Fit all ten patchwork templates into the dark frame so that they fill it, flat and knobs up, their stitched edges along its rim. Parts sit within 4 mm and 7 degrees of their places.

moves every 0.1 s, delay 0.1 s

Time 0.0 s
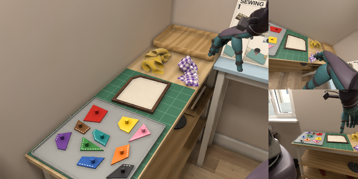C536 R573600431500600500446500584096t515488623i521606624m504606625r487607622l472604602e626504342

hold
R500500499
Ri501500500r500489501l500498501
Ri502500500m501500500r500458494l502476507
Rm502500500r502436467l506446496
Rr503447447l507438468
Ri501500500r502475452l504461454
Rl501488464
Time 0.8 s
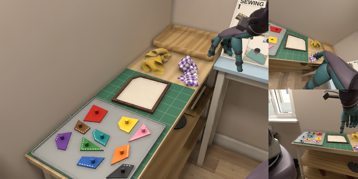C536 R573600431500600500446500584096t515488623i523606624m506606625r489543592l477552599e626504342

Rl501500483
Rt500501500i500499500m500499500r500500498l501500495
R497501498500498500500t500512501i500485501m500488500l501500496
R492505496500494500500
R480513492500486500500t500515501i500487500m500488500
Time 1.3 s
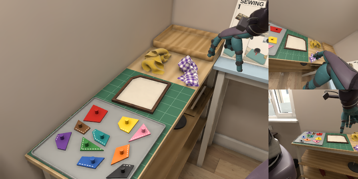C536 R573600431500600500446500584096t515491624i524601625m506603625r490540567l479539561e626504342

R466522487500477500500t500512500i500489500m500488500
R453530482500469500500t500513500i500488500m501488500
R444536478500462500500t500513500i500488500m501488500
R438539475500459500500t500512500i500488500m500488500
R436540474500457501500t500510500i500488500m500488500
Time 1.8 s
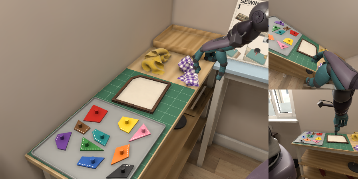C536 R557610425500600500419501559055t515512624i524580625m507583625r490540566l479539559e634512358

R436541474500457501500t500509500i500490500m500488500
R437541474500457501500t500509500i500495500m500495500
R437542474501457500500t500503500i500497500m500495500
R438543474501458500500t500503500m500496500
R443540476500461500500t500502499i500497499m500497499r500501499e454564555
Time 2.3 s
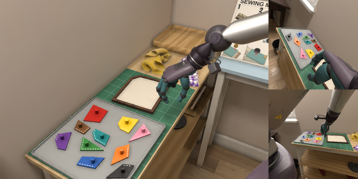C536 R529629414500600500400500496028t515525624i524567625m506570625r490540566l479539559e630537392

R452536479500467501500t501511497i499494498m500494498r500501498l500500498
R465527484500476501500t500504499i500498499m500498499r500500499l500499500
R479517490500485501500t501508498i500497499m500496499r500500498l500500499
R490508495500493500500t501510497i500496499m499495498r500500497l501500497
R497503498t500498501i500502501m500501501r500500501l501500501
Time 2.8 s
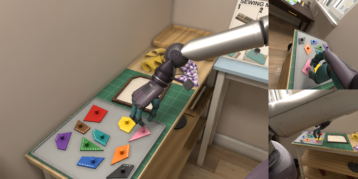C536 R509644406500600500413500451016t516532623i523563624m506564624r490540565l478539559e612559410

Rt499492503i500505502m500504502l500500502
R500500499t499490503r500500502l500500502
R500499499r500500501l500500501
hold
hold
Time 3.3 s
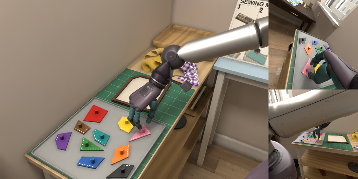C536 R508645406500600500414500449023t515528624i523566626m506566625r490540566l479539560e610560410

hold
R501498499
hold
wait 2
R501508499
R501516499
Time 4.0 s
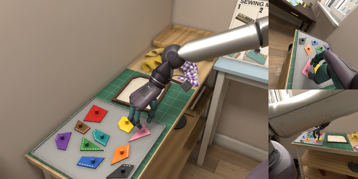C536 R508644405500600500414500449023t515528624i523566626m506566625r490540566l479539560e611559410

R500519499
R500516500
R501510500
hold
hold
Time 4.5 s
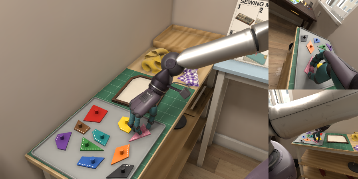C536 R508651406500600500414500449023t515528624i523566626m506566625r490540566l479539560e609563412

hold
Rt500505500i500494500m500495500
hold
Ri500494500m500494500
Rt500504500i500494500m500494500
Rt500503500i500494500m500495500
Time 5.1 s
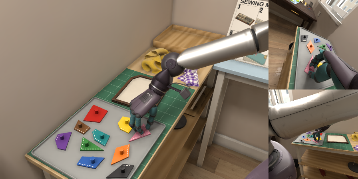C536 R508651406500600500414500449014t515532624i523560626m506561626r490540566l479539560e610563412

Rt500504500i500494499m500494499
Rt500499500i500493499m500494499
Rt500504499i500497499m500498499
Rt501510496i499496498m500497498r500501498l500501498
Rt502517494i498496497m499496497r500500497l501500497
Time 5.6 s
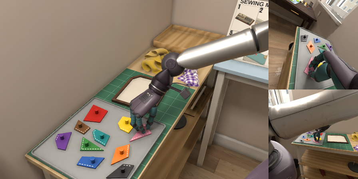C536 R508651406500600500414500449007t515532625i524554626m506554626r490540566l479539560e610563412

Ri498495498
Rt501513496i498493498r500500497l501501497
Rm500495498r500500497l501501498
R500499499i499492497l500500498
R500497499r500500497l500500498
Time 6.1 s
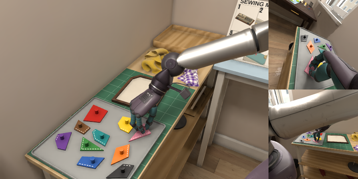C536 R508651406500600500414500449004t515536624i523555626m506555625r490540562l479540555e610563412

R500493499
R500488500
R499482502501504501500m500494497r500501497l500501498
R497478506500510501500
R495478512500521501500
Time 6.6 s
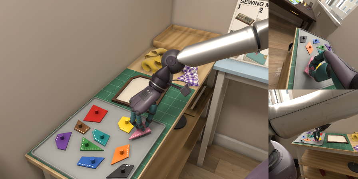C536 R508648406500600500413500450004t515536624i524554625m506555625r490540559l479540553e610561411

R492481520500531501500
R488488525501540501500r500501499l500501499
R486495528501546501500
R486498529501546501500
R488499528501543501500r499502499
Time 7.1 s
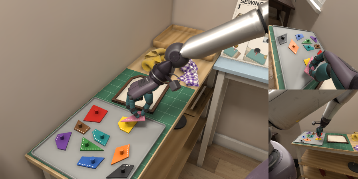C536 R504641415500600500400500496004t515536624i524554625m506555625r490542556l478542551e604542404

R489498526502540501500
R490497525502538501500
R491496525503536501500
R491496525503535501500
R491496525503535500500
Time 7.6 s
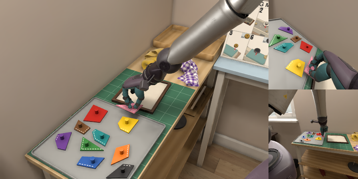C536 R499642426499600501416499555004t515536624i524554625m506555625r490543556l478542551e570521383

R490496524503536500500
R489497525503539499500
R487498529503544499500e420540437
R485498532503548499500e426556446
R484499534503550499500
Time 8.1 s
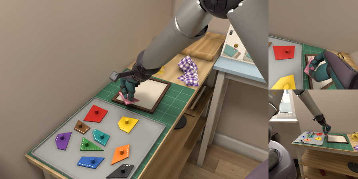C536 R494641438501600503461497592004t515536624i524554625m506555625r490543556l478542551e536527357

R485502530503547498500
R487505525502541498500
R492507517501530498500
R496507511501519499500
R499505505501510499500
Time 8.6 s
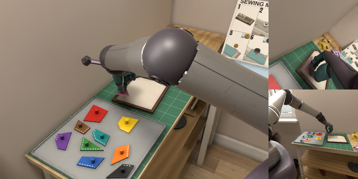C536 R488643451505600504526495596004t515536624i524554625m506555625r490543556l478542551e516553350

hold
Rt502513496m500495498
hold
R502499500
hold
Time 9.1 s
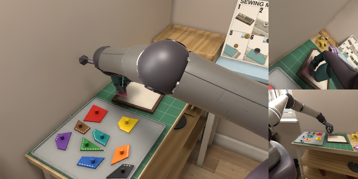C536 R487644452506600504534494594004t516536624i524554625m506555625r490543556l478542551e515558351

hold
hold
R502499500
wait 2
R502505499501498500500
R503511498503497499500
R503516498503497499500
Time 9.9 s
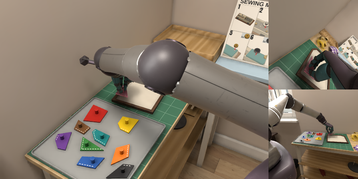C536 R488645452506600505533493594004t516537624i524555625m507555625r490543556l478542551e515558351

R503516499
R502513500
R501509500
R499504499
R499500498500499500500
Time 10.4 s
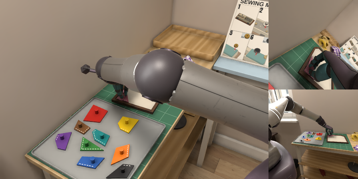C536 R488651452507599507531491595004t516537624i524555625m507555625r490543556l478542551e513562350

R499499498
Rt502512496i497492497m499494497
hold
hold
Rt501506498i499495498m500497498
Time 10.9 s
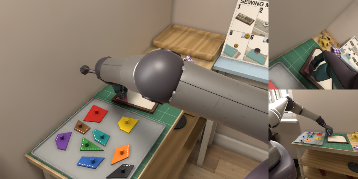C536 R487651452507599507530491595004t516537624i523555625m506555625r490543556l478542551e513562349

Rt501500500i501500500m501500500
Rt500498500i501502500m501502500
Rt500496500i500504500m500504500
Rt499491500i501510500m500511500r500499502l500499501
Rt499490500i500511499m500511500r501496503l501497503
R501499500t500495501i500507500m500507500r500499505l500499504
Rt500498501i499502500m500501500r500499504l501499503
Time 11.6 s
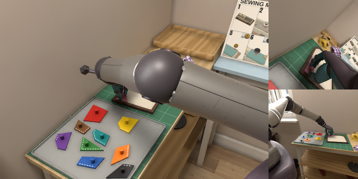C536 R487651452507599507530491595021t515529624i525564625m506565625r490542557l478541552e513562349

R501497500r500500507l500501504
R501493500r500499505l501499505
R501487500r500499504
R501481500r500500502
R500478497500498500500
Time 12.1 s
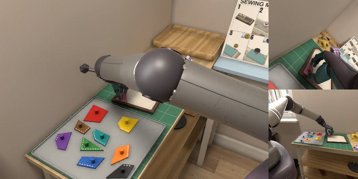C536 R487649452507599507530491595024t515527625i524566625m506566625r490540565l479539559e514561349

R499479491500494500500
R497484480499486501500
R493490467499477501500
R490495455498467501500
R487498445497460501500
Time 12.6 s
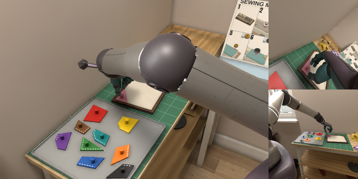C536 R486642446505600508516492598024t515527625i524566625m506566625r490540566l479539559e516550344

R487499440496455501500
R486499437496454501500
R485500437496453501500
R484502437496453500500
R485505442497457500500
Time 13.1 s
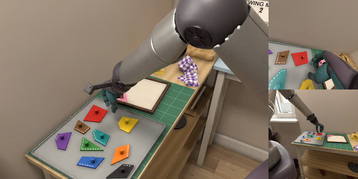C536 R479642420501600504452497587024t515527625i524566625m506566625r490540566l479539559e530528344

R487507449497463500500
R491508462497472500500
R495507476498483500500
R497505489498491501500
hold
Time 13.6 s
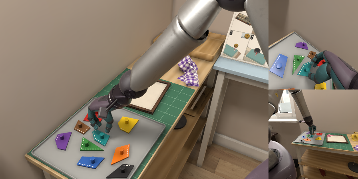C536 R474645399500600501414500551024t515527625i524566625m506566625r490540566l479539559e543522359

R501502500
R502500500
hold
hold
R501506500
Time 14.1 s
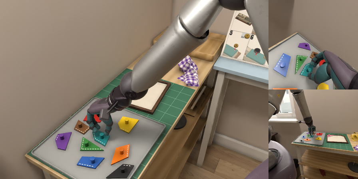C536 R473646398500600500413500549024t515527625i524566625m506566625r490540566l479539559e544522362

R502512499
R502515499
R501512500501500500500
R502507500
hold
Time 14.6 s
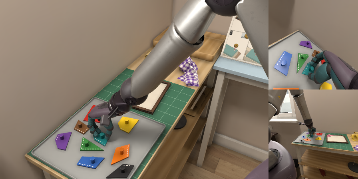C536 R473651398500600500413500549024t515527625i524566625m506566625r490540566l479539559e541525362

hold
R501500500
hold
Rt500506500i500495500m500495500
hold
Rt500506500i500495500m500495500
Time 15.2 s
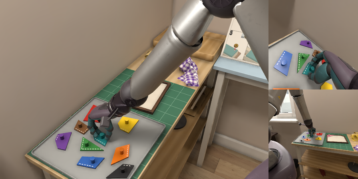C536 R473652398500600500413500549023t515528625i524565625m506565625r490540566l479539559e540526362

Rt500506500i500495500m500495500
Rt500505500i500495500m500495500
Rt500505500i500494500m500495500
Rt500501500i500494500m500499500
Ri500494499
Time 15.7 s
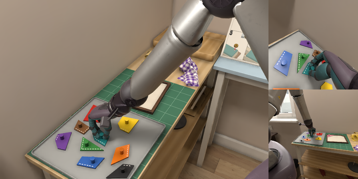C536 R473652398500600500413500549007t515535625i524557626m506558626r490540566l479539559e540526362

Rt500508498i499498499m500497499r500500499
Rt501514495i498497498m500494497r500500497l500500498
Rl501500497
Rt501512496i499495498m499493497r500500497
Rr500500497l501501497
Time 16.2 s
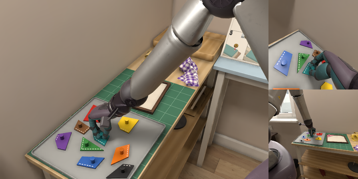C536 R473652398500600500413500549005t515538624i524556625m507558626r490540564l479539558e540526362

R502498500r500500497
R502496500r500500497l500500498
R501493500r500500497l500500498
R501489500500501500500
R503482505500503500500r500501497l500501498
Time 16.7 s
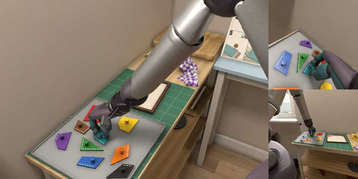C536 R474651398500600500413500549004t515538624i524555625m506557626r490540560l479540554e541525362

R506477513500507500500
R511477527500513500500
R514480540501520501500r499501499l500501499
R518487552501526501500
R521492560502530500500
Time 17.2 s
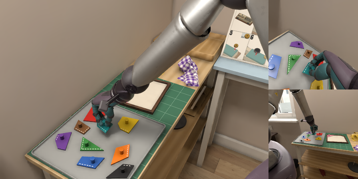C536 R476642406500600501421499561004t515538624i524555625m506557626r490541557l479541552e544521359

R523496565502533500500t501512496i498494498m500492497r500501499
R524498566502533500500t501513496i498493498l500500499
R523498567502534500500t501515495i498493497m500491496r500502499
R523498567503534499500
R523498567503534499500e473538509
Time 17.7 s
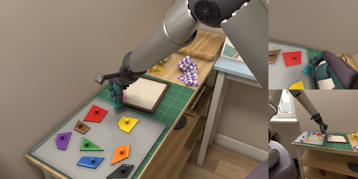C536 R486641435500600502459498591004t515538624i524555625m506557626r490542556l478542551e534528355

R523499567503533499500e477542518
R524501567502533499500
R523504564502532499500t500513495i499494498m500492496
R520506555502529499500t500512496i499495498
R517507545502523499500t500510497i499495499m500493497
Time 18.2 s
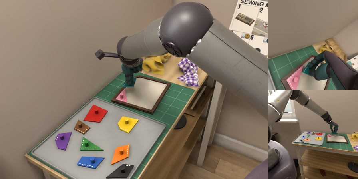C536 R495641465503600504509496599003t515538624i524555625m506557626r490543556l478542551e524547363

R512507530501516499500
R508505517500509500500
R504503507501504500500
hold
hold
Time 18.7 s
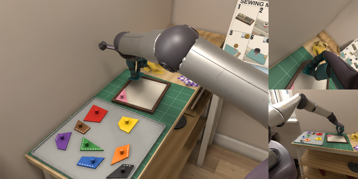C536 R500644478505600504533494594004t515537625i524555626m506557626r490543556l478542551e524560373

R501499500
hold
R501500500500499500500
R501506498500495500500
R502512498499491500500
R502515498500491500500
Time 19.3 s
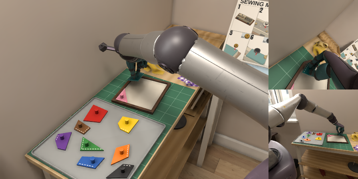C536 R500645478506600505530494595004t515537625i524555626m506557626r490543556l478542551e524560373

R502515499
R501513499500498501500
R501510500
R501504501
R500500503
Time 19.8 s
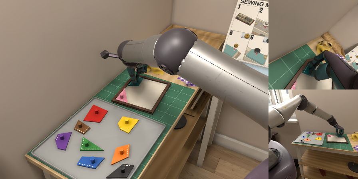C536 R500651478505600505523494597004t515537625i524555626m506557626r490543556l478542551e524562374

Rt500512496
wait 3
Rt500506498i499498499m500496498
Rt500499500i500499500m500499500
Rt500498500i500502500m500502500
Rt500496500i500504500m500504500
Rt500491500i500512500m500511500r500499502l500499501
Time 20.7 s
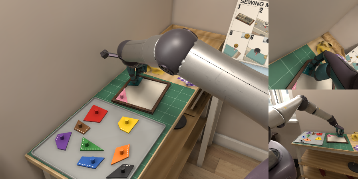C536 R500651479505600505523494597007t515535625i524556626m506558626r490543556l478542551e524562374

Rt500490499i500513499m500510499r500496504l501498505
Rt500490499i500508499m500505499r500499505l500499504
Ri500502500r500497505l501498504
Rt499500500m500498500r500500506l501499504
Rt500503500l501499504
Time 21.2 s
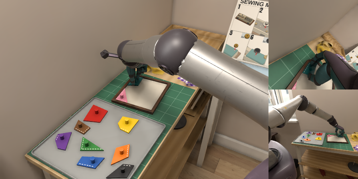C536 R500651479505600505523494597028t515524624i524567625m506567625r490540561l478539555e524562374

Ri500499500l500501503
Rt500502500r500500502l500500501
R501497500l500500501
R501493500
R501487500
R501481499
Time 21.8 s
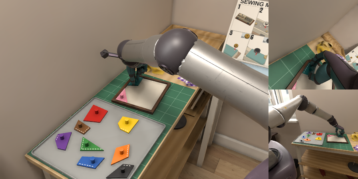C536 R500651479505600505523494597024t515527624i524566625m506566625r490540566l478539559e524562374

R501478496500498500500
R500478489500494500500
R499483476500486500500
R497490459499476500500
R496496443499467501500
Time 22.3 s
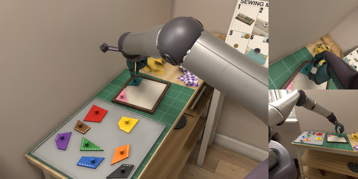C536 R500642475505600505516494598024t515527624i524566625m506566625r490540566l478539560e525553371

R494499430498459501500
R494499422498455501500
R493499419498452501500
R493498418498452501500
R492498419498451500500
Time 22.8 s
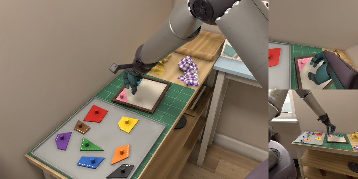C536 R497642445501600504457497590024t515527624i524566625m506566625r490540566l478539560e540527365

R491498419498451500500
R491498420498451500500
R492499420497452500500
R493501421497452500500
R494504428498456500500
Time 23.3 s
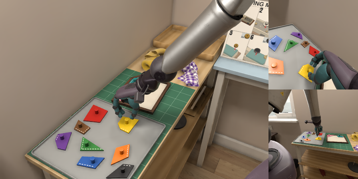C536 R493642409500600502407499537024t515527624i524566625m506566625r490540566l478539560e568519380

R495506439498463500500
R496508455498472500500
R498509472498483500500
R499507487499491500500
hold
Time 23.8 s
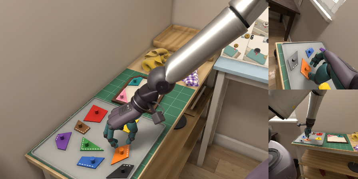C536 R491645383500600501401500484024t515527624i524566625m506566625r490540566l478539560e580531396

R501501499499499500500
hold
hold
hold
hold
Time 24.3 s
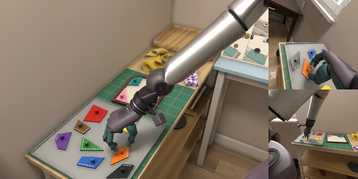C536 R490646382500600500402500481024t515527624i524566625m506566625r490540566l478539560e581534398

hold
R500500499
hold
hold
R501500499
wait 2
R502505500
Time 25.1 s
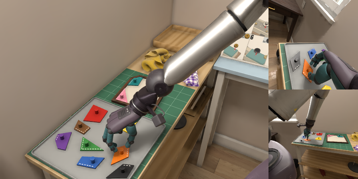C536 R490646382500600500402500481024t515527624i524566625m506566625r490540566l478539560e581534398

R502511500
R502514500
R501512500
R501507500
hold
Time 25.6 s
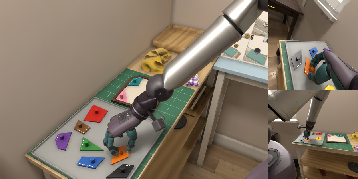C536 R490651382500600500402500481024t515527624i524566625m506566625r490540566l478539560e578536399

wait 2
Rt500503500i500495500m500495500
hold
Rt500503500i499495500m500495500
Rt500503500i499495500m500495500
Rt500503500i500495500m500495500
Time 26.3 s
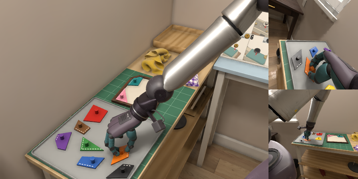C536 R490651382500600500402500481017t515530624i524562625m506561625r490540566l478539560e578536399

Rt500503500i500495500m500495500
Rt500503501i500494500m500495500
Rt500503501i500494500m500495500
Rt499500500m500499500
Rt501506498i499498499m500498499r500500499l501500499
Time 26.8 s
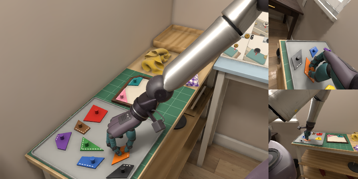C536 R490651382500600500402500481007t515532625i524555626m506555626r490540566l478539560e578536399

Rt501512495i498497497m500496497r500500497l501500497
Rt502516494i498496497m499494496
Rt501512496m499495497r500500497
Rt501510497r500500497l501500497
R501499499i499494498
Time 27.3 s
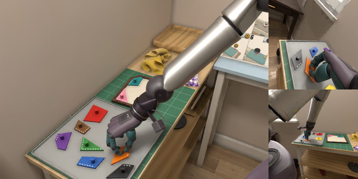C536 R490651382500600500402500481004t515535623i523555625m506554625r490540563l479539557e578536399

R501498499r500500497
R501495499t501510497r500500497l500500498
R501491500t501511497l500500498
R501485503500503501500i499493498m500494498r500501497l500501498
R502480508500507501500t501512496m500494497
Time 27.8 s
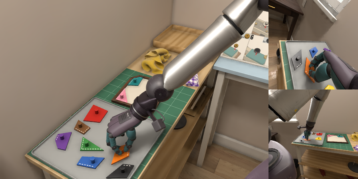C536 R490650382500600500402500481004t515535624i524555625m506554625r490540559l479539553e579535399

R504478518500516500500i498492497l500501499
R506480530501527500500
R506485541501537500500r499501499l500501499
R506490548501542501500
R507494552502545502500
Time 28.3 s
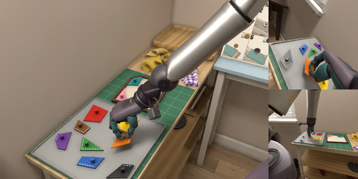C536 R492643392500600500401500511004t515536624i524554625m506554625r490541557l479540552e575522386

R508496555503547501500m500495498r500502499l500501500
R509496557503548501500
R509496558504549500500
R509497558504550500500
R508498559504551499500
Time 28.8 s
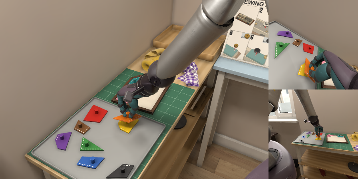C536 R496642416500600502432499574004t515536624i524554625m506554625r490543556l478542551e549517359

R507499561504552499500
R505501556504548499500
R504504548503542499500
R504506534502531499500
R504507521502520499500
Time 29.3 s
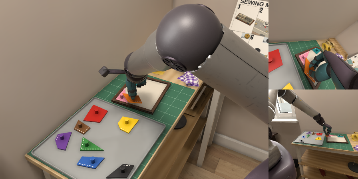C536 R498642441503600504501496600004t515536624i524554625m506554625r490543556l478542551e520542341

R503504510501510499500
R502502503
hold
hold
hold
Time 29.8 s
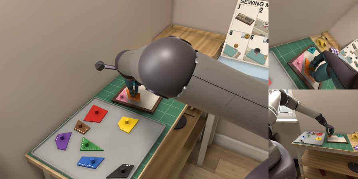C536 R499644447505600505519495598004t515536624i524554625m506554625r490543556l478542551e515552341

hold
hold
R502499500
R502499501
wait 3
R502505500502502502500
R502511500504504503500
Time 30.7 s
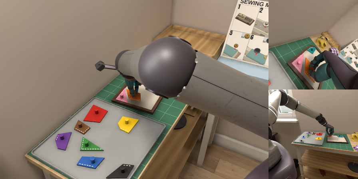C536 R499644447505600505519495598004t515536624i524554625m506554625r490543556l478542551e515552341

R502515500
R502515500
R502512501
R502509500
R500504499
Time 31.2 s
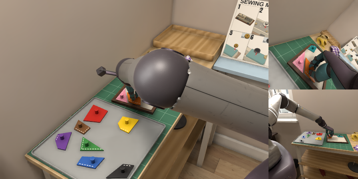C536 R499650448503600508522492597004t515536624i524554625m506554625r490543556l478542551e513557341

R499500498
hold
R500499499
Rt500511496
hold
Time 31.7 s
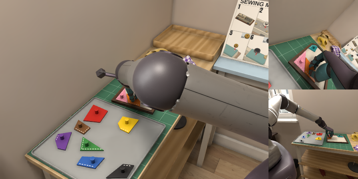C536 R499651447503600508522492597004t515536624i524554625m506554625r490543556l478542551e513558340

hold
R501499500t500506499i499496499m500497499
Rt501500500i500501500m500499500
Rt500498500i500502500m500502500
Rt500496500i500504500m500504500
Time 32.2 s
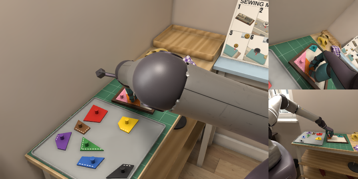C536 R499651447503600508522492597005t515535624i524554626m506554625r490543556l478542551e512558340

Rt500492500i500511500m500512500r500499502l500499501
Rt500491500i500512499m500513499r500500504l500500503
Rt500496500i500508500m500508500r500499504l500499503
Rt500500501i500502500m500502500r500498506l501498506
R501497500r500498505
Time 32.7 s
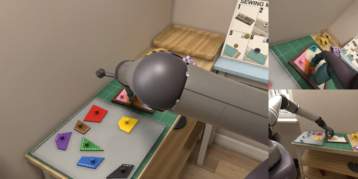C536 R499651447503600508522492597027t515526624i524567625m506567625r490542559l478541554e512558340

R501493500r500499504l500500503
R501487500t500501500r500500502l500500502
R501481499r500500502
R499478496500501501500
R496479491500503501500
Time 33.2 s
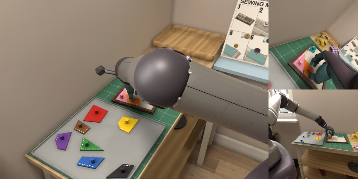C536 R499647447503600508522492597024t515528625i524566625m506566625r490541565l478539559e513556340

R488484480499507501500
R479491465499510500500
R469497451498514500500
R462499441498517501500
R458499436497520501500
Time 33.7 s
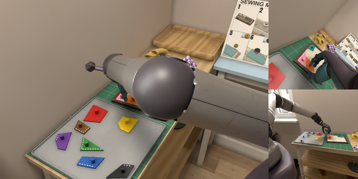C536 R492642436502600506533493594024t515528625i524566625m506566625r490540566l478539559e512556330

R457499433497521502500
R458500433497521502500
R458503433497520502500
R462506438498519501500
R467509446498516501500
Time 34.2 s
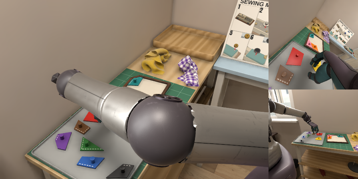C536 R472642407501600502560498580024t515528625i524566625m506566625r490540566l478539559e511563316

R475511459498512501500
R484510474498507501500
R492506487499504501500
R498502495
hold
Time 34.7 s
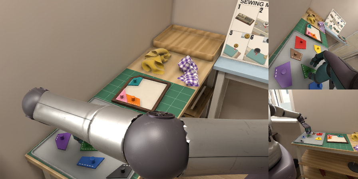C536 R462646390500600501573499568024t515528625i524566625m506566625r490540566l478539559e510569315

R501500499499500500500
hold
hold
hold
R502505500
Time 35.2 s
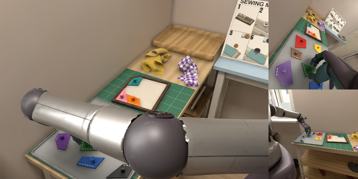C536 R461646390500600500573500568024t515528625i524566625m506566625r490540566l478539559e510570316

R502511500
R502513500
R501511500
R501506500
hold
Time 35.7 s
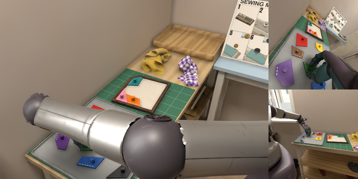C536 R461651390500600500574500568024t515528625i524566625m506566625r490540566l478539559e509572316

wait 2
Rt500506500i500495500m500496500
hold
Ri500495500m500496500
Rt500505500i500495500m500495500
Rt500505500i500495500
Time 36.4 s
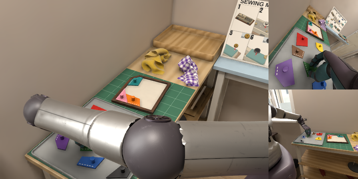C536 R461651390500600500573500568014t515533625i524561625m506562625r490540566l478539559e509572316

Rt500505500i500495500m500495500
Ri500494500m500495500
Rt500504498i499498499m500499499
Rt501510496i499497498m500497498r500500499l501500499
Rt501515494i498496497m500495497r500500497l501500497
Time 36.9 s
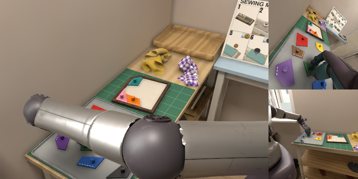C536 R461651390500600500573500568006t515536625i524556626m506558626r490540566l478539559e509572316

Rt501515495i498494498m500494497
Rt501513496r500500497
Ri499493498m499493497r500500497l501500498
R502498499t501512496l501501498
R502495499r500500497l500501498
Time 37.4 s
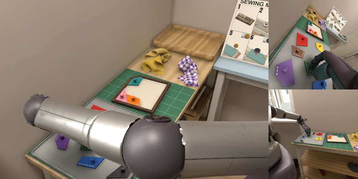C536 R461651390500600500573500568004t515539624i523557625m506559625r490540562l479539556e509572316

R501491499r500500497l500500498
R503485502500498500500e501495497
R507480507500494500500r500501497l500501498e504488492
R514477516500485500500e506481486
R523478527501475500500e509472483
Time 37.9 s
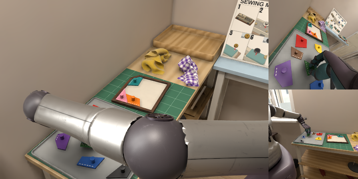C536 R462647390500600500572500570003t515539624i524556625m505558625r490540558l479540553e510570315

R532483538501465499500
R539490546501457499500t500512496r499501499l500501499
R543496550501453499500
R546498552502451499500
R543499549502454499500
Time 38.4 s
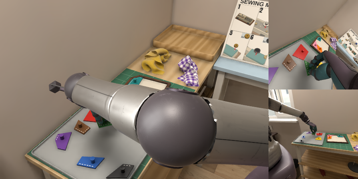C536 R475641407501600500526500597003t515539624i524556625m505558625r490542556l478542551e515553312

R537499542502459500500
R532500536502464501500
R528499532502468501500
R525498529501472501500
R522497527501475501500
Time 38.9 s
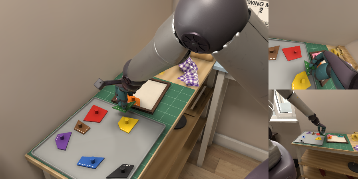C536 R491642426502600502465498594003t515539624i524556625m505558625r490542556l478542551e530528343

R521497526501476501500
R521497526501476501500
R521497526501476501500
R521497526500476502500
R521496527500477502500
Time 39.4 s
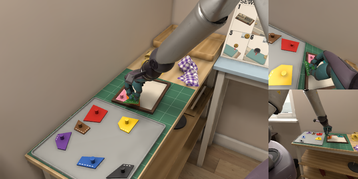C536 R501642438501600504433498574003t515539624i524556625m505558625r490542556l478542551e557521375

R522496528500476502500e581526554
R526497533500472501500e584539551
R530498539500465502500e587555549
R537498546501459502500
R542498552501455503500
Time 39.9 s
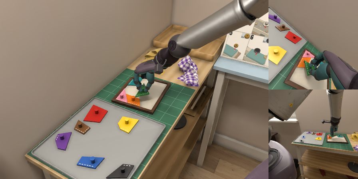C536 R510642450499600504408498540003t515539624i524556625m505558625r490542556l478542551e592534399

R543501551500456503500
R539505545500461502500
R530508533500470502500
R519507519500481501500
R510505509499490500500t500511496i498493497r500501499
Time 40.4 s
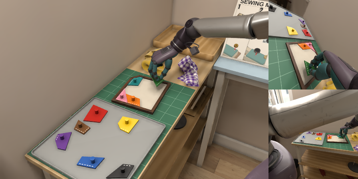C536 R527643471494600503402494479003t515539624i524556625m505558625r490542556l478542551e607564412

R504502503
R501500501500498500500
hold
hold
hold
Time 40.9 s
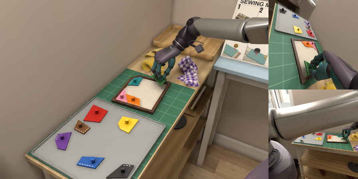C536 R529644474493600502405494470003t515539624i524555625m505558625r490543556l478542551e605569414

hold
hold
R499499498
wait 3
R501506499500497500500
R502512499500493499500
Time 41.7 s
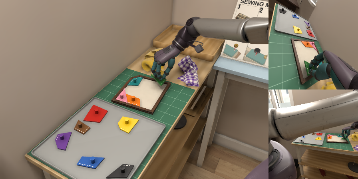C536 R529644474493600502405494470003t515539624i524555625m505558625r490543556l478542551e604569414

R502517498
R501515499
R500513498
R500509499
R502504500
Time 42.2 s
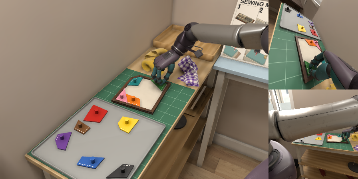C536 R529651473494600501407495464003t515539624i524555625m505558625r490543556l478542551e602574415

R505500501
hold
hold
Rt501510496m501492496
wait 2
Rt500506498i499497499m500496498
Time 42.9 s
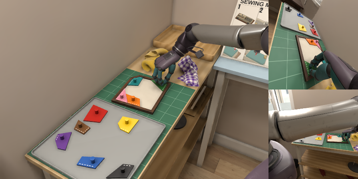C536 R530651474494600502407495464003t515539624i524555625m506558625r490543556l478542551e602575415

Rt500501500i500501500m499500500
Rt500498500i500502500m499502500
Rt500496500i500504500m499504500
Ri500504500m500504500
hold
Rt500497500i500502500m501500500r500499502l500499501
Ri500502500r500499504l501498503
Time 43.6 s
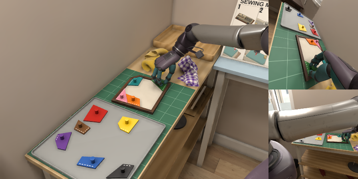C536 R530651474494600502407495464012t515535624i524560625m505563625r490543556l478542551e602575415

R500497499t500497500r500498507l501498506
R500492499l500499504
R500486499m500501501
R501480499r500500502l500500502
R498478497r500500502
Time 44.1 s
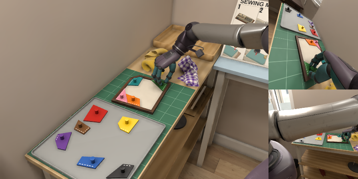C536 R530649474494600502407495464016t514531624i524562625m506562625r490540563l478540556e602573414

R493479493500501500500r500500502
R483483484500503500500r500500502l500500502
R471489475500506500500r500500502
R458495464500509499500
R449498457500511499500l501499501
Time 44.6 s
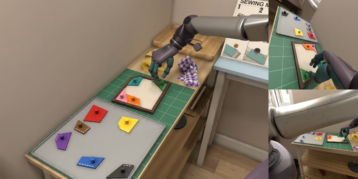C536 R525641470494600502406495467017t514531624i524562625m506563626r490540565l478540559e603566413

R444499451500512499500
R443499449499512499500
R443499449499512500500e471476492
R443499450500512500500e465476490
R442500450500512500500e457476487
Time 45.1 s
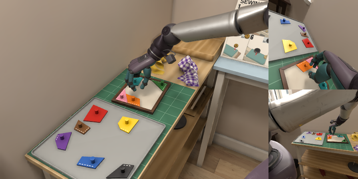C536 R501641449497600502401497485017t514531624i524562625m506563626r490540566l479539560e595553410

R442500449500513499500e449475483
R442500449499513499500e443475477
R443499449500512499500
R444499450500512500500
R443499450500512500500
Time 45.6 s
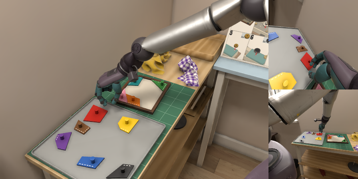C536 R475642427498600501400498504017t514531624i524562625m506563626r490540566l479539560e573542401

R443500451499513500500
R443501451499512499500
R448504455500511500500
R456507461500510500500
R468509471500508500500
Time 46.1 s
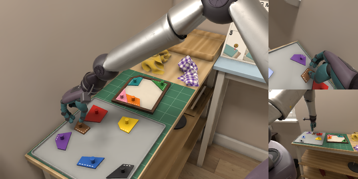C536 R449643405500600500403500523017t514531624i524562625m506563626r490540566l479539560e544537380

R480507482
R491505491
R497502496
hold
hold
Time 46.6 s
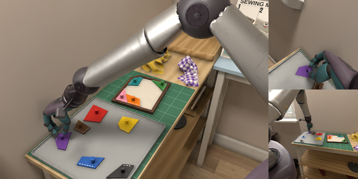C536 R440646397500600500404500529017t514531624i524562625m506563626r490540566l479539560e533539370

hold
hold
hold
R502499500
R503499501
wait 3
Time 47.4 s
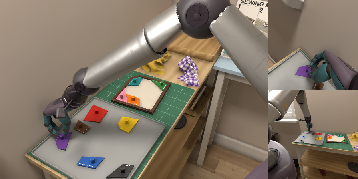C536 R440646397500600500404500529017t514531624i524562625m506563626r490540566l479539560e533539370

R502504499t501496501i499504501m500503500
R502510499
R502514499
R501513499t500499500i500501500
R501508499
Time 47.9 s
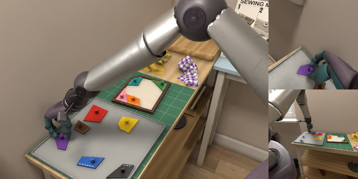C536 R440650397500600500404500529023t515528625i523566626m506566626r490540566l479539560e532540370

hold
hold
hold
Rt500506500i500494500m500494500
hold
Ri500494500m500494500
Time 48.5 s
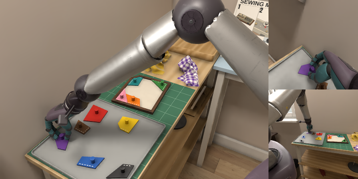C536 R440652397500600500404500529018t515530625i524563626m506563626r490540566l479539560e532542370

Rt500505500i500494500m500494500
Rt500504500i500494500m500494500
Rt500505500i500494500m500494500
Rt500500499i500493500m500499499
Rt500507498i499497499m500496498r500500499l500500499
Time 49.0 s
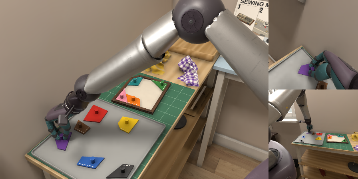C536 R440651397500600500404500529007t515534625i524555626m506557627r490540566l479539560e532542370

R502499500500501500500t501512496i499496498m500494497r500500497l500500498
R501498500t501515495i499497497m499493497l501500497
R501496500t501512496m499494497r500500497
R501493500t501510497r500500497l501501497
R502489501
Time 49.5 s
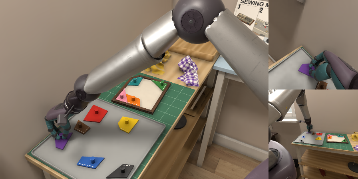C536 R440651397500600500405500530004t516537624i524554625m506557626r490540563l479539557e531541370

R506482505t500509497r500500497l500500498
R511477511501501500500r500500497l500500498
R521476522501503501500
R530480533501504501500t499509497r500501497l500501498
R540486546501506501500
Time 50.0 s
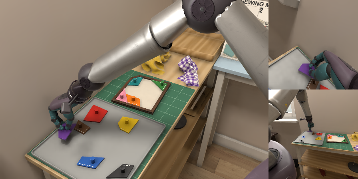C536 R445643402499600501405499532004t516537624i524554625m506556626r490540559l479540554e536536371

R546492553501506501500
R550498556501507501500r500501498l500501499
R551499557501507501500
R550499557501507501500
R550499557501507500500m500493497r499502499l500501499
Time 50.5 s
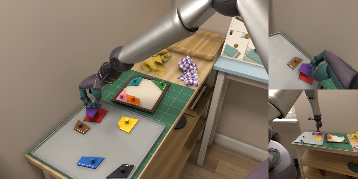C536 R465641426498600503409497541004t516537624i524554625m506556626r490542556l478541552e550532382

R550499558501507500500
R550498558502507501500
R549500558502507501500
R548503556502507501500
R542506549501506501500
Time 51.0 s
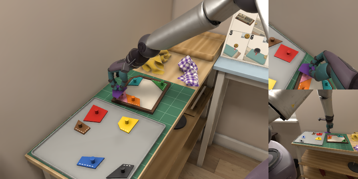C536 R486641452498600505414495551004t516537624i524554625m506556626r489543556l478542551e567535394

R534507539501505501500
R523506526501504500500
R513505515
R507503506
R503501502
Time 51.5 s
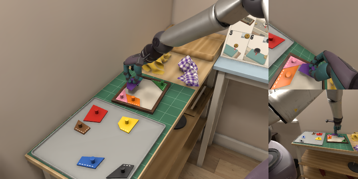C536 R498644466498600506418494556004t516537624i524554625m506556626r489543556l478542551e576540401

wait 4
R500499499
hold
hold
R500499499
hold
Rt498509497
hold
R501500499501496500500
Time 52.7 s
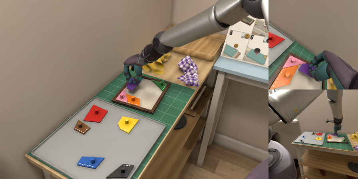C536 R498644467498600507418494556004t516537624i524554625m506556626r489543556l478542551e576541401

R502501498502490500500
R503505498502487500500
R503508499502489500500
R501512500501493501500
R500514499
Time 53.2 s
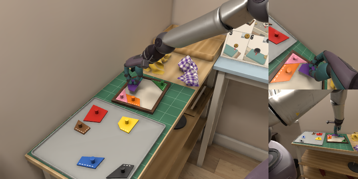C536 R499646466497600508411494545004t515537624i524554625m506557626r489543556l478542551e582545405

R501514499
R501511499
R499507500500500500500
R496502501
R493499502
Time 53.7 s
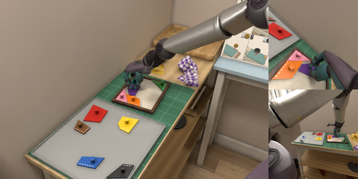C536 R499651466496600509410493543004t515537624i524554625m506557626r489543556l478542551e583550407

R493499501
R495499501
hold
hold
hold
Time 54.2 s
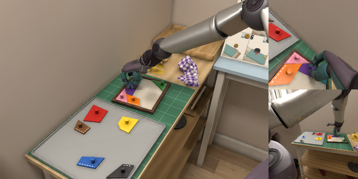C536 R496651467496600508410493543004t515537624i524554625m506557626r489543556l478542551e580551407

Rt499504499i499498500m500496498
Rt500499500i500499500m500499500
Rt500498500i500502500m500502500
Rt500496500i500504500m500504500
Rt500492500i501511500m500511499r500499502l500499501
Rt500491500i500512500m500511499r501496504l501498505
Rt500495500i500508500m500506499r500499505l500499503
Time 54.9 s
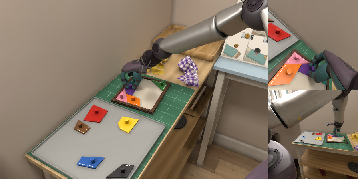C536 R496651467496600508410493543017t515531624i525561625m506564626r490543557l478542551e580551407

Rt500497500i499503500m500501500r500499503l501498505
R500497499m500498500r500501505l501499504
R500493499
R500487499l501499502
R500481500t500501500r500500502l500500502
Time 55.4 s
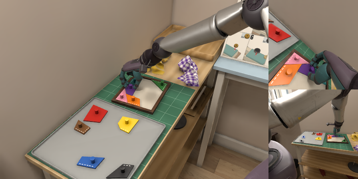C536 R496650467496600508410493543025t515527624i524566625m506566625r490541564l479539558e580551407

R500477496500497500500
R500478490500493500500
R500483476499485499500r500499501
R500490462498475499500
R498495445497464498500
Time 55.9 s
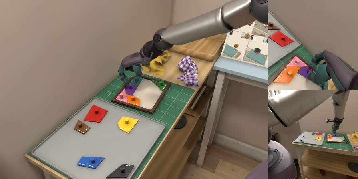C536 R495642462496600508405494532024t515528624i524566625m506566625r490541566l478539560e584546406

R498498434497456498500
R497500426497451497500
R497503424498449497500
R496506429498452497500
R497509438498458497500
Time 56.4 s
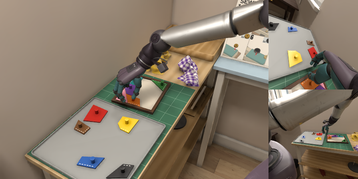C536 R494642432498600502407498464024t515528624i524566625m506566625r490540566l478539560e593552409

R498510453498469498500
R499510470499480499500
R499507484499490499500
hold
hold
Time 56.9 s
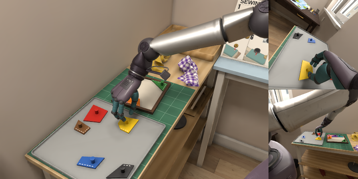C536 R493646416500600500426500433024t515528624i524566625m506566625r490540566l478539560e588558411

hold
R502506498
R502512498
R502515499
R501513499
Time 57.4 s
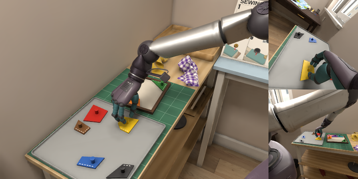C536 R494649416500600500426500432024t515528624i524566625m506566625r490540566l478539560e587559411

hold
R500503499
hold
hold
R501499500
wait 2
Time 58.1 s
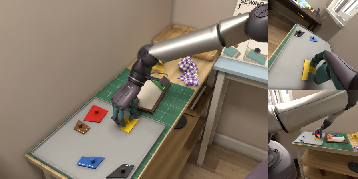C536 R493652416500600500426500433024t515528624i524566625m506566625r490540566l478539560e587561412

R501499500
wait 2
Rt500504500i500496500m500495500
hold
Ri500496500m500495500
Rt500503500i500496500m500495500
Rt499503500i500496500m500495500
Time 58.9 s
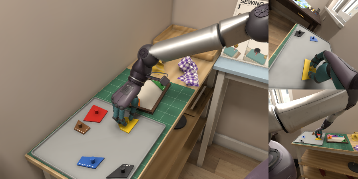C536 R494651416500600500426500433016t516531624i524563625m506561625r490540566l478539560e587561412

Rt499503500i500496500m500495500
Rt500504500i500495500m500495500
Rt500504500i500495500m500495500
Rt500499500i500495500m500500499
Rt500503499i499499499m500498499
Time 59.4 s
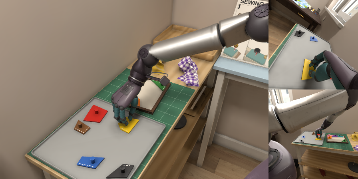C536 R494651416500600500426500433007t515534625i524557626m506555626r490540566l478539560e587561412

R501499500t501509498i499498499m500496498r500500499l501500498
R501498500t502515496i499497498m500494498r500500497
R501495500t501511497m500496498l501500497
R501491500i499494498m500494498r500500497
R501485501500502500500r500500497l501500497
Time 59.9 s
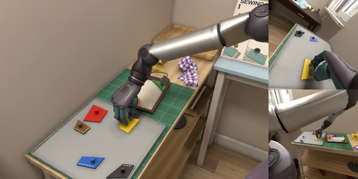C536 R494651416500600500426500433005t516536624i524557625m506555625r490540564l479539558e587561412

R502479503500506501500r500500497
R504477509500514501500r500500497l500500498
R507478516500525501500r500500497l500500498
R509483524500535501500
R510490529500543501500r500501498l500501498
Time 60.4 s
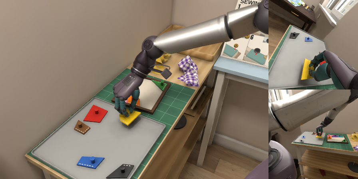C536 R495643419499600500417499445004t515536624i524556625m507554626r490540560l479539554e591554410

R511496532501547501500
R512498533501549501500t500511496m499494497r500501498
R512499533501550501500t501513496i498494498r499501499l500501499
R512500533501550501500t501514495i498493497m499493496
R512500533502549501500r499501499l500501499
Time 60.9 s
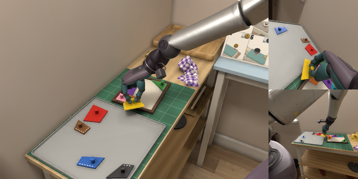C536 R499641433499600501401499513004t515536624i524556625m506554626r490541557l479541552e592537401

R511499532502546500500r500502499
R511498531502544500500i499492497
R510497530502543500500
R509497530503543500500
R509497530503544499500e410518443
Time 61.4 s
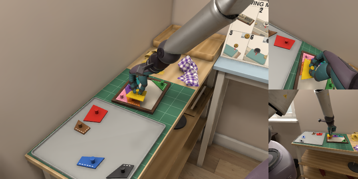C536 R504642447499600502434498575003t516537624i525557625m506553625r490543556l478542551e564524383

R509497531503545498500e411535444
R510496533502547498500e417552450
R510495533502549498500t500512496m500495498e428564461
R509497532502549498500
R508500532502549498500
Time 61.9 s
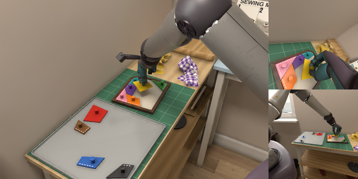C536 R509641462502600503498497600003t515537624i525556625m506553625r490543556l478542551e529539362

R508504529502544498500
R508507524501537498500
R507508516501527498500
R505506509500517499500
R503504503
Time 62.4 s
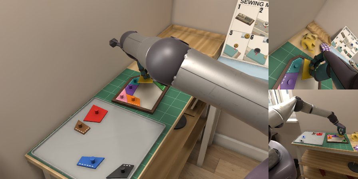C536 R513643474506600502558495582003t515537624i525556625m506553625r490543556l478542551e519565367

R502501501500503500500
R501500500
hold
hold
R502505499502499500500t501512496i497491497
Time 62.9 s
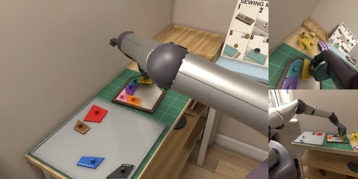C536 R513644475507600502564494577003t515537624i525556625m506553625r490543556l478542551e520568370

R503511498503498501500
R502515498
R502516499
R501513500
R501509500
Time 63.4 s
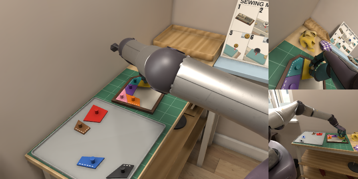C536 R513650475506600505562493578003t515537624i524557625m506553625r490543556l478542551e519570368

R500504502
R499501503
R500499503
hold
hold
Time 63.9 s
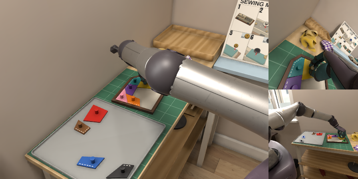C536 R513651476506600505562493578003t515537624i524557625m506553625r490543556l478542551e519572370

hold
R500499500501501500500
R499499499501502500500
hold
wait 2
Rt500509497i498493497m500497498
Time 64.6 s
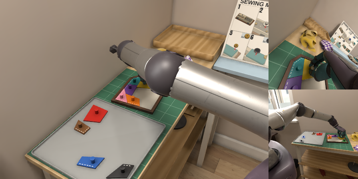C536 R512651476506600505564492577003t515537624i524557625m506553625r490543556l478542551e519573369

Rt500503499i499497499m500499499
Rt500499500i500501500m500501500
Rt500497500i500503500m500503500
Rt500495500i500505500m500505500
Rt500490500i500509499m500514500r500500503l500499501
Rt500493501i499508500m500514500r500499504l501498505
Ri500504500m500509500r500498507l500499504
R501499500m500501500l500499503
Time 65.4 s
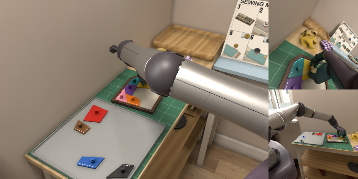C536 R512651476506600505564492577023t515528624i524566625m506565625r490542558l478540553e519573369

R501495500i500499500r500500503l500500502
R501490500r500500502
R501483500r500500502l500500502
R501479498
R497479494499497500500l500500502
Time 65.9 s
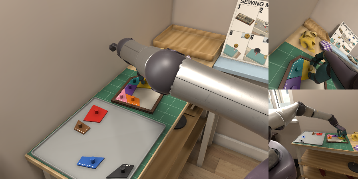C536 R512648476506600505564492577024t515527625i524566625m506567625r490541564l478540557e519571369

R491481488499492500500r500499501
R482488478499483501500
R472493467499475501500l501500501
R463497457499468501500
R456499450499464501500
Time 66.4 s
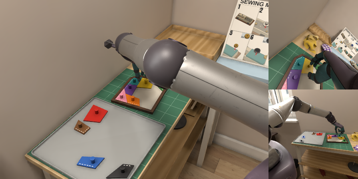C536 R506641469504600505549494587024t515527625i524566625m506566625r490540566l478540559e517562361

R452499446499461501500
R452499445498460501500
R452499446498460500500
R453499446498460500500
R452499446498460500500
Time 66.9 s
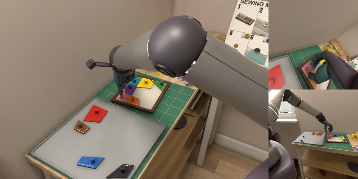C536 R485641446501600504492496600024t515527625i524566625m506566625r490540566l479540559e520544347

R452499446498460501500
R453501447498460501500
R454503448498461500500
R459506454498466500500
R466508463498472500500
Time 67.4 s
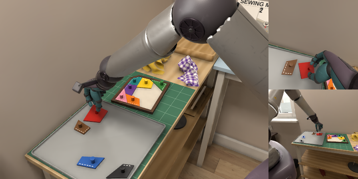C536 R463643422500600502436499577024t515527625i524566625m506566625r490540566l479540559e530532354

R478509475499481500500
R488508486499489500500
R495505494
hold
hold
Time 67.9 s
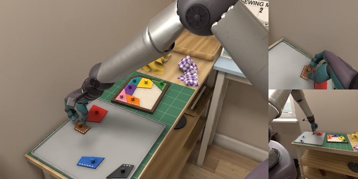C536 R453646411501600501417500555024t515527625i524566625m506566625r490540566l479540559e532534362

hold
hold
hold
R502505500
R502511500
R502514499
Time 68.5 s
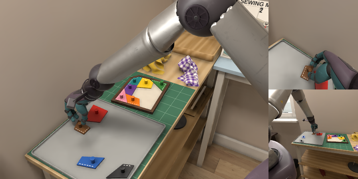C536 R453647411500600500417500555024t515527625i524566625m506566625r490540566l479540559e532535363

R502512499
R502507499
hold
R501500500
hold
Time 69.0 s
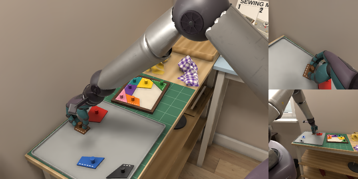C536 R453652411500600500417500555024t515527625i524566625m506566625r490540566l479540559e531537364

hold
Rt500506499i500495500m500496500
hold
Rt500506500i500495500m500496500
Rt500504500i500495500m500496500
Rt500503500i500495500m500496500
Rt500504500i500495500m500496500
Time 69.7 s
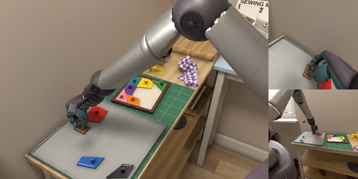C536 R453652411500600500417500555013t515534624i524560625m506562625r490540566l479540559e531537364

Rt500504500i500494500m500496500
Rt500502500i500494500m500496500
Ri500498499m501500500
Rt501507497i499497498m500498498r500500499
Rt501513496i498496498m500496498r500500497l500500497
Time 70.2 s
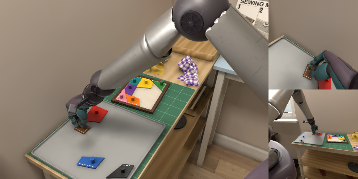C536 R453652411500600500417500555006t515535625i524554626m506557626r490540566l479540559e531537364

R501498500t502516494i498494497m499494497
R501495500t501514495i498493497r500500497
R501490500m500493497r500500497l501501498
R505485502500499501500t501512496l501501498
R511480505r500500497l501501498
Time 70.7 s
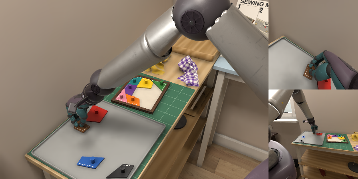C536 R453650411500600500417500555003t515538624i524555625m506558625r490540562l479540556e531537364

R522477512501498500500r500500497l500500498
R535477519501498500500
R550483527501497501500r500501497l500500498
R561490533501496501500
R567495538502496501500
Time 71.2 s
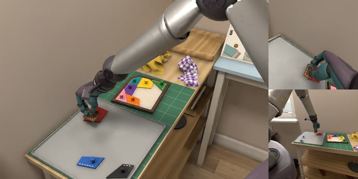C536 R464642417500600501415499553004t515538624i524555625m506558625r490540558l479541553e543528370

R570498539502495501500r499501499l500501499
R570499538502495501500
R570501537502495501500
R564504534502496501500t501510497i499495499r500502499l500500499
R555506530501497501500t501508498i499496499m499494498
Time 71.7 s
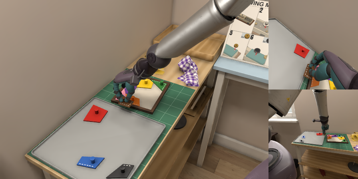C536 R494641434498600505412496547004t515538624i524555625m506558625r490541556l478542552e573526389

R541506522501498501500
R526505514t501509497
R513504506500499501500
R505502502
hold
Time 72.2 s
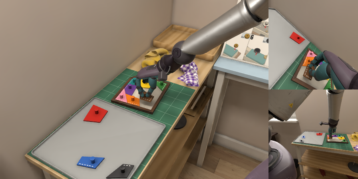C536 R510644444497600506410494543004t515538624i524555625m506558625r490543556l478542551e592532398

hold
hold
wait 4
R501506498501498500500
R501512498501497500500
R502517498
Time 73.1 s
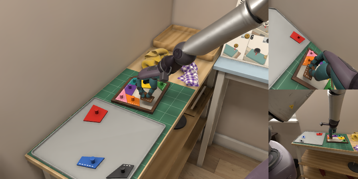C536 R511645444496600506410494542004t515538624i524555625m506558625r490543556l478542551e593533398

R501516499
R501513499
R501509499
R500505496
R499501493
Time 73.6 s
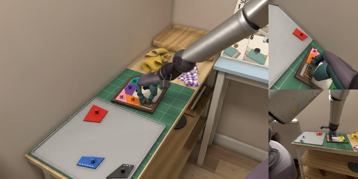C536 R511651443496600507409494541004t515538624i524555625m506558625r490543556l478542551e593537402

R498499490
R499500491t500510496i499495498m500493496
Rt500508498i499496499m500494497
hold
R500499499i499497499
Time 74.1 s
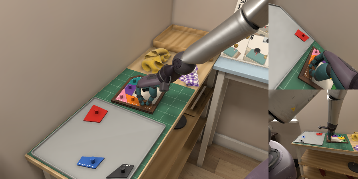C536 R510651441496600507409494541004t515537624i524554625m506557625r490543556l478542551e592536401

Rt500509497
hold
Rt500507498i499498499m500496498
Rt500502500i500499500m500499500
Rt500499500i500501500m500501500
R501500499t500497500i500503500m500503500
Rt500495500i500505500m500505500
Rt500494500i500508500m500506500r500498504l500499504
Rt500493500r500499504l500499503
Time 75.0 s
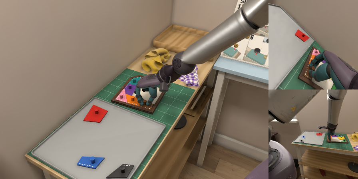C536 R510651440496600507409494541010t515535624i524559626m506562625r490543556l478541551e591536401

Rt500494500i500503500m501500500r500498507l501498506
R501499500t500495500l500500503
R500495500r500500504l500500503
R500490499r500500502l500500502
R500483499t500501501r500500502
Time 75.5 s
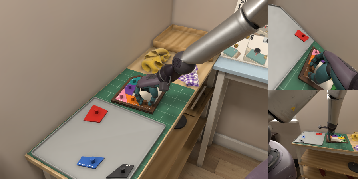C536 R510651440496600507409494541020t515528624i524563626m507563625r490541563l478540557e592536401

R500479499500499500500t500503500
R495478499500496500500t500503500r500500502l501500501
R487480497500491499500
R473487493499482499500
R459494489498473499500l500499501
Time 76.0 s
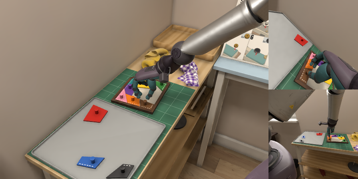C536 R507642440496600506406494534017t515531624i524563626m507563625r490541566l479540559e594532398

R446498486498465498500r500499500
R437499484498460498500
R432501483498457498500
R434504483498457498500
R443508484499462498500
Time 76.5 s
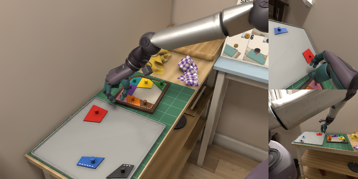C536 R481642433498600501402498478017t515531624i524563626m507563625r490540566l478539560e586553409

R454510486499469498500
R470510490500479499500
R483508494500488499500
R494504497
R498501499
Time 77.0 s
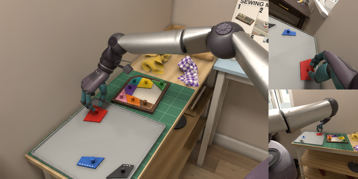C536 R465646429500600500418500443017t515531624i524563626m507563625r490540566l478539560e562572408

hold
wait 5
R502498500
hold
hold
hold
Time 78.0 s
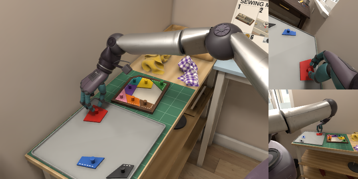C536 R465646429500600500418500443017t515531624i524563626m507563625r490540566l478539560e561572408

R501504500t500497500i500503500m500503500
R502509500
R502513500
R502512500
R502508499
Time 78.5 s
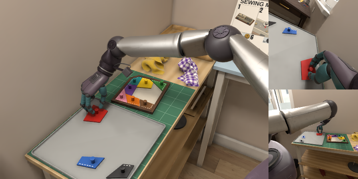C536 R465650429500600500418500443023t515528624i524566626m507566625r490540566l478539560e561574408

hold
hold
hold
R501499500t500505500i500494500m500495500
hold
Rt500505500i500494500m500495500
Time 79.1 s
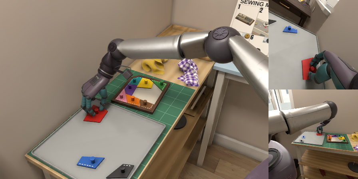C536 R465651429500600500418500443019t515530624i524563626m507564625r490540566l478539560e561575408

Rt500504500i500494500m500495500
Rt500504500i500494500m500495500
Rt500504500i500494500m500495500
Rt500499500i499493500m500494500
Rt500504499i499497499m500498499
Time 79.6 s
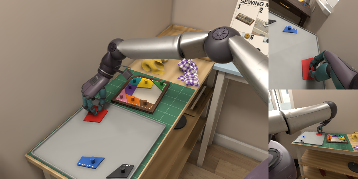C536 R465651429500600500418500443007t515534625i525555626m507557626r490540566l478539560e561575408

Rt501510497i498496498m499497498r500501498l500501498
Rt502517495i498496497m499496497r500500497l501500497
Rt502516495i499494497m499495497l501501497
Ri499492497m500493497r500500497l501501497
Rr500500497
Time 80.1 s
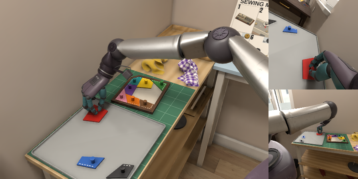C536 R465651429500600500418500443004t515537624i524555626m506556625r490540563l479539557e561575408

Rl500500498
R501497499r500500497l500500498
R501493500
R502488500r500501497l500501498
R504482501500504501500
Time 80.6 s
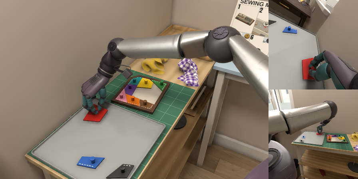C536 R465650429500600500418500443004t515537624i525554626m506556625r490540559l479540554e561575408

R506478503500510501500
R512477506500521501500r500501498l500501498
R517480509500531501500
R522486513500541501500
R524493514500547501500r499501499
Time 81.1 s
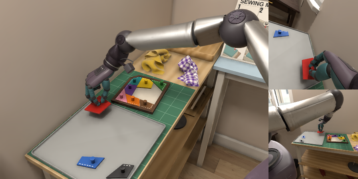C536 R469642432499600500405500469003t515537624i525554626m506556625r490542556l478542551e569564409

R526498515501550501500
R526500515501551501500
R525499515501551501500
R525498515502549501500
R524497515502548500500e435464432
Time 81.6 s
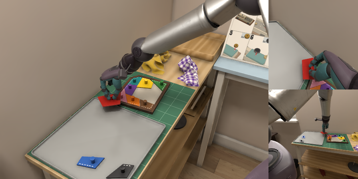C536 R480642438499600501410499543003t515537624i525554626m506556625r490542556l478542551e569537397

R523496515502546500500e432480430
R522496516502547500500e430496430
R523496517503549500500e431510432
R523496517503551499500
R523496516503552498500
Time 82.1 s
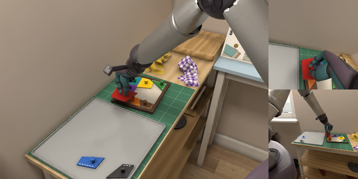C536 R491642445500600502463498593003t515537624i525554626m506555625r490542556l478542551e541529368

R523496515502552498500
R524498515502552498500
R524500515501552498500
R524503515501552498500
R522505514500548498500
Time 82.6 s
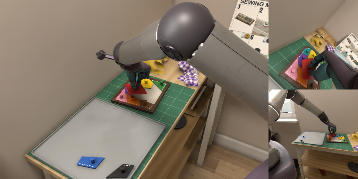C536 R502641453504600503541496591003t515537624i525554626m506556625r490542556l478542551e523543355

R520507511500541498500
R515508508499530498500
R510507504499519498500
R506505502500510499500
R503502500
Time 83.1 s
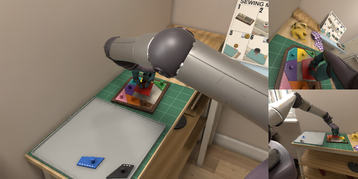C536 R509644458507600500580494559003t515537624i525554626m506555625r490542556l478542551e520558365

R502500499500501500500
hold
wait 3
R501505499501498502500
R501511499502496503500
R501515498
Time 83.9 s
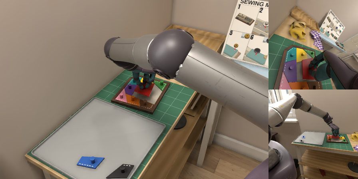C536 R509644458507600501581494558003t515537624i525554626m506555625r490542556l478542551e520559365

R501515499502498501500
R501513499
R501509500
R498503501
R494500502500499500500
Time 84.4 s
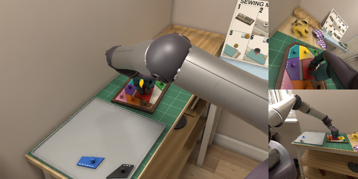C536 R509651457505600503579494560003t515537624i525554626m506555625r490542556l478542551e519561364

R493499502
R494499502
R497499501
R499499500500499501500
hold
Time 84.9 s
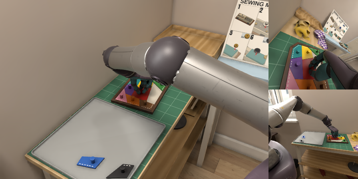C536 R506651458505600503579494561003t515537624i525554626m506555625r490542556l478542551e519563365

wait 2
Rt500510497i498494498m500495498r500501500
Rt500503499i499498499m500498499r500501500
Rt500499500i500501500m500501500r500499500
Rt500497500i500503500m500503500r500499500
Rt500495500i500505500m500505500
Rt500490500i501513500m500511500r500499504l500498504
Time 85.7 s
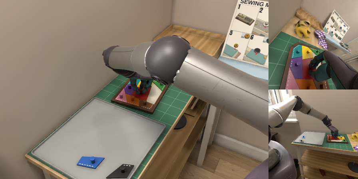C536 R506651458504600503578495562008t515534624i525557626m506558625r490542556l478542551e519562365

Rt500494500i499511499m500511499l500499503
Ri499506500m500506500r500499507l501498506
Rm500501500
Rm500498500r500500504l500500503
R501499500i500499500m500498500r500500502l500500502
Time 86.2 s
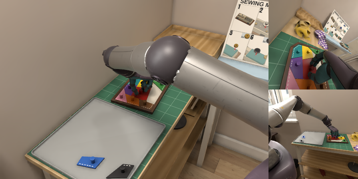C536 R506651458504600503578495562025t515528624i524567626m506567625r490540563l479539557e519562365

R501495500r500500502l500500502
R501491500r500500502
R502484499
R501480498
R499479493500498500500
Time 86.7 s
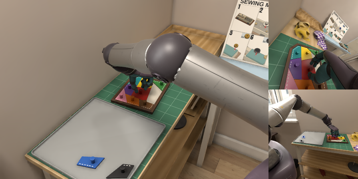C536 R506648458504600503579495562024t515528624i524566626m506566625r490540566l478539559e519561365

R495481486500494500500
R489488471500487500500
R483493458500481501500
R477497443499475501500
R473499435499471501500
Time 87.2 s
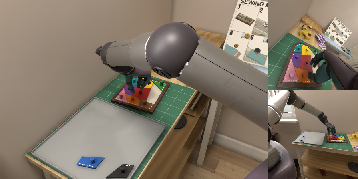C536 R501642447503600504567495574024t515528624i524566626m506566625r490540566l478539559e519551355

R470499430499468500500
R470499429499468500500
R470499429499468500500
R470499429498468501500
R470499429498468501500
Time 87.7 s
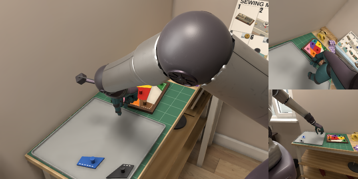C536 R487642416501600503524497597024t515528624i524566626m506566625r490540566l478539559e521538330

R469500429498468500500
R470502429499468500500
R471505432499469500500
R475508440499473500500
R480510451499478500500
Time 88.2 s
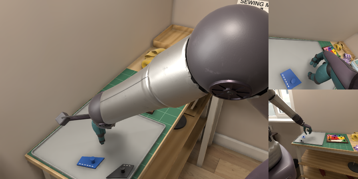C536 R473643385500600501475499597024t515528624i524566626m506566625r490540566l478539559e528530314

R487509467499485500500
R494507480499492500500
R498504491
hold
R501500499500499501500
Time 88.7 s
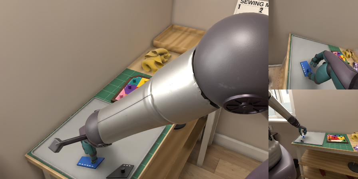C536 R468646373500600500459500591024t515528624i524566626m506566625r490540566l478539559e529531309

hold
hold
hold
R501505500
R502511500
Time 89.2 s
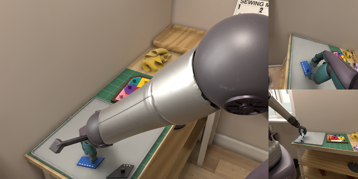C536 R468646373500600500458500591024t515528624i524566626m506566625r490540566l478539559e529531309

R502514500
R502511500
R502506500
R502502500
hold
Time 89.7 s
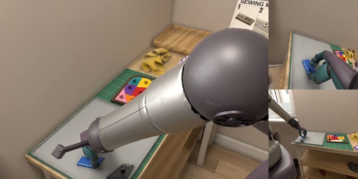C536 R469651373500600500458500591024t515528624i524566626m506566625r490540566l478539559e527534308

hold
Rt500504500i500494500m500495500
hold
Rt500504500i500494500m500495500
Rt500504500i500493499m500495500
Ri500494500m500495500
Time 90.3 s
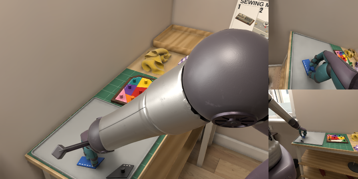C536 R469651373500600500458500591014t515532624i524560626m506561625r490540566l478539559e526534308

Rt500503500i500494500m500495500
Rt500504500i499495500m500495500
Rt500502499i499498499m500499499
Rt500507498i499497498m500497498r500500499l501500499
Rt501513496i499495498m499495497r500500497l501500497
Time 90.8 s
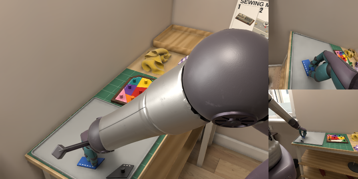C536 R469651373500600500458500591007t515533624i524554626m507556625r490540566l478539559e526534308

Rt501514495i499494497m499494497
Ri498493498m499493497r500500497
Rt501512496r500500497l500500498
Rm500492497l500500498
R501497500r500500497l500501498
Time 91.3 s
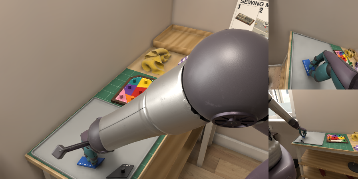C536 R469651373500600500458500591004t515536623i524553625m506556625r490540562l479539556e526534308

R501493500
R502488501r500501497l500501498
R505483505500498500500
R509478512500495500500
R516478524500489500500r500501498l500501498
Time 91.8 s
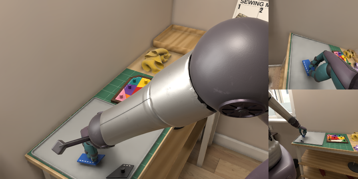C536 R470647374500600500457500590004t515536624i523553625m506556625r490541558l478541553e528532309

R523481536501483500500
R530488547501478500500
R534493554501474500500r499501499
R537497558501473500500e527481583
R537497559501472501500e531488582
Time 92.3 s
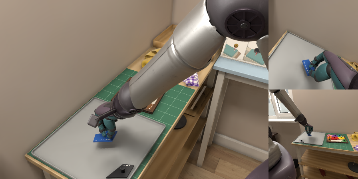C536 R481641393500600502432499573004t515536624i523553625m506556625r490542556l478542551e535521329

R538498558501472501500e534495577
R537499558501472501500e533501570
R538499558501472501500e527508561
R540500559501472501500e519515552
R541501559500471501500
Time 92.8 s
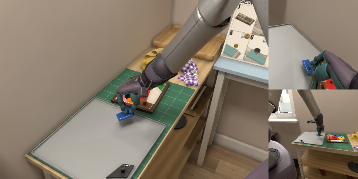C536 R496641420498600504408497538004t515536624i523553625m506556625r490542556l478542551e549518362

R542501560500471501500
R541502559500472501500
R540503558501472501500
R535505551501475501500
R530506543500479501500
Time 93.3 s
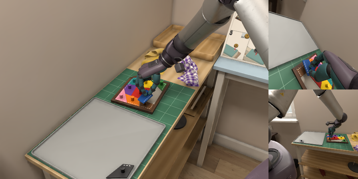C536 R513642446495600503400495495004t515536624i523553625m506556625r490542556l478542551e554530383

R521506530500486501500
R513505518500491501500
R506503508
hold
hold
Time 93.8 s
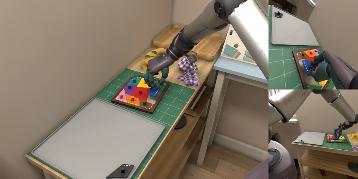C536 R521644457494600502403494477003t515536624i523553625m506556625r490542556l478542551e558542395

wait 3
R500499499
hold
hold
R500505497500499502500
R500510496500499504500t500512496i499495498m499492496
R500515496
R501515498
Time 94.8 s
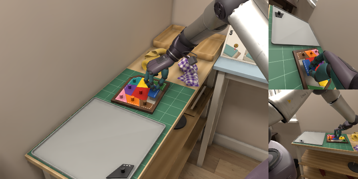C536 R520646456492600502403492476003t515536624i524553625m506556625r490542556l478542551e559543396

R501513499
R500509499
R499504496
R499501493
R499499492
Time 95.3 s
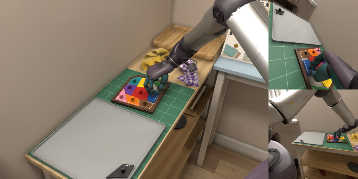C536 R520651456490599502403491476003t515536624i524553625m505556625r490542556l478542551e559546398

R499499493
hold
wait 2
Rt500509498i499497499m500494497
Rt500503499i500499500m500498499
Rt500499500i500501500m500501500
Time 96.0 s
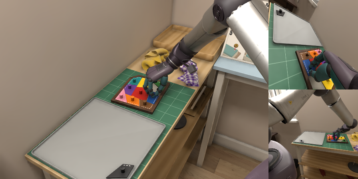C536 R519651453490599502403491476003t515536624i524553625m505556625r490542556l478542551e558544396

Rt500497500i500503500m500503500
Rt500495500i500505500m500504500
Ri500504500
Rt500498500i500504500m500504500
Ri500505500r500498503l500499501
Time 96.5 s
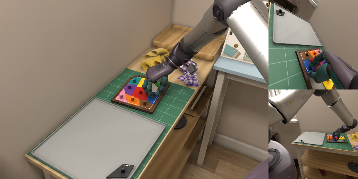C536 R519651453490599502403491476012t514532624i524557625m505560626r490542556l478542551e558544396

R501498499m501502500r500498506l501498505
R501495499l500499504
R501490499l500499503
R500484500r501499503l500500502
R500479498
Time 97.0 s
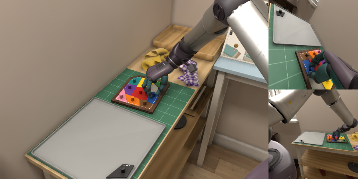C536 R519650453490599502403491476016t514531624i524562625m506563626r490540562l478540555e558543396

R498479493500499500500r500500502l501500502
R496482484500498500500r500500502
R492489470500497499500t501500501l500500502
R487494456500496498500r500500502
R482497442500495498500e492474473
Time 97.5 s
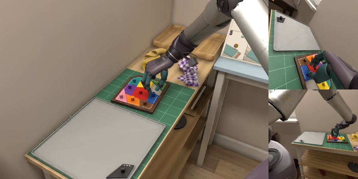C536 R518642449490600502404491474017t514531624i524562625m506563626r490540565l479540558e558537391

R479498432499494498500l501499501
R478499427499493498500
R477499426499492497500
R477499426500492497500
R477498426500493497500
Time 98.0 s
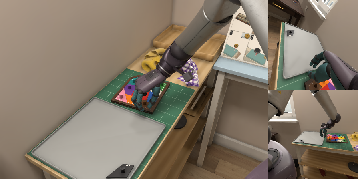C536 R509642419494600501406494465017t515531625i524562625m506563626r490540566l479539559e554525377

R478499427500493498500
R479500427499493498500
R479503427499493498500
R479505429499493498500
R482508437500494498500
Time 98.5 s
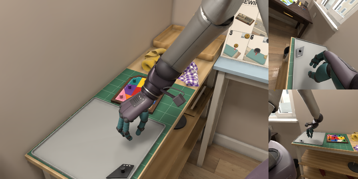C536 R498642387497600500411498455017t515531625i524562625m506563626r490540566l479539559e550517362

R485510449500495498500
R491510465
R495508480500498500500
hold
R500501497
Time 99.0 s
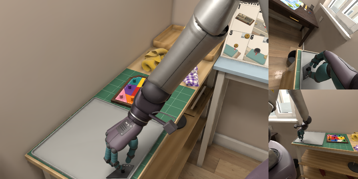C536 R492646366500600500414500449017t515531625i524562625m506563626r490540566l479539559e546517356

R501499499500500500500
hold
R501499500
R501500500t500496500i500504500m500503500
R501504501
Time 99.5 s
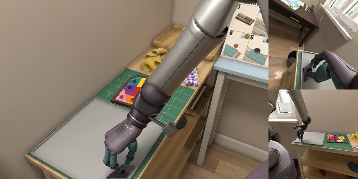C536 R492647365500600500414500449017t515531625i524562625m506563626r490540566l479539559e546517356

R502509501m500503500
R502512501
R502512500
R501508500
hold
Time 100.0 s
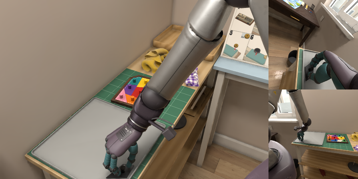C536 R492651365500600500414500449024t515527625i524566625m506566626r490540566l479539559e544520358

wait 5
R502499500
hold
hold
hold
Rt500507500i500495500m500494500
hold
Rt500507500i500495500
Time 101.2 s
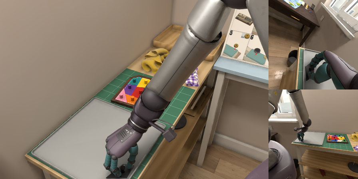C536 R492652366500600500414500449019t515530625i524564626m506563626r490540566l479539559e544520358

Rt500506500i500495500m500494500
Rt500506500i500495500m500494500
Rt500506500i500494500m500494500
Rt500501499m500499499
Rt500507497i499497499m500497498r500501499
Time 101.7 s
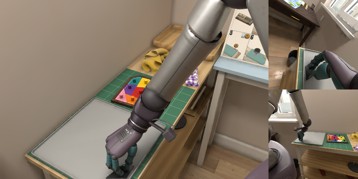C536 R492651366500600500414500449006t515536626i524558626m506557627r490540566l479539559e544520358

Rt501513495i498496498m500494497r500500497l500500498
R501499500t501515495i498495498m500494497
R501497500t501512497i499496498r500500497l501500497
R501493500t501511497i499495498r500500497l501501497
R501488500r500500497
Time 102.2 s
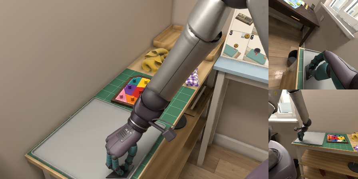C536 R492651366500600500414500449005t515538625i524558626m507556625r490540563l479539557e544520358

R504482505500503500500r500500497l500500498
R506478514500508500500r500500497l500500498
R510477530500516501500
R513480544500523501500r500501497l500501498
R518488557500530501500
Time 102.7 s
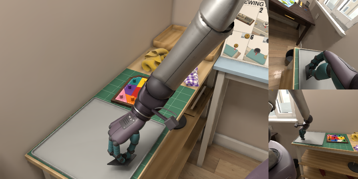C536 R494643372500600500408500460005t515538625i524558626m507556625r491540559l479540553e549516356

R521494565501535501500
R523498569501538501500r499501499l500501499
R523499571501539502500
R524499571501539502500t501513495i499493497m499494497r499501499l500501499
R524499571502539501500t501514495m499493497r500502499
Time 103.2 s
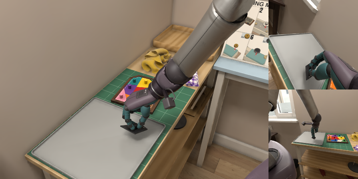C536 R503641402498600501401498514004t515538625i524558626m507556625r490541557l478541552e554514361

R523499571502538500500t501515495
R523499572502539500500t501513495i498492497
R523499572502539500500t501513495
R523499571502539500500
R522500570503538500500
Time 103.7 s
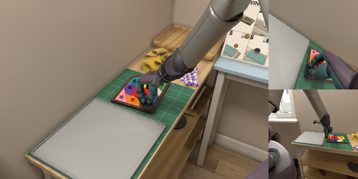C536 R513641434499600504427497568003t516539624i525558625m506555625r490543556l478542551e554518367

R522502568503537500500
R519504560502533500500
R516506550502527500500
R511506534501519500500
R506507519501511500500
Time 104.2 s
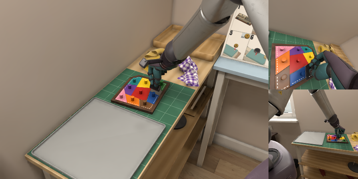C536 R521643461502600506469495595002t516539624i525558625m506555625r490543556l478542551e554525378

R502508508
R500511503t500508497i498493498m500497499
R500510501
R500508500501500500500
hold
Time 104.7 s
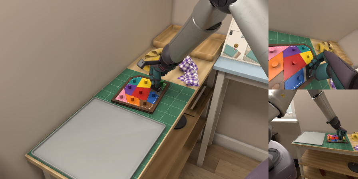C536 R522647465502600506475495597003t515539624i524558625m506555625r490543556l478542551e550530380

hold
hold
hold
R502505498
R503508497501501501500
R502510497
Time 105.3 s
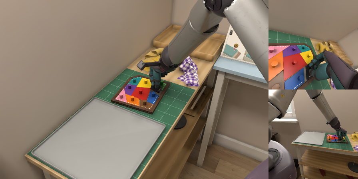C536 R522648465502600507475494597003t515539624i524558625m506555625r490543556l478542551e547532379

R501507499
hold
R502500500
hold
hold
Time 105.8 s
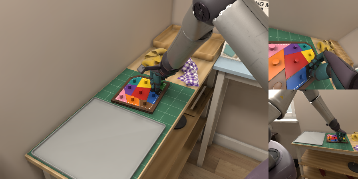C536 R522651464501600508476493597003t515539624i524558625m506555625r490543556l478542551e541535377

hold
Rt500504499i499496499m500499500
Rt501500500i500499500m500499500
Rt500498500i500502500m500502500
Rt500496500i500504500m500504500
Rt499494500i500506500m500508500r500499502l500499501
Rt499493500i499505500m500508500r500498504l500499504
Rt499494500i499501500m501505500r500499503l500499503
Rt500495500m501501500r500499506l501499505
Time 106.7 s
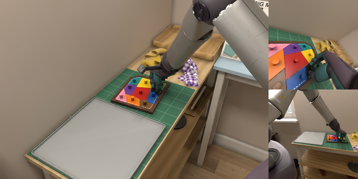C536 R522651464502600508476493597017t515532624i524565626m505563625r490541559l478541553e541535377

R501497499i500498500l500500503
R501492499r500499505l500500503
R501483500t500500501l500500502
R501474500t500502501r500500502
R501474499t500502500
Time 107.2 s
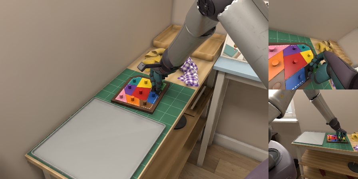C536 R522648464502600508476493597020t515529624i524563626m506563625r490540565l478540558e544533377

R501483499t500502500r500500501l501500501
hold
Rl500499501
Rl500499501
hold
R504494498t500489500i500511500m500511500
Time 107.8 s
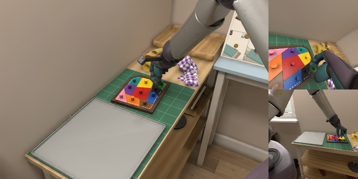C536 R522642464502600508476493597017t515531625i524563626m506563625r490540566l478539559e550528377

R510484495t500477500i500523500m500523500
R522471488499500500500e535473495
R535459480498500501500i500513499
R550457472497500501500
R560463465496500501500
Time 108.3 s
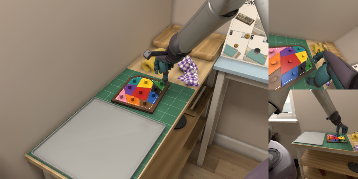C536 R529634461501600507476494597061t515509625i524585626m507585625r490540566l479539560e560519375

R563476462496500500500
R560488464496500500500
R549496470496500500500
R535500479
R521500488
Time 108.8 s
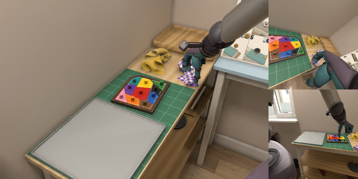C536 R554623446500600502477498597063t515508625i524586625m506586625r490540566l479539560e584506364

R510500494
hold
hold
hold
hold
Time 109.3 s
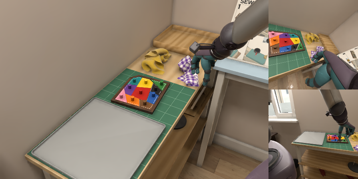C536 R559624443500600500477500597063t515508625i524586625m506586625r490540566l479539560e588504363

hold
hold
hold
hold
hold
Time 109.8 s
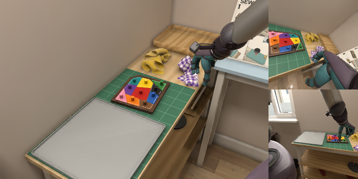C536 R559624443500600500477500597063t515508625i524586625m506586625r490540566l479539560e588504363

hold
hold
hold
hold
hold
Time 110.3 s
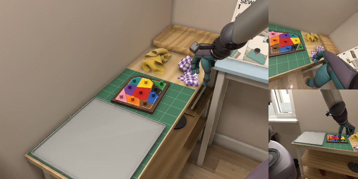C536 R559624443500600500477500597063t515508625i524586625m506586625r490540566l479539560e588504363

done
